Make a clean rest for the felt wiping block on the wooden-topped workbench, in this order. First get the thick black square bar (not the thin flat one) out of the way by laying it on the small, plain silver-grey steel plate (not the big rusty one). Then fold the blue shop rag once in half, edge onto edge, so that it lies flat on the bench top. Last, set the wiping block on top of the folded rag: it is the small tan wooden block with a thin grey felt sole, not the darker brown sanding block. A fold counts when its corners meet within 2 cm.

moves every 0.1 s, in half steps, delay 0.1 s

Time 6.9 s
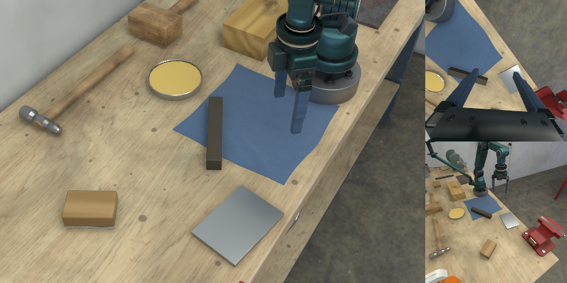C547 R537660413500600500523500403080

hold
R494506506500490500500
R482516517498476501497
R470524525497464503500
R463528529495458504500
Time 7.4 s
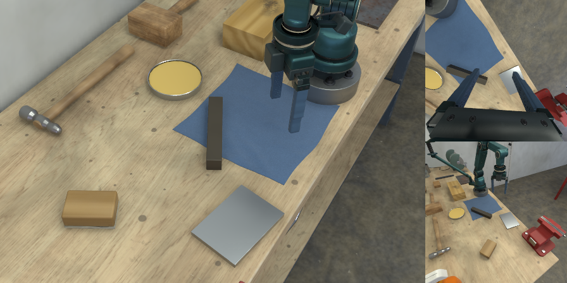C547 R535662416500600499533499406077

R462530530495456504500
R464530531497456503497
R464530531497456505500
R464530531497456505500
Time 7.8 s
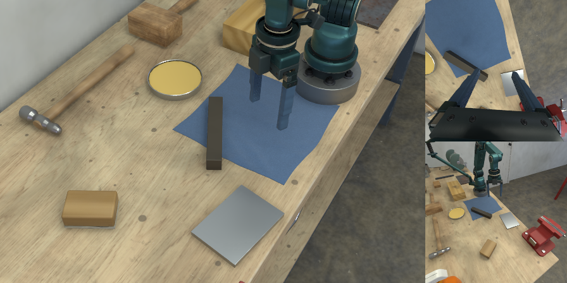C547 R529668421498600496557497418074

R462530532497454505500
R462530532497454503496
R464530531497454503500
R464530531497456503500
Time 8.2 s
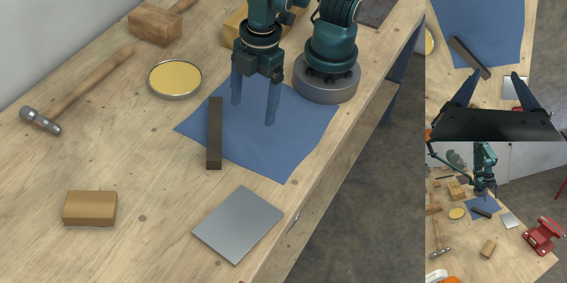C547 R523672425498600493575497434070

R464530531497456503500
R464530531497454505497
R464528531496454506500
R464528531496454506500
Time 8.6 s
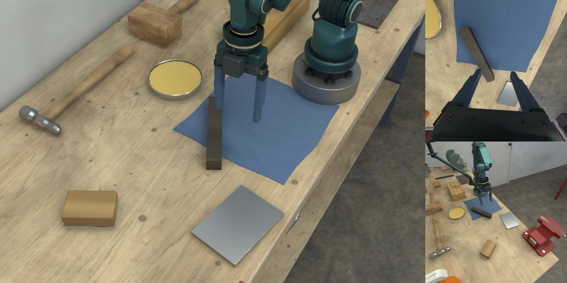C547 R517678431498600491590497456067

R464530531497456503500
R464530531497456503497
R465528529497456503500
R467526528497460505500
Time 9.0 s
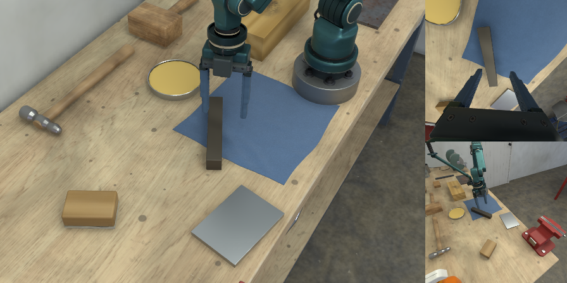C547 R510683437499599487599499484064

R475520521497470503500
R487510511499482503500
R495504504
hold
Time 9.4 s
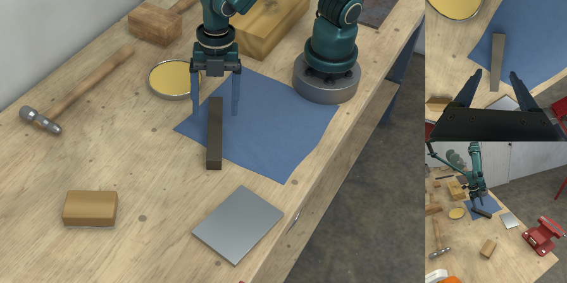C547 R507686439500599486600500498064

hold
R500502500500500500497
R499516498
R501534496500502500497
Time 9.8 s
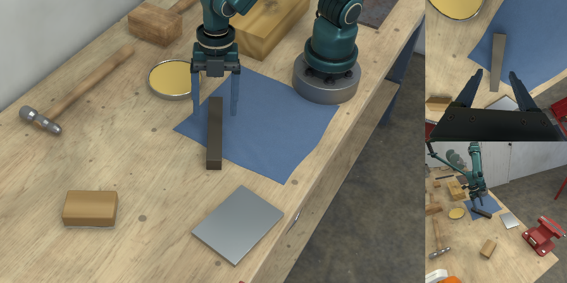C547 R507686439500599486600500498061

R500548494
R501554491
R499552492
R500544494
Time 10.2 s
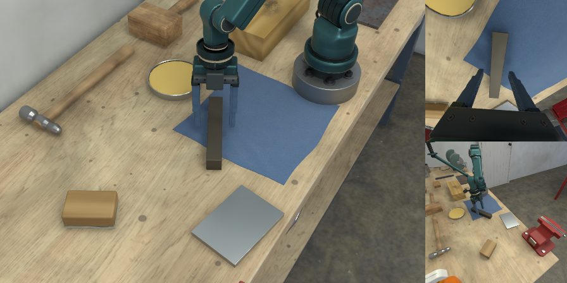C547 R507694438500599486600500497058

R501528496
R501514497500500500497
R500504500500500500497
R500500500500500500460
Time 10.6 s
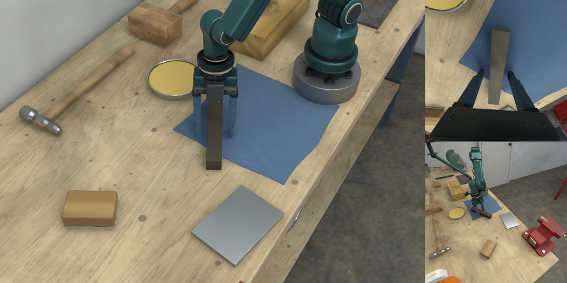C547 R507699437500599486600500498055

R500500500500500500460
R500500500500500500470
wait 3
R506472504
R512446504500502500500
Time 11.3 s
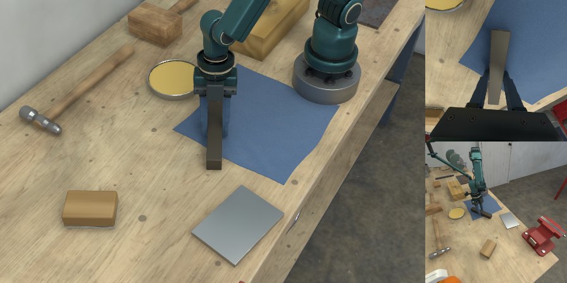C547 R507698438500599486600500498030

R516426486500508500500
R517426463499516503500
R515438427499526503500
R515460400498536501500
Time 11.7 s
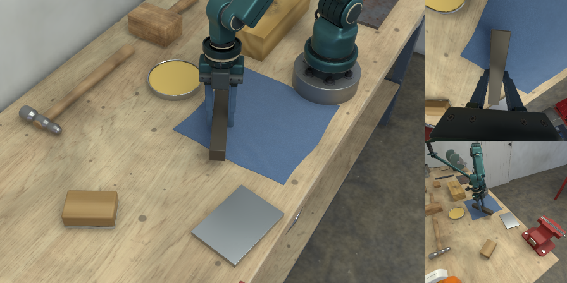C547 R510689434499599487600500491030

R513476382498542501500
R513486375498544501500
R512488373498544501500
R512488373498542501500
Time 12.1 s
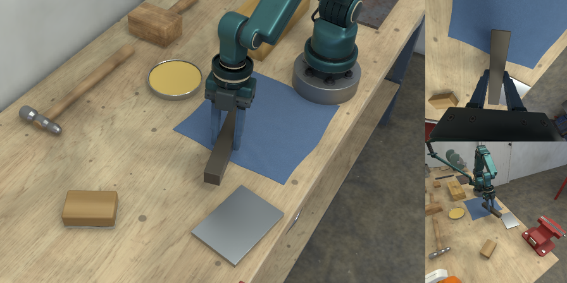C547 R512685415495599488595501467030

R513488382496540501500
R511488389496538501500
R509492402496534501500
R506500418498528501500
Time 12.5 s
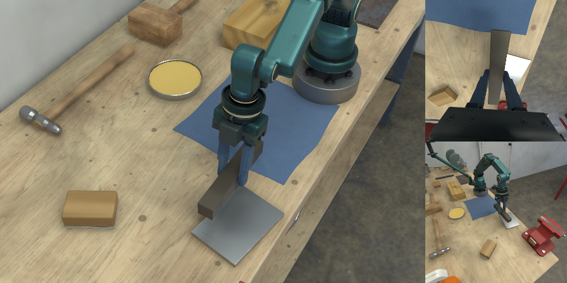C547 R514685395492599490584501446030

R505508433498524501500
R504522450498518501500
R502536468
R501544483
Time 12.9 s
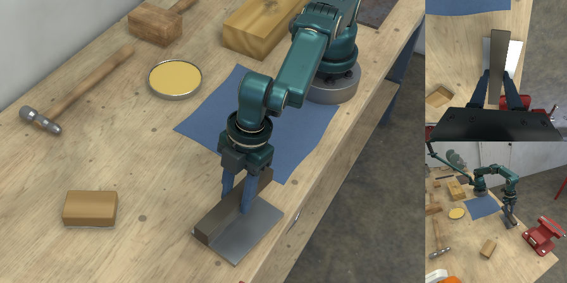C547 R516688384491599491576501435030

R500546494
R500532500
R500514500
hold
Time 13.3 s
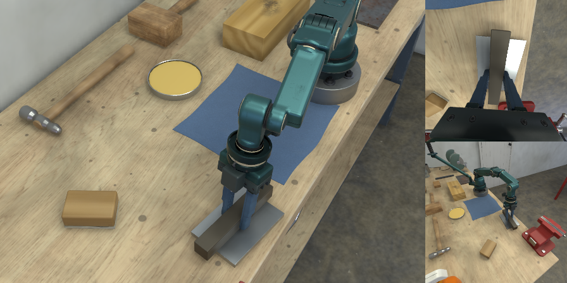C547 R515696382491599490575500434030

hold
hold
R501502502500500500520
hold
hold
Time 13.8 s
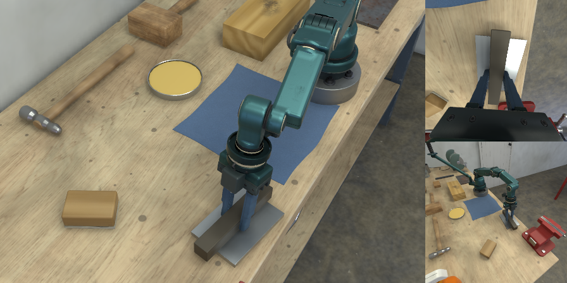C547 R515696382491599490575500434050

hold
R500494500
R501466504
R501444515500498500510
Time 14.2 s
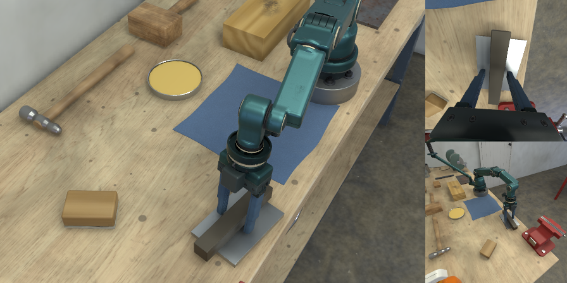C547 R515695383491599490575500434050

R492446545504488499500
R485466575508478497510
R485490600511472496500
R491508611511470496510
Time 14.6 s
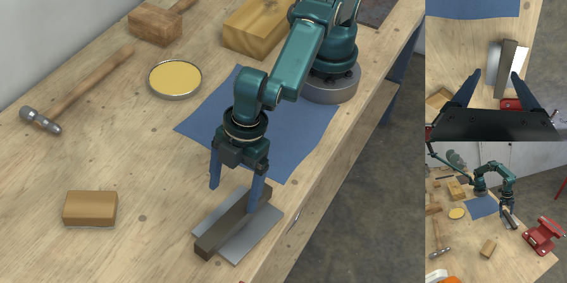C547 R514688391492599491580501440070

R501518620511472494500
R511522627509472495500
R523520631509474495500
R532518633509476495500
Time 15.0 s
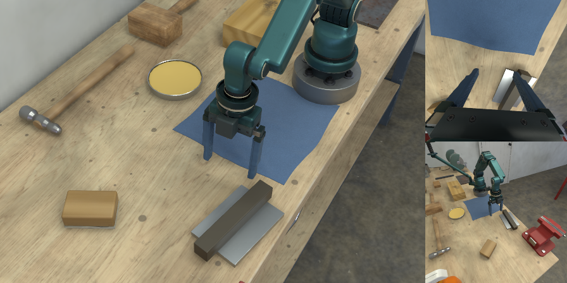C547 R514691414496600496590502457080

R538520624509478495500
R540524611509480495500
R535528583507484496500
R523532556
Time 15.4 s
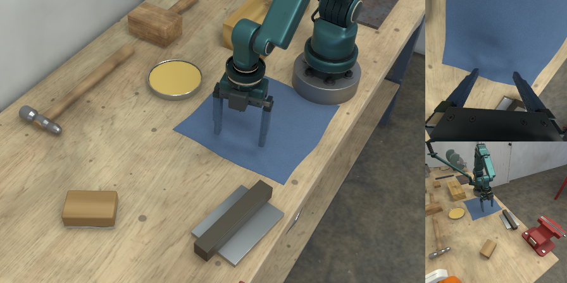C547 R520694432499600499594501467080

R512536530
R506536513
R501526504
R501514502
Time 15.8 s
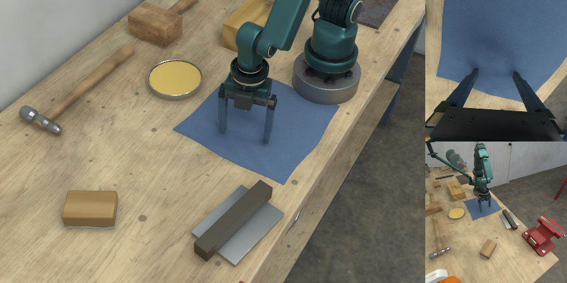C547 R522700437500600500595500470080

hold
R500504500500500500500
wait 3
R494504483
R487504468
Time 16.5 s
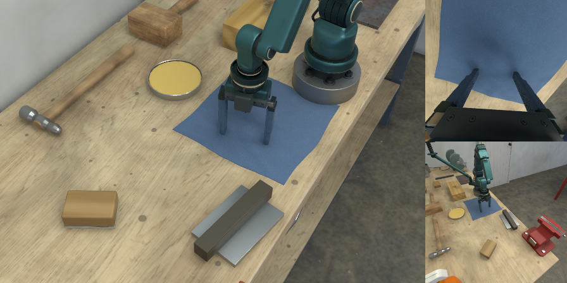C547 R522700437500600500595500470080

R484504459
R485504461
R490504472
hold
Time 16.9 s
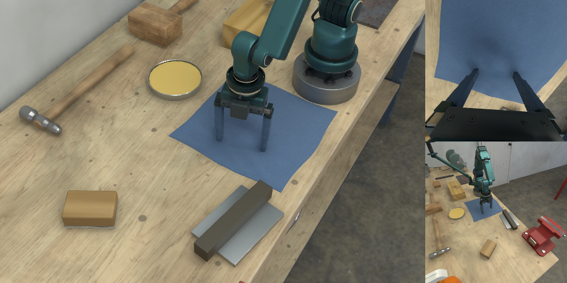C547 R520700431500600500595500470080

hold
hold
hold
R499480498
R503460497500502500495
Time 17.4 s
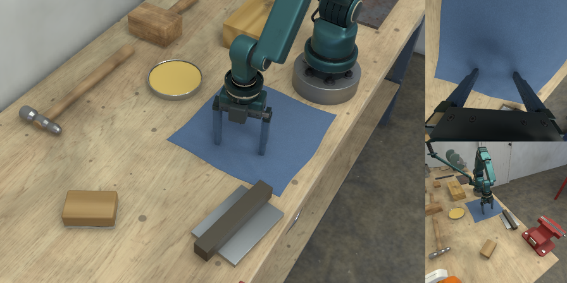C547 R519700430500600500595500470080

R508454497501512496500
R514464497503522490495
R521478499506532485500
R527486497505538484494
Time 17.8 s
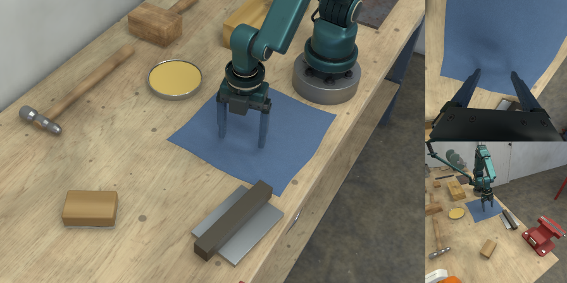C547 R521694429503600501593498462070

R528492497505542484500
R530494496507542483494
R530498496507544483500
R530498496506544481495
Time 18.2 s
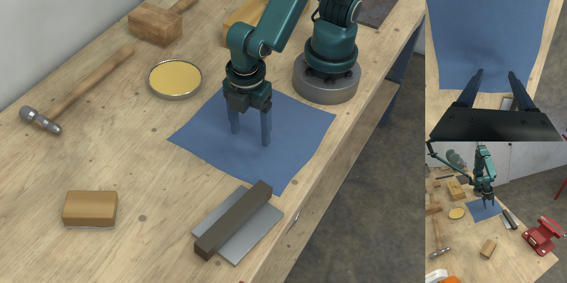C547 R525692429512599502582491443058

R531500498506544481500
R528500497506542481494
R528500497507542483500
R530500496507542483494
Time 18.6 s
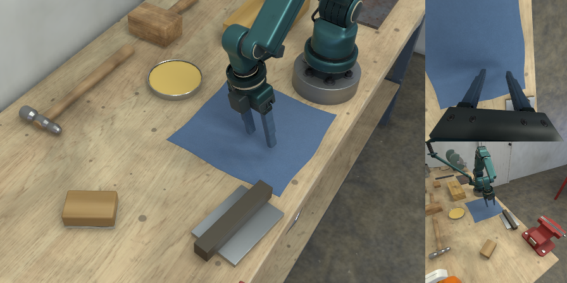C547 R531692428525597501561486422047

R530500496505542484500
R531500498505542484494
R529498499504542482500
R530498496506544481494
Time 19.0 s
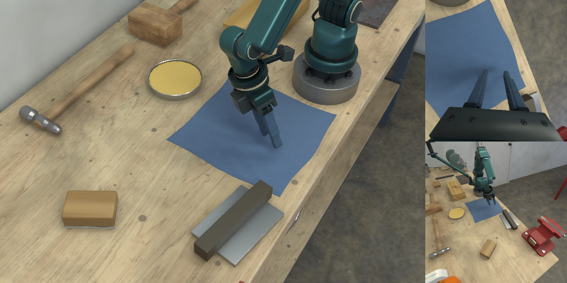C547 R536692428534594497538484409035

R530498496506544481500
R530498496507542483500
R528498497507542483500
R528498497507542483500
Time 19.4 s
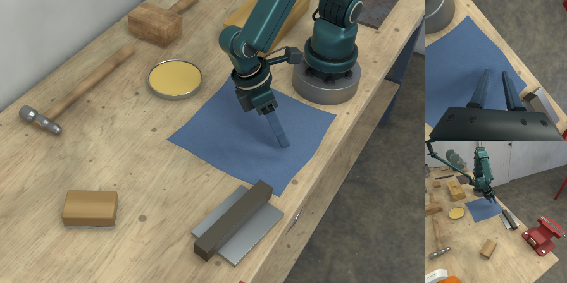C547 R541692427542590491511485402029

R528498497507542483500
R528498497505542484497
R531496498505542484500
R531496498506544481500
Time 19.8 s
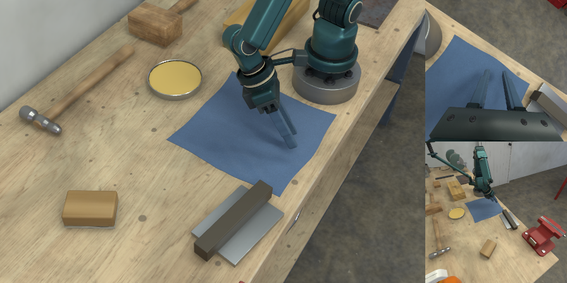C547 R546691427548586482485488402026

R530498496506544481500
R528498497506542481500
R528498497507542483500
R527496497505540484500
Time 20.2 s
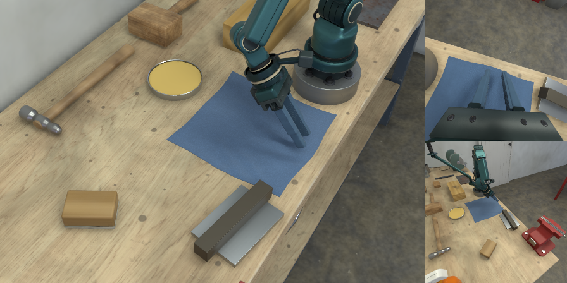C547 R551691426551581472459495409026

R518498498504528488500
hold
hold
hold
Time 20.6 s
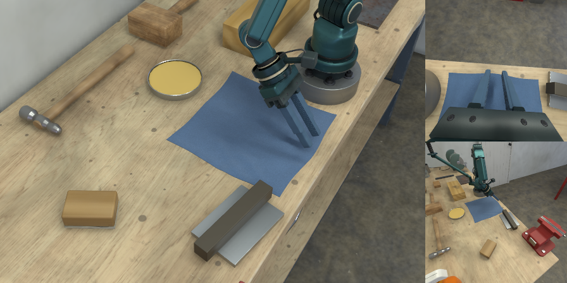C547 R554691426551579466445500416026

R508522497
R511542496
R511552496
R506544498
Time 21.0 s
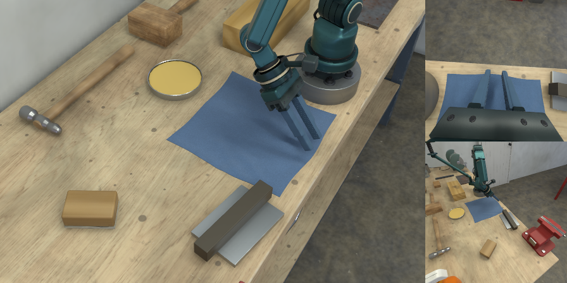C547 R556695425552579466445500416026

R502528499
R500514500
R500504500501500502497
hold
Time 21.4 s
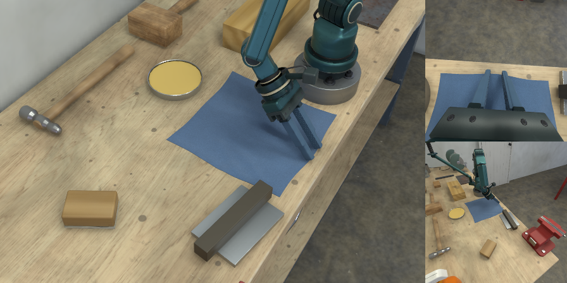C547 R556699425552578466445500416025

R500504500501500502497
hold
R500504500500500500497
hold
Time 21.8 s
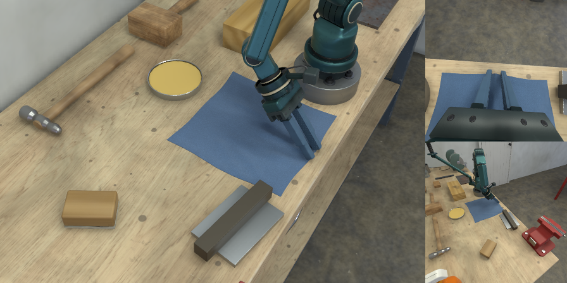C547 R556699425551579466445500416020

R501504502500500500497
hold
R501504502501500502497
hold
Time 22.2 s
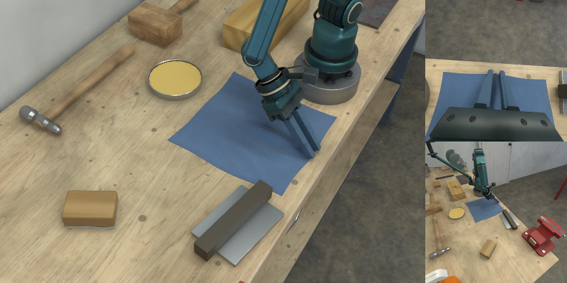C547 R556699425552578466445500416015

R500504500503500501497
hold
R500504500502500499497
R500504500500500500500
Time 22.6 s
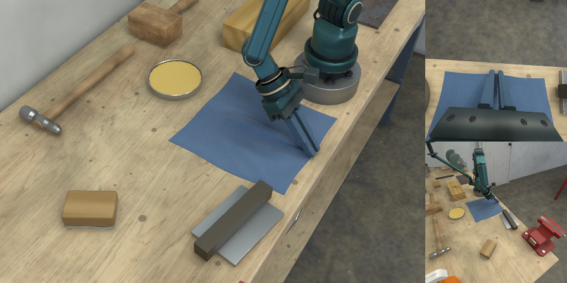C547 R556699425551579466445500417008

hold
hold
hold
R488480508
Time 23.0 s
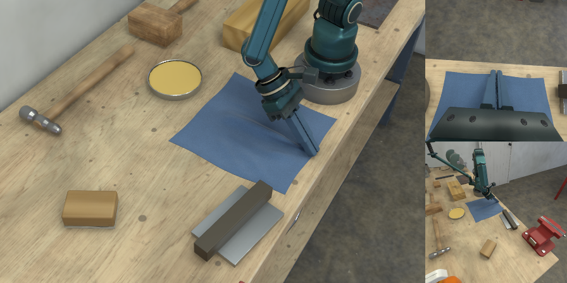C547 R556699425552579466445500417002

R476454517501500502500
R460428526501500504500
R451416531503500503500
R443416538504500505500
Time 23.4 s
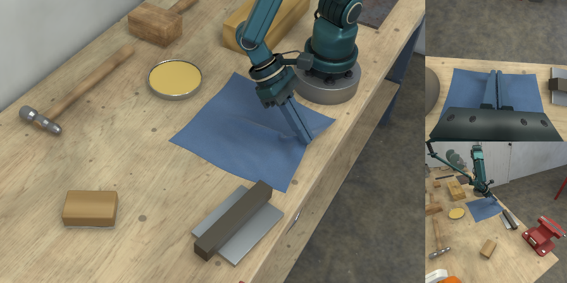C547 R550689429550579466445499417002

R439420544
R430430549504500505500
R424440551506500504500
R417458555506500504500
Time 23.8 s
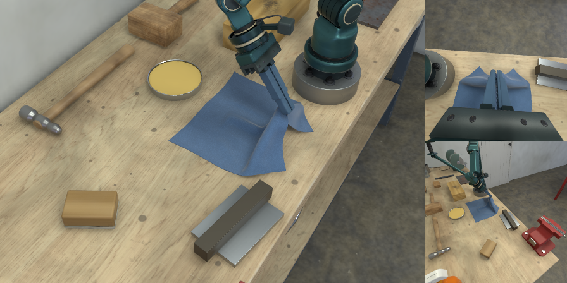C547 R539677436548582468445499417002

R412476559506500504500
R413504561504500505500
R418530557504498505500
R433548546
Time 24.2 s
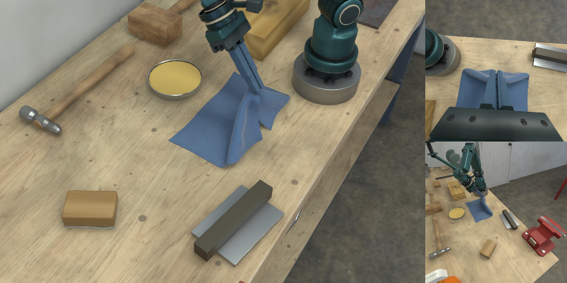C547 R526675445546583469445500417002

R448556534503500503500
R462560526501500504500
R471562520501500504500
R478562516
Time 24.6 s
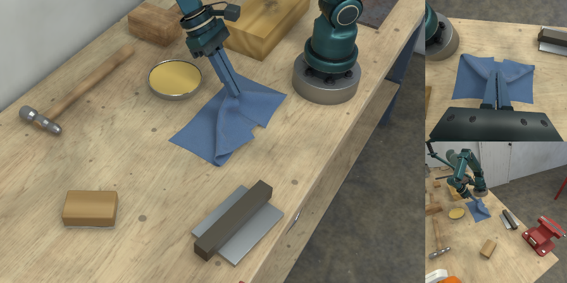C547 R517685451545584470445500416002

R483562512
R486560509
R491554505
R494538502
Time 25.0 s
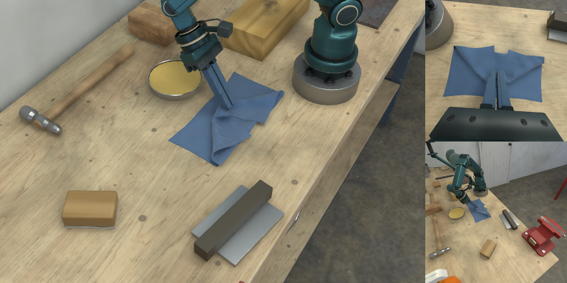C547 R514696453545584471445500416002

hold
hold
hold
hold
R500500500500500500520
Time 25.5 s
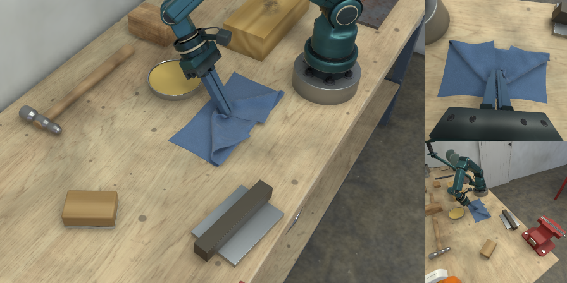C547 R514698453544585471445500416002

hold
hold
hold
R495488504
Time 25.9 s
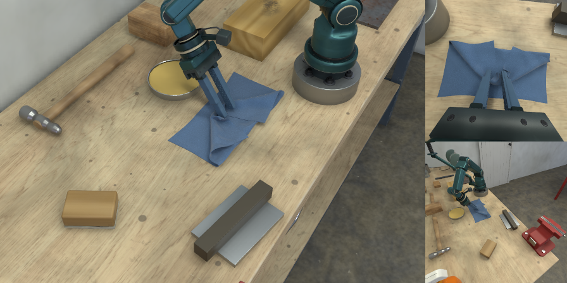C547 R514698453544585471445500416022

R486466509
R491450510504500505500
R505448503508500510500
R531462492513500519500
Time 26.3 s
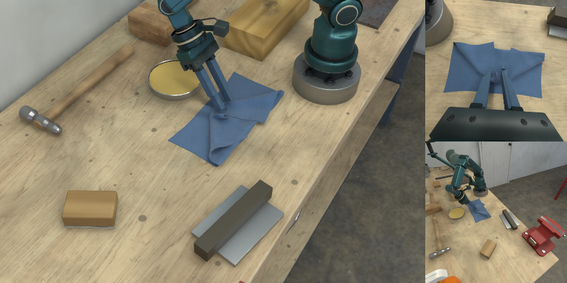C547 R512692454543586472445500416022

R556482479517500526500
R573498471520500529500
R580506469521500531500
R577508472520500529500
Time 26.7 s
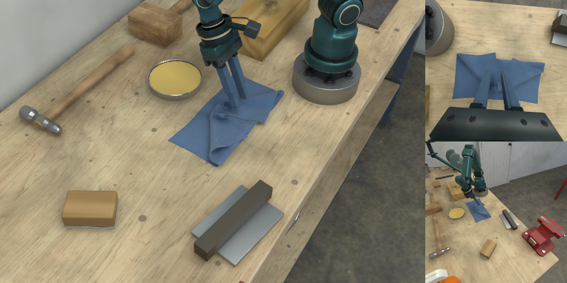C547 R523689450527595483445500416022

R566506478517500526500
R547504484510500518500
R524502490505500509500
R509500495501500504500
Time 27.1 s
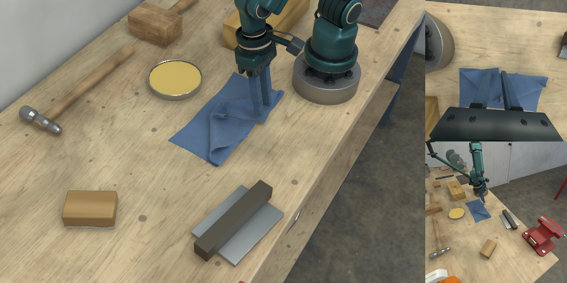C547 R532690447515598490445500416022

hold
hold
hold
R503518503
R504536505
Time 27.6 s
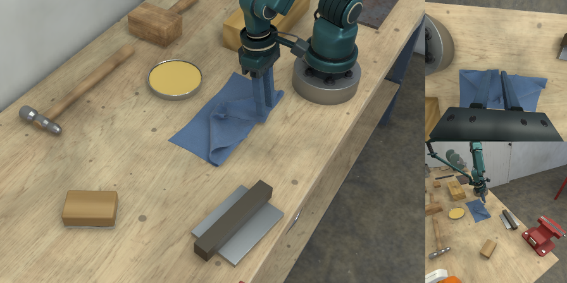C547 R533690446514599490445500416022

R506544506
R504540505
R503534503
R501528502
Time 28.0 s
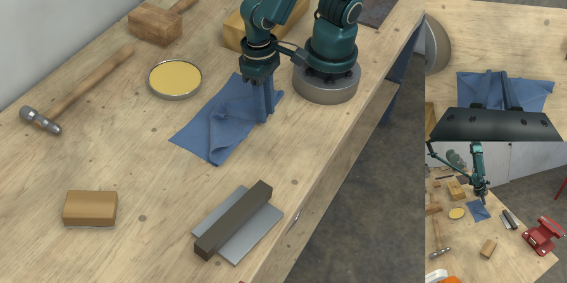C547 R533697447514598490445500416022

R500518500
hold
R500504500
R500504500500500500497
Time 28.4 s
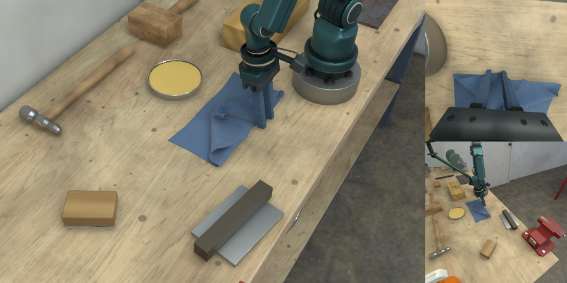C547 R533700447514599490445500416022

R500504500500500500508
R500504500500500500497
hold
R500504500500500500497
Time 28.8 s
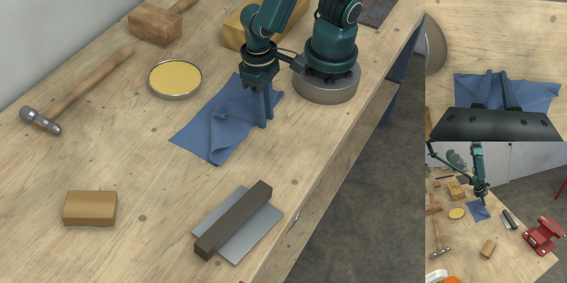C547 R533700447514599490445500416017

hold
R500502500500500500497
hold
R499504498500500500497
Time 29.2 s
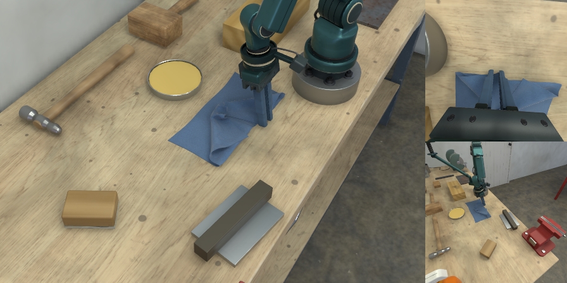C547 R533700448514599491445500416012

hold
R499504498500500500497
hold
hold
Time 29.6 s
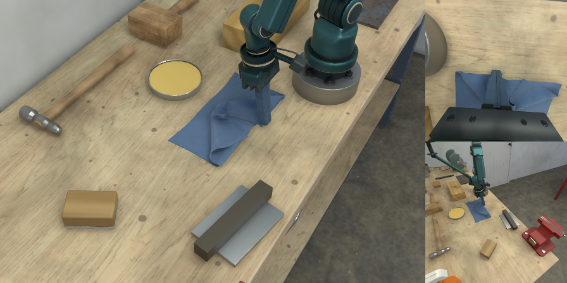C547 R533700447514599491445500417000

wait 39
R500486500500500500507
R496472501500500500522
R487468506
R480474509
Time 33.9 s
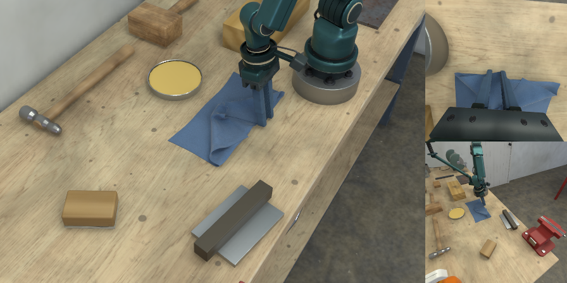C547 R533697448514599491445500417022

R484486508
R491494505
hold
hold
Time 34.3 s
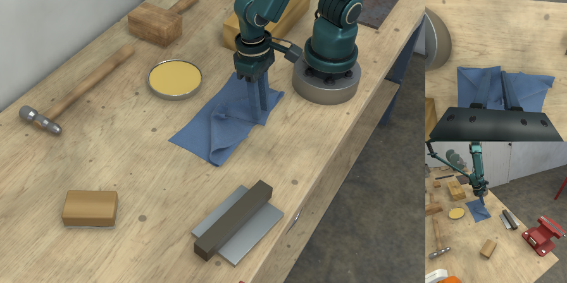C547 R531695449514599491445500417022

hold
R503512503
R504522507
R504528507
R504526505
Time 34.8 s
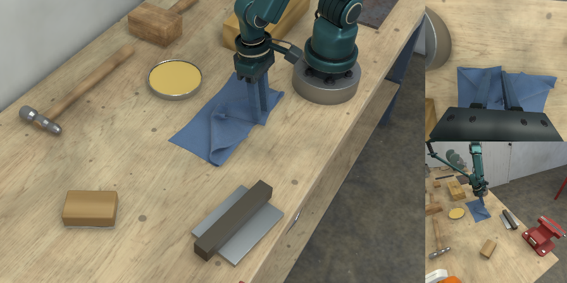C547 R531697450515599491445500416022

R503518501
R500510500
hold
R500502500500500500497
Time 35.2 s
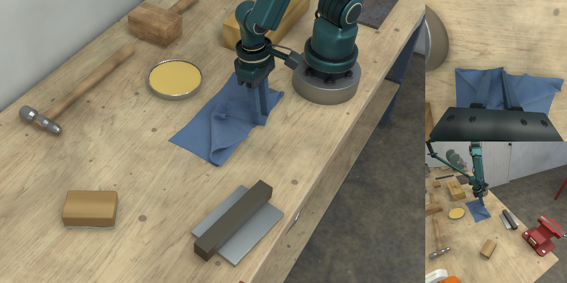C547 R531700450514599491445500417022

R500502500500500500496
hold
R500502500500500500497
hold
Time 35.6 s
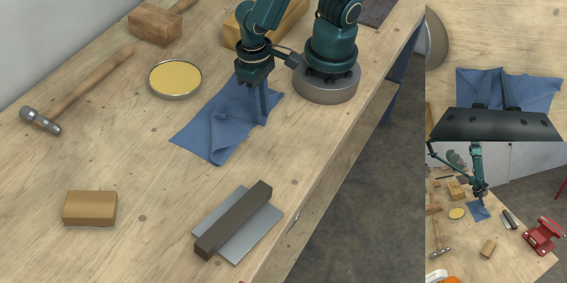C547 R531700450514599491445500417016

R500502500500500500497
hold
R500502500500500500497
hold
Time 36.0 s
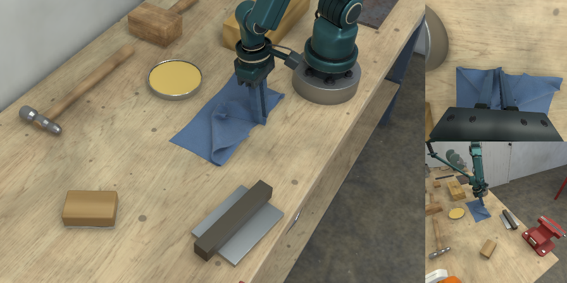C547 R531700450514599491445500417013

R501502502500500500497
hold
R500502500500500500497
hold
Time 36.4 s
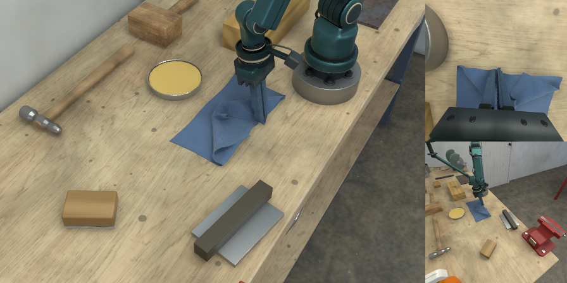C547 R531700450514599490445500417002

hold
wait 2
R494482513491500492508
R488464527483498487500
R482448540474498479508
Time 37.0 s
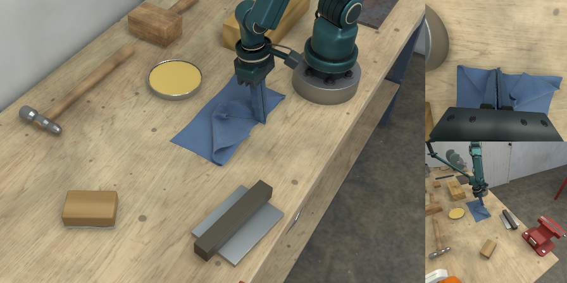C547 R531698451516598488445499417003

R480446547468498475500
R479450549463498472500
R478458554463498470500
R476470555463498472500
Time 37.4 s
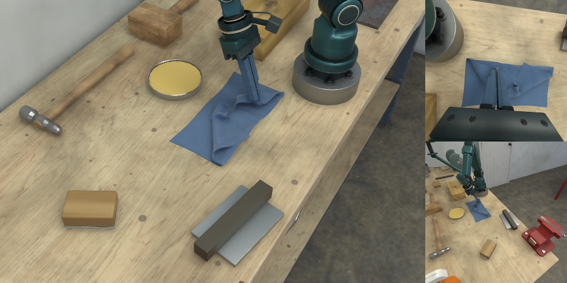C547 R528690458529592473445492417003

R475482557463498472500
R474496560463498472500
R474510560465498472500
R478528552471498476500
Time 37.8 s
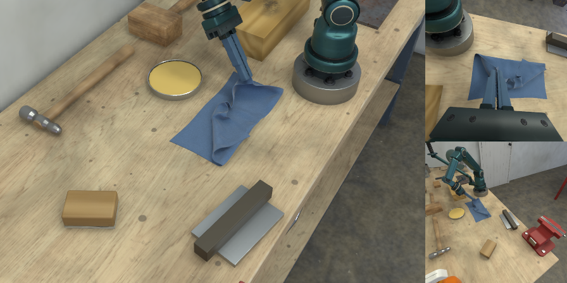C547 R523686468544577454444483419003

R481542544476498481500
R488550534483498487500
R491550524
R494536515497500497500
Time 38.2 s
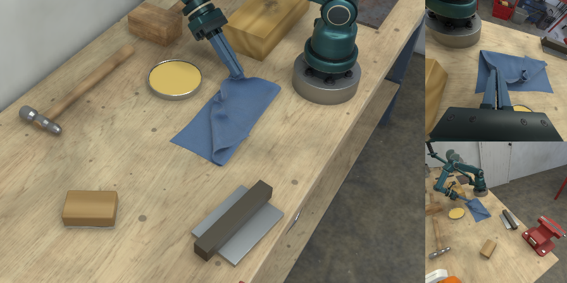C547 R520693476554561442442477422003

hold
hold
R500502500500500500500
hold
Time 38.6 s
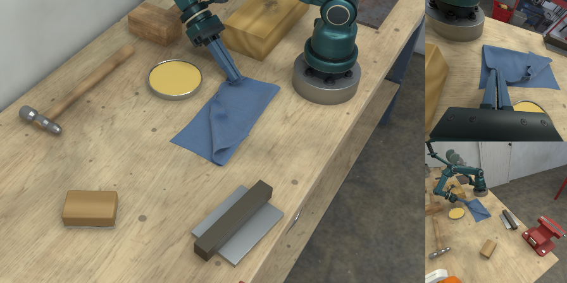C547 R519697478554560442442477422003

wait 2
R497500510
R496500520
R496500520
hold
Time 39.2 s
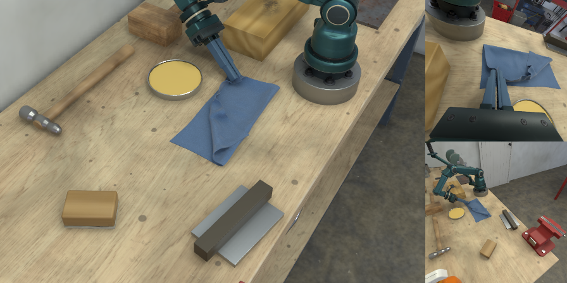C547 R519697479555560442442477422003

hold
hold
hold
R500500500500500500517
hold
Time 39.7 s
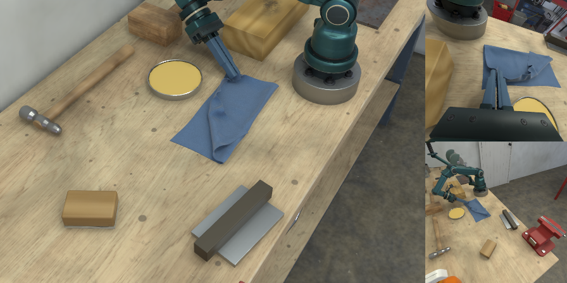C547 R518697480554560442442477422005

hold
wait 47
R500496500
R495482504
R489466510
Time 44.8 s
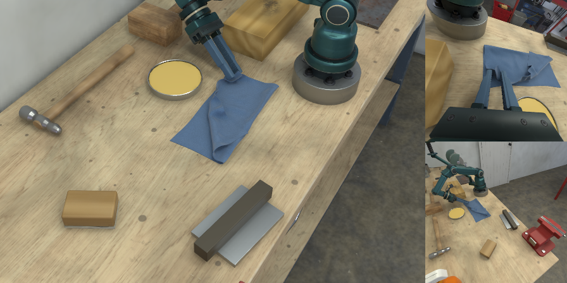C547 R518696481555560442442477422020

R486460513
R487462513
R492476509
hold
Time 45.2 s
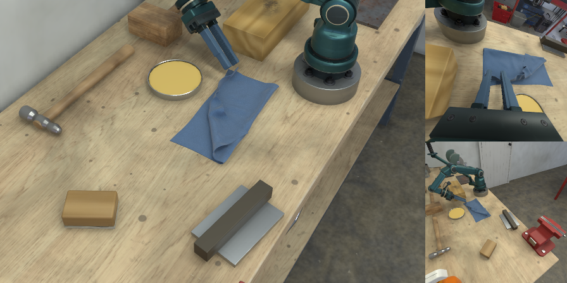C547 R516690482554560442442477422020

hold
R500498500
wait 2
R501502478510500509500
R502504457519500519500
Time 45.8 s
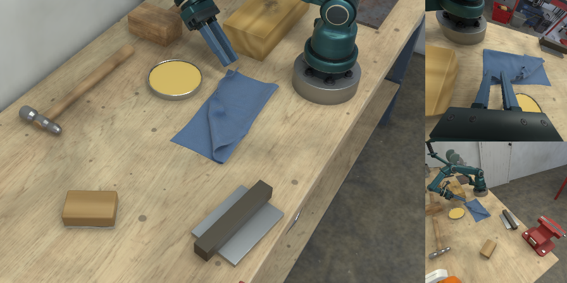C547 R516689483554561442442477422020

R505504439525498525500
R505504433529498528500
R504504431529498530500
R504504431530500532500
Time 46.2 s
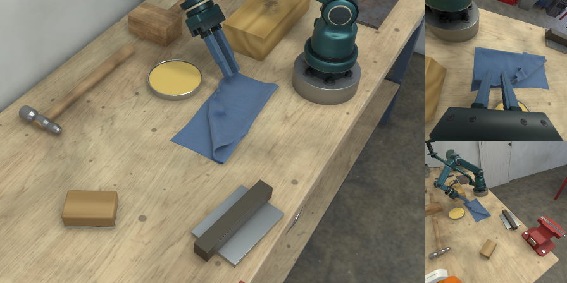C547 R517690471543578455446482418020

R504504431529500530500
R504504431529500530503
R504504431529500530500
R504504431529498530500
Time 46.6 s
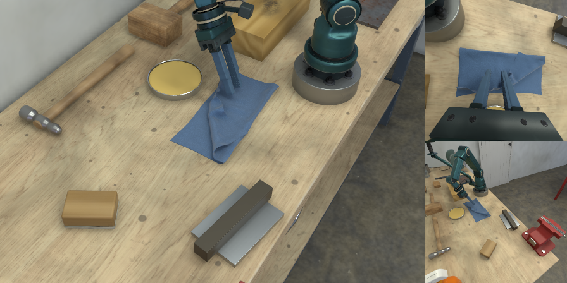C547 R517691460529590468449487415023

R504502431529498530500
R503502429529498530500
R503504429529500530500
R503504429529500530500
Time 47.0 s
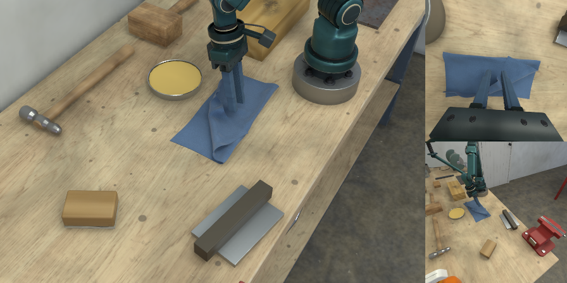C547 R518691447510599489452495412023

R505504435527500529500
R504502444521500525500
R502502463514500516500
R500500481
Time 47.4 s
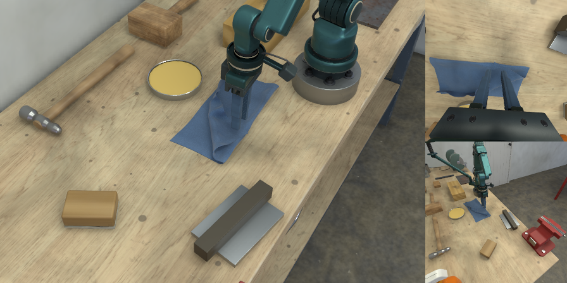C547 R519692437495600503453500412023

hold
hold
hold
R501514502494500489500
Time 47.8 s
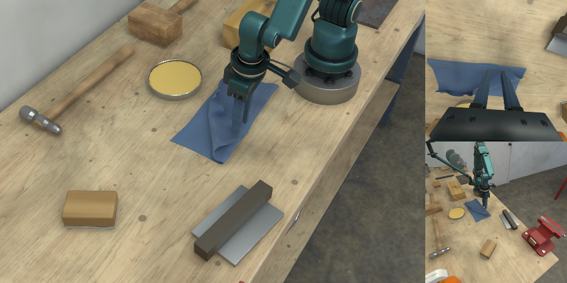C547 R519692436494600504453500412023

R501528504490500482500
R499534504487500479500
R499532503490500484500
R499530503494500489500
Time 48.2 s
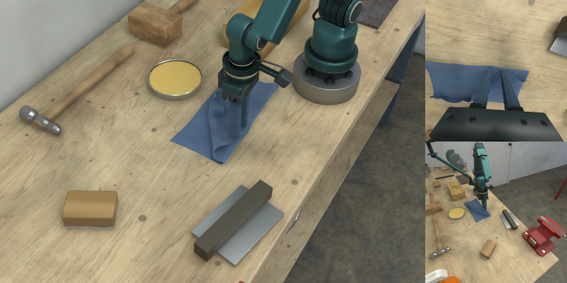C547 R519696437503600498453500412023

R501526502
R500518500
hold
R500504500
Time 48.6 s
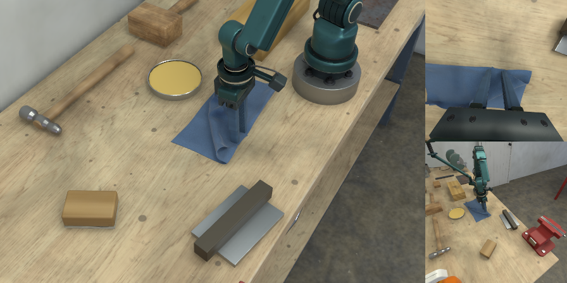C547 R519700437506600497453500412023

R500504500500500500497
hold
R502502499500500500497
hold
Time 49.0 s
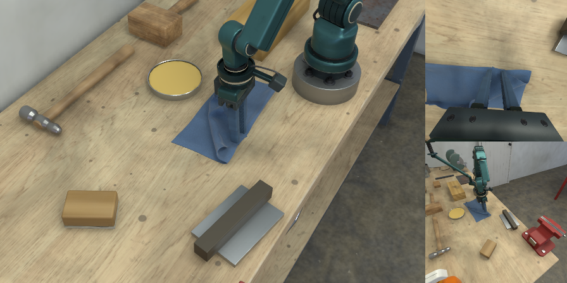C547 R519700437506600497453500412017

R501504502500500500497
hold
R501502502500500500497
hold
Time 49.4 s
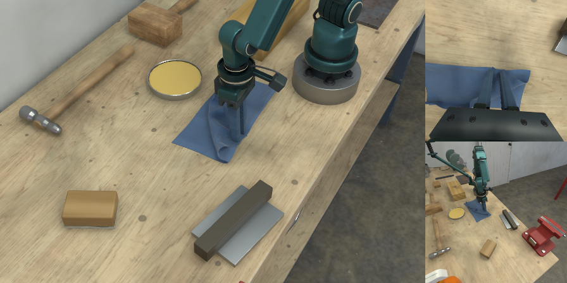C547 R519700437506600496453500412012

R500504500500500500497
hold
R500502500500500500497
hold
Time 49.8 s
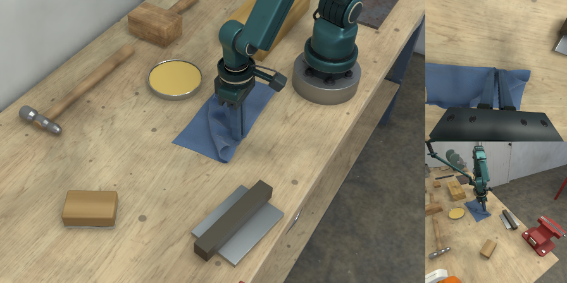C547 R519700437506600496453500412003

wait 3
R488486502496498495500
R473468503488498489500
R457454504479496482500
R449450505473496477500
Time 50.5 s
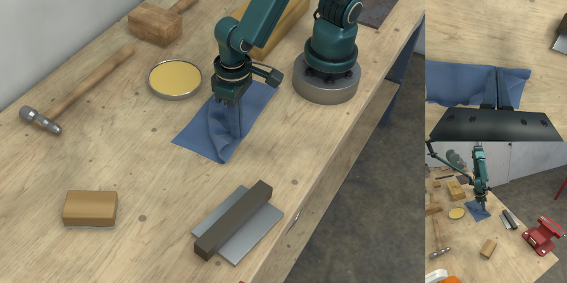C547 R516697437510599492453498412003

R443456507468494475500
R439466508468494475500
R437482509468494475500
R437498507471496476500
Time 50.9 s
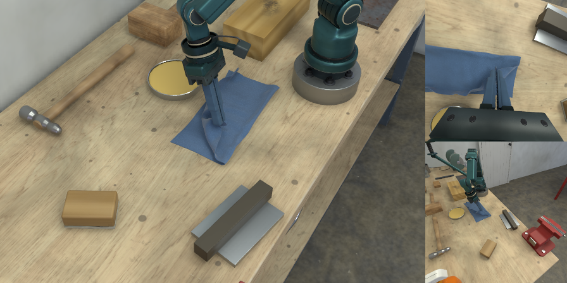C547 R506690439525594476455489411003

R441516507474496479500
R449530507477496482500
R462540507483498489500
R474540505490498495500
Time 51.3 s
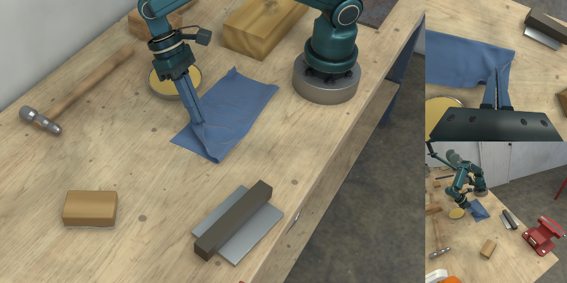C547 R497693440538585463456482412003

R484530501495500497500
hold
hold
R498500501501500502500
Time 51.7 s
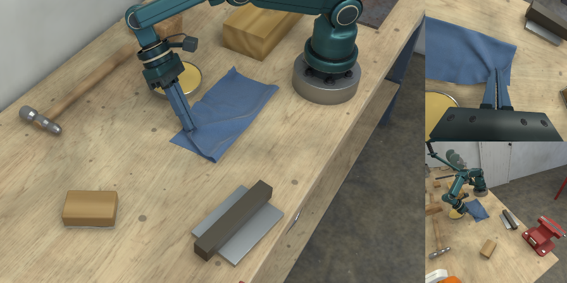C547 R494697440540583460455480413003

hold
hold
hold
R501500491
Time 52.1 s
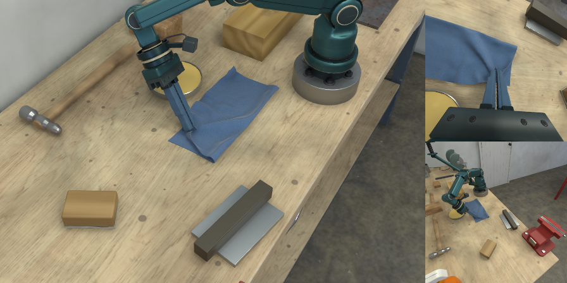C547 R494697440539583461456480413003

R501500485
R503500478
R501500478
R501500485
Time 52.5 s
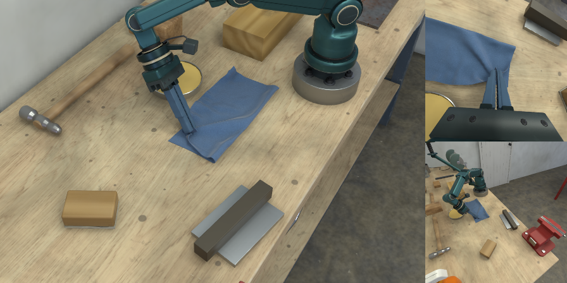C547 R494697438539583461456480413003

hold
hold
hold
hold
R500500500500500500517
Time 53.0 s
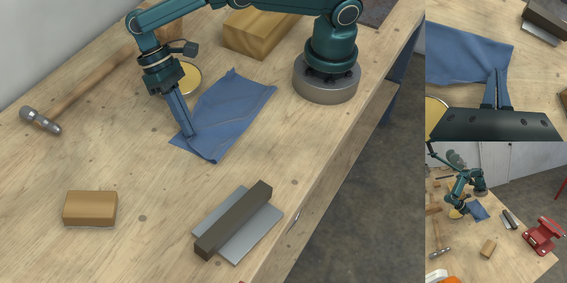C547 R495697436539583461456480413003

hold
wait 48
R500498500
R497484503
R496468506
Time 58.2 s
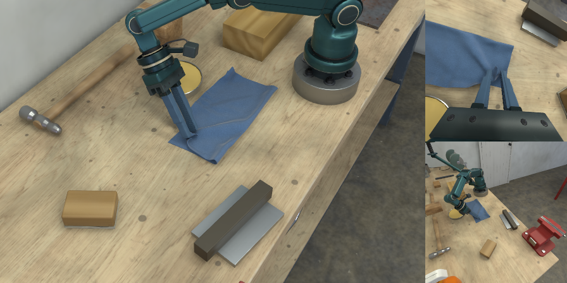C547 R495697436539583461456480413020

R494458506
R494460506
R495474504
hold
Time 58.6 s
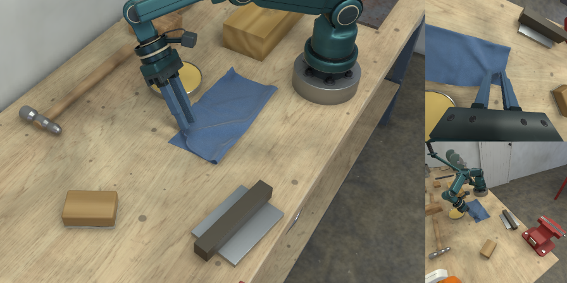C547 R494691437539583461456480413020

hold
hold
hold
R495504497510502509495
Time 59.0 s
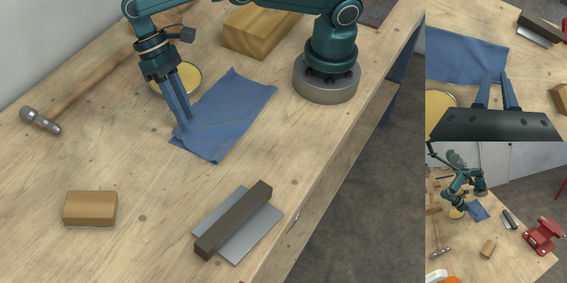C547 R493690437539583461456480413020

R491506492521504518491
R486508490529504524500
R486508490532504527500
R484508491532506527500
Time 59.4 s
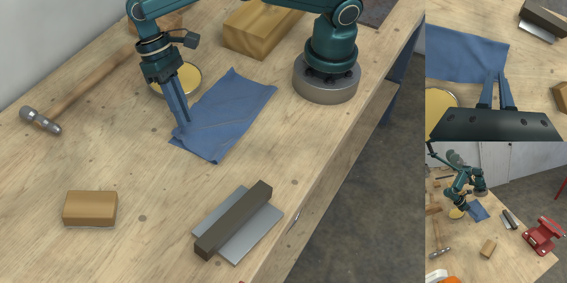C547 R492691436532589468456485412011

R484508491533506529490
R483508493533506529500
R484508495531504528500
R484512495524504521500
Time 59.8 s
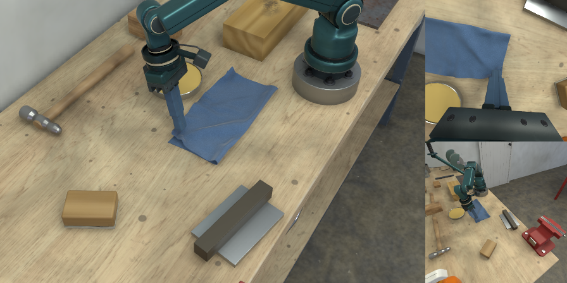C547 R489692435513598489454496411000

R482516496515502514500
R483524499507502508500
R485528505
R487530506
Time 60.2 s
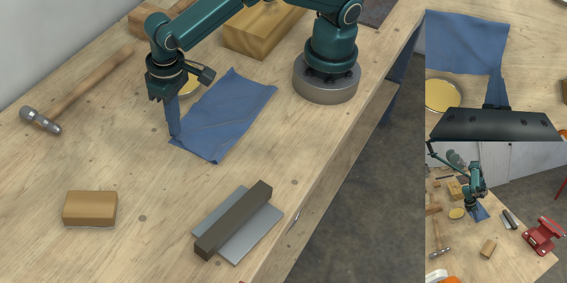C547 R486695434505600497453500412000

R490530508
R495522504
hold
hold
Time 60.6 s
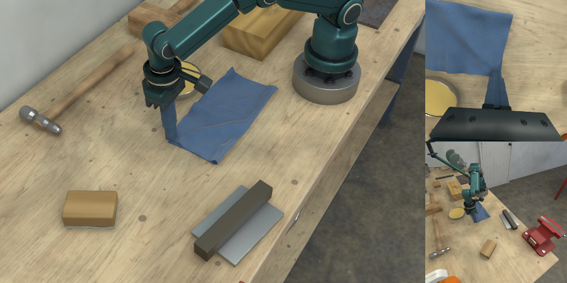C547 R485700435504600497453500412000

hold
R500468500
R504442507
R519438530
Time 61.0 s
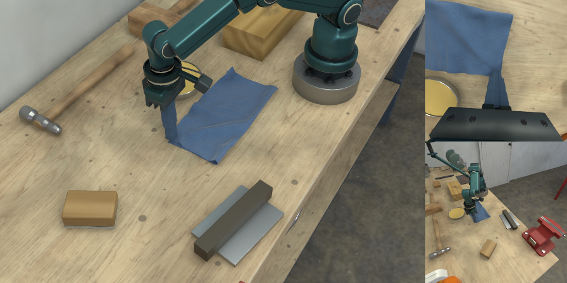C547 R485696436504600497453499412000

R538456557
R557476582501500497500
R569488597
R577498609
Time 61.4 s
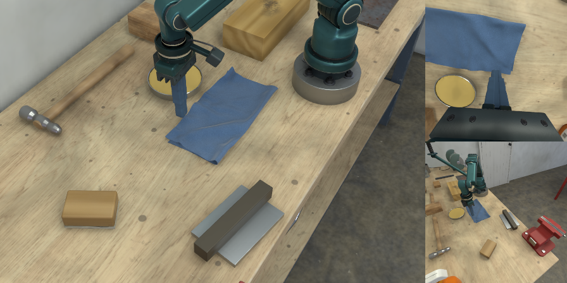C547 R491690445504600497453500412000

R581502614499500498500
R582502616
R581502614
R577504609501500497500
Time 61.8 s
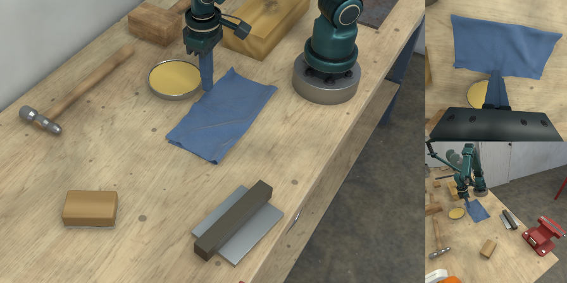C547 R506690467505600496453499412000

R572506600
R554512579
R533520552
R511530532
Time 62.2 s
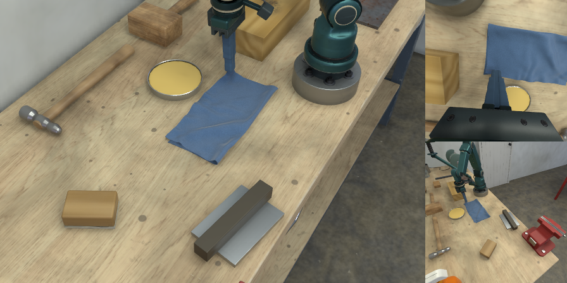C547 R516692482505600496453499412000

R500534519
R494536515
R490534514
R491528511
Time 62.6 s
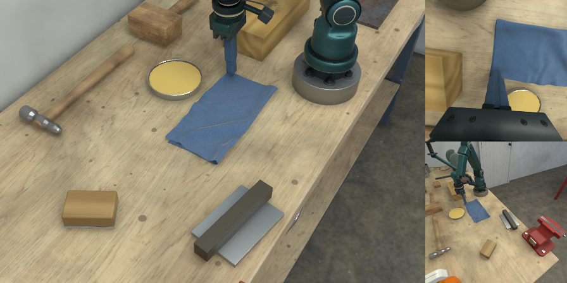C547 R516698485506600497453500412000

hold
hold
hold
hold
R499472498
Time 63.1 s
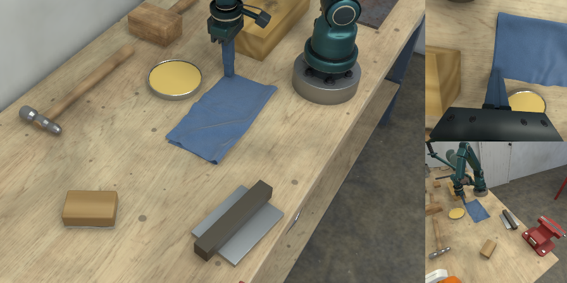C547 R515700486506600497453500412000

R497448497500498500510
R492440490503490501506
R488450483506482500500
R485464474511470501506
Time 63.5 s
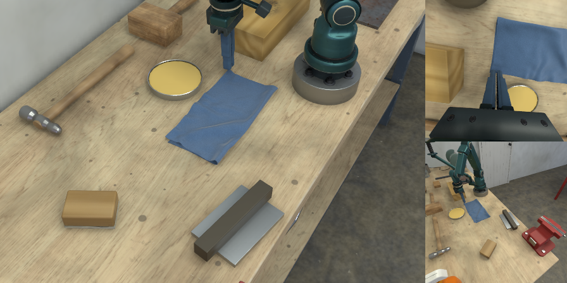C547 R514691484506600499457501410002

R481474468513462500510
R477482463513458502500
R476486462513456502504
R473488458513456502500
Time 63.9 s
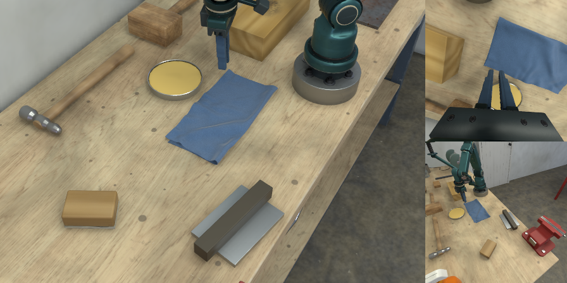C547 R510687478504600508479509403016

R473488458513454502504
R473488458514454504500
R474490460514454504505
R474492460513456502500
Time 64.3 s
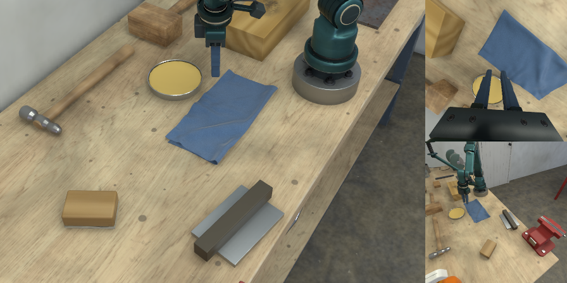C547 R506685471499598517506517402025

R473494458513456502504
R475496458515456501500
R475498458515456501505
R473498458515456501500
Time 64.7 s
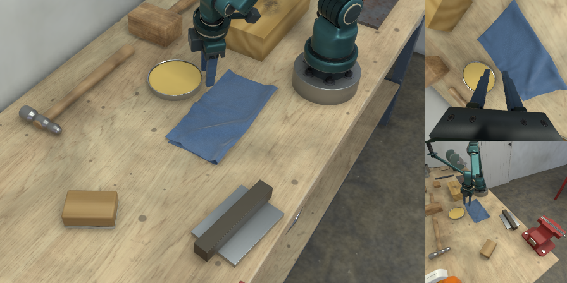C547 R502685464493596525531526409034

R473500458515456501504
R473500458515456501500
R474500460515456501505
R474500460515456501500
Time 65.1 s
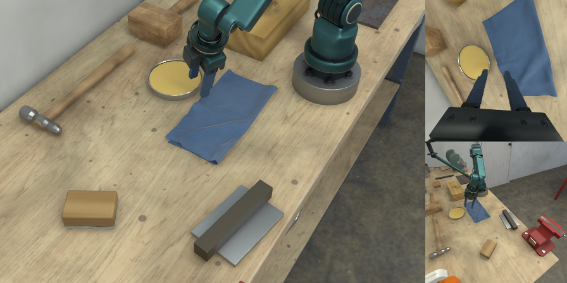C547 R498684458486594531551534421043

R473500458515456501504
R473500458517456501500
R473500458517456501505
R473500458518456502500
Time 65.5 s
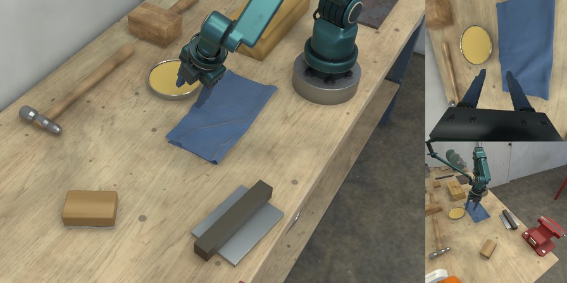C547 R493684451477591535569541441052

R473500458518456502504
R473500458518456502500
R476500460517458501500
R482500472511470501500
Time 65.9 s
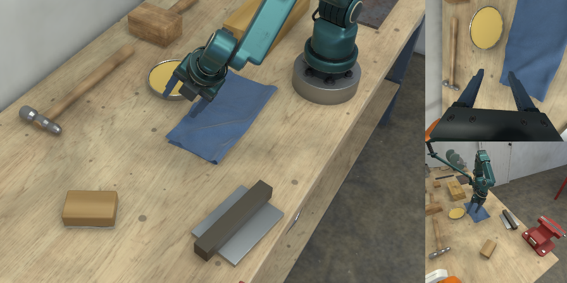C547 R489684443466586538581547465056

hold
hold
hold
R500500500500500500500
hold
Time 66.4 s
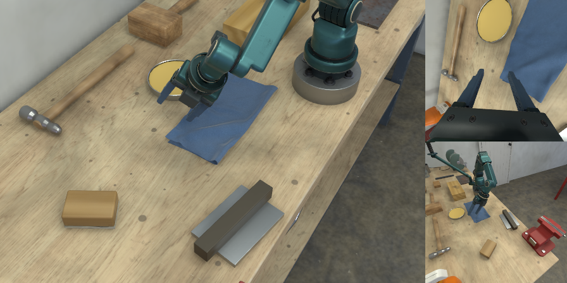C547 R487684441462585537584548475056

R496500493504492501505
R487500479511478501500
R480500467515466501507
R476500460520460502500
R473500458520458504505
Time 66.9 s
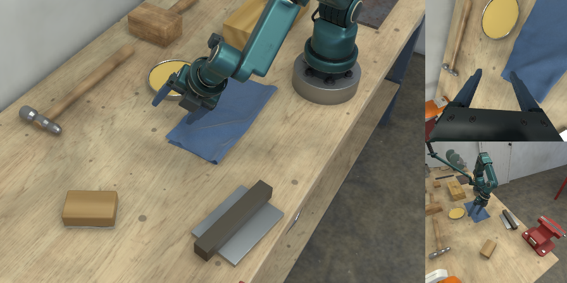C547 R485684437457582537586549490065

R473500458520458504500
R473500458520458504504
R473500458522458503500
R473500458522458503505
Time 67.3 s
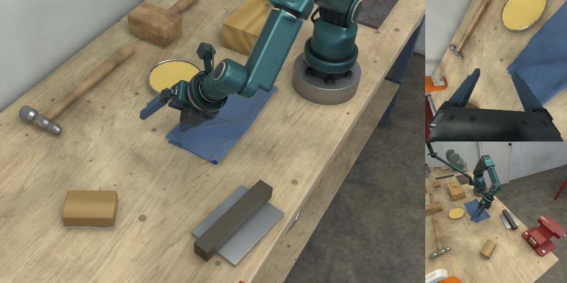C547 R480684430447577535584551518074

R473500457522458503500
R473500457520458504500
R473500457520458504500
R473500458523458505500
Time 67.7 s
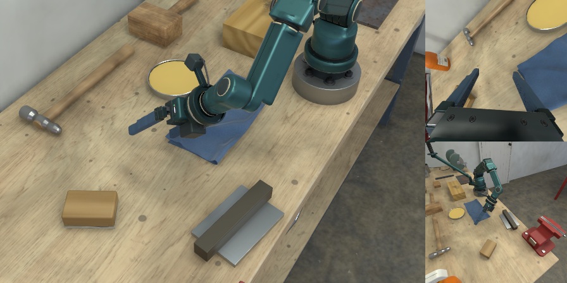C547 R475684423437571531576548544079

R473500458523460507500
R473500457523460507500
R474500456523460507500
R473500457523460507500
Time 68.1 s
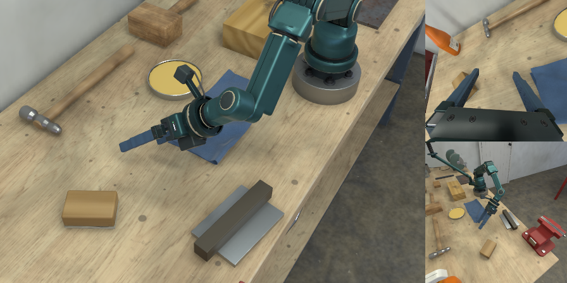C547 R471684415428565524561542567079

R473500457523460507500
R473500458523460507500
R473500458524460509500
R473500458525460511500
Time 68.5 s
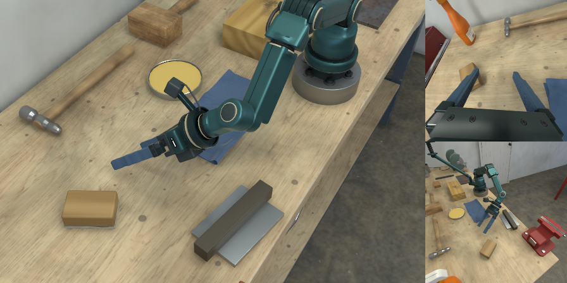C547 R466685408421559515541533585079

R473500457525460511500
R473500457525460511500
R473500457525462513500
R473502457525462513500
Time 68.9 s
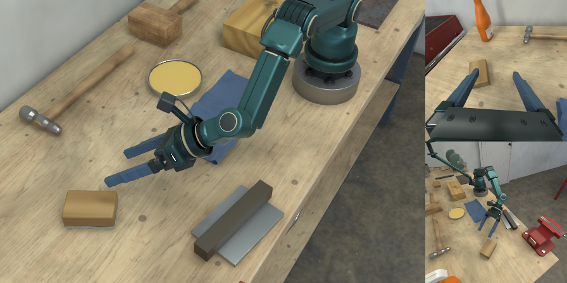C547 R462685401415552504517521596079

R474502456525462513500
R474502456523462513500
R475502458523464511500
R480502467518470509500
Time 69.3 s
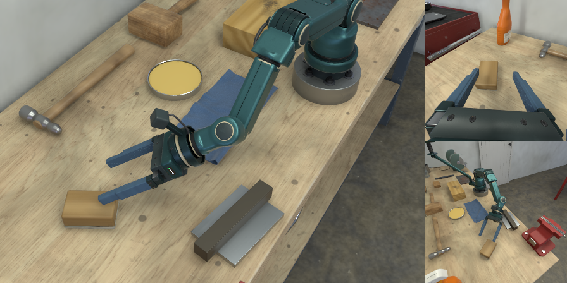C547 R458685394412547493497509600079

R489500480512482504500
R495500491505492503500
hold
hold
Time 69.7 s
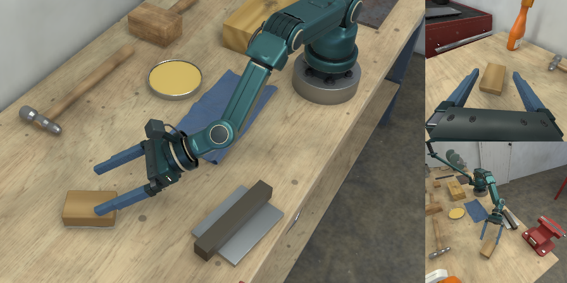C547 R455685390411544486484500599079

hold
R491516499
R482534496500498500500
R475546494
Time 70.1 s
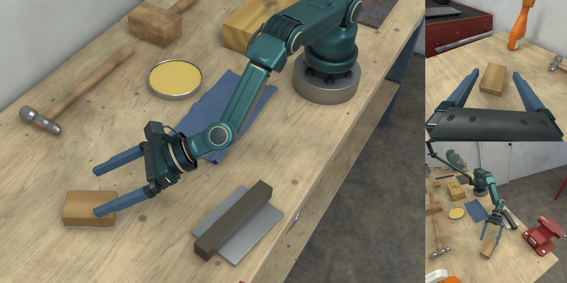C547 R454687389411544485483500599079

R472550493
R475548494500498500500
R477544493
R485530494
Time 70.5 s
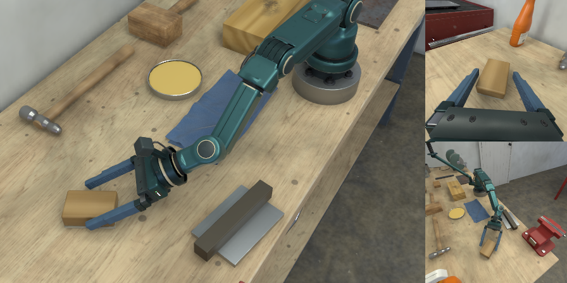C547 R450695388412544485483500598079

hold
hold
R500500500500500500460
R500500500500500500460
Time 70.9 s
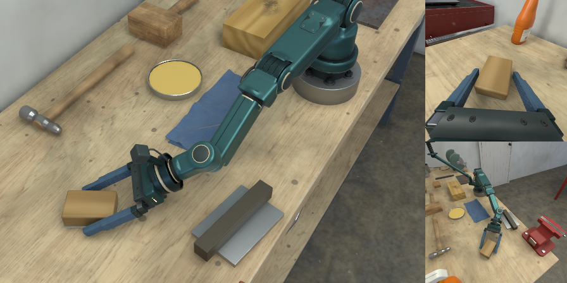C547 R449698388412544484482500598078

R500500500500500500460
R500500500500500500490
R500500500500500500490
R500500500500500500490
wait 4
R507484502
R516468503
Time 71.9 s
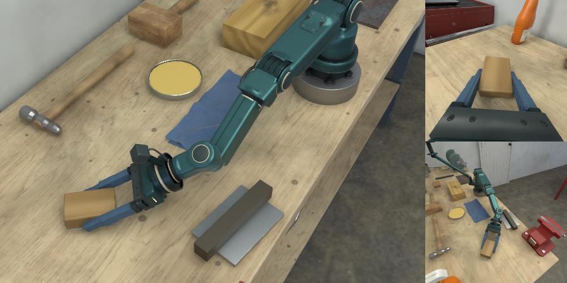C547 R449698388412544484482500598060

R523456505
R534446512500504500500
R546438524500510500500
R558442546500520500500
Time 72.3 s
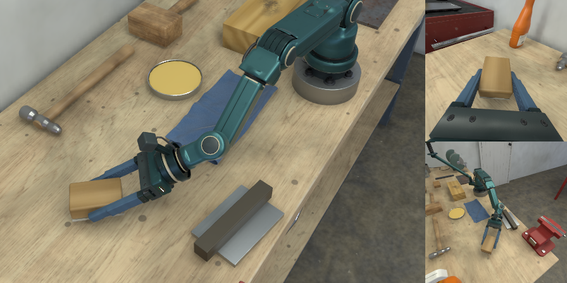C547 R453690389411544485483500599060

R566456564500532500500
R569472578500540500500
R569484584500546500500
R569492586502546499500
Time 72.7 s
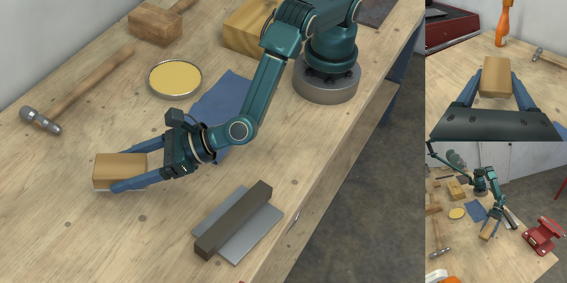C547 R465682401410544503504501600060

R569498586502548499500
R569500586502548499500
R569500586502548499500
R571500586502546499500
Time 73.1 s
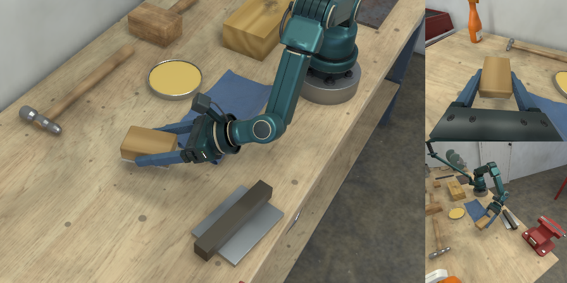C547 R477682416414544527531500595060

R572502588500546500500
R572502588500548500500
R571502586500548500500
R571502586502548499500
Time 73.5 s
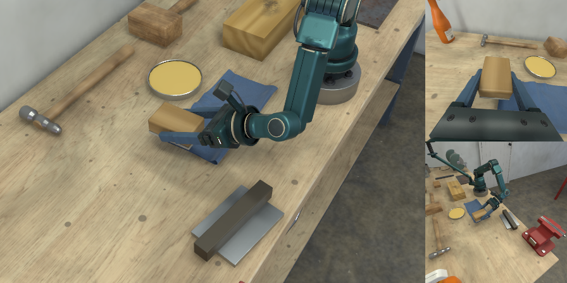C547 R489682431424544549555501584060

R571504586502546499500
R571510586502546499500
R571516586502546499500
R567526579502546499500
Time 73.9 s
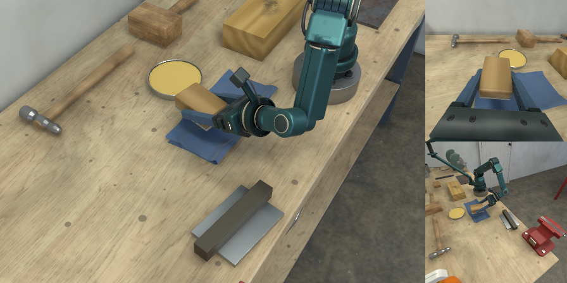C547 R501683445440543567574500567060

R559536567499542498500
R544544548499530498500
R527550529
R513550514
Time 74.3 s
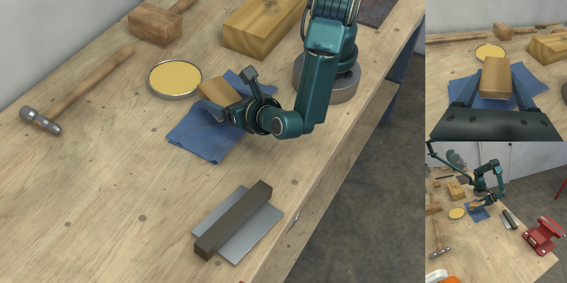C547 R508689454453544577585500552060

R504550507500502500500
R501536502
R500522500
hold
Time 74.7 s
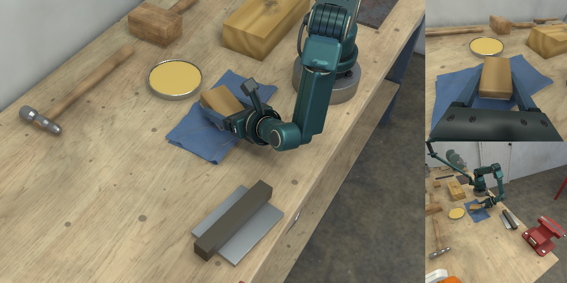C547 R509696455454543578586500551060

hold
hold
R500500500500500500520
hold
hold
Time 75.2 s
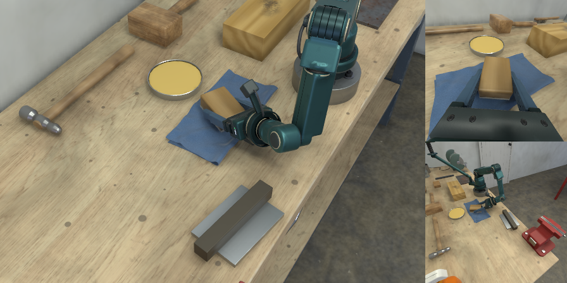C547 R509697455454544578586500551068

hold
R500498500
R503486495
R506468487
R512448479
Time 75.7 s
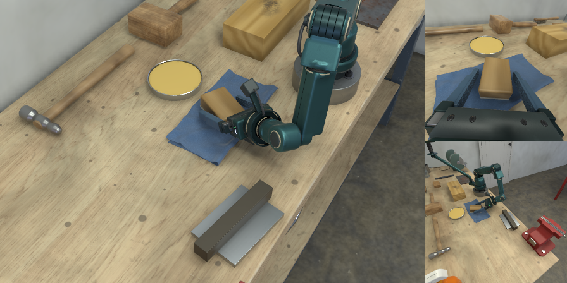C547 R510695455454544578586500551080

R516434473
R517434475
R512444479
R508464487
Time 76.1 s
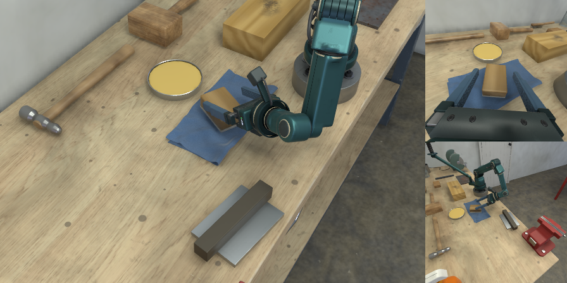C547 R512684450454544577586500551080

hold
hold
hold
R498474501
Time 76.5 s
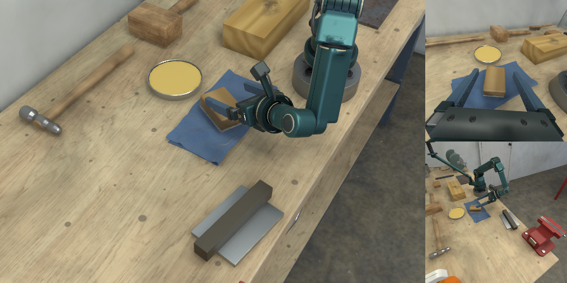C547 R513682450454544577586500551080

R496448501
R496416501
R494402502
R496410501
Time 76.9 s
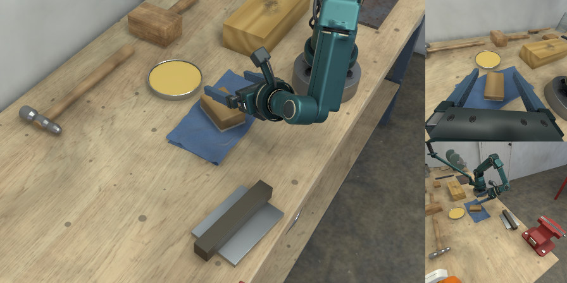C547 R512670450454544577586500551080

R496428501
R498456501
hold
hold
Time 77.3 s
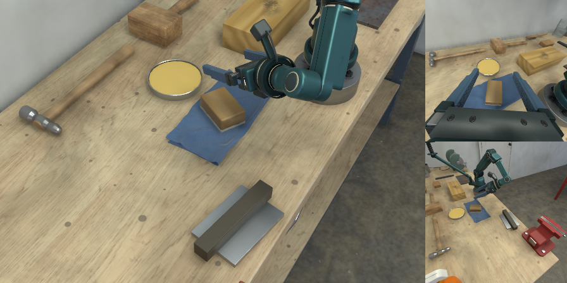C547 R512661450454544577586500551080

hold
hold
hold
hold
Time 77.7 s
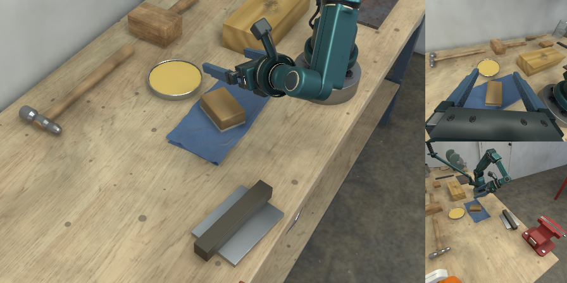C547 R512660450454544578586500551080

hold
hold
hold
hold
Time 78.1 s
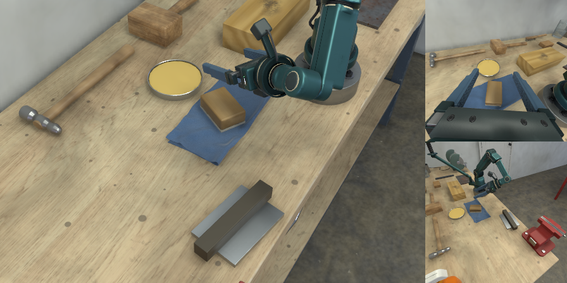C547 R512660450454544578586500551080

done
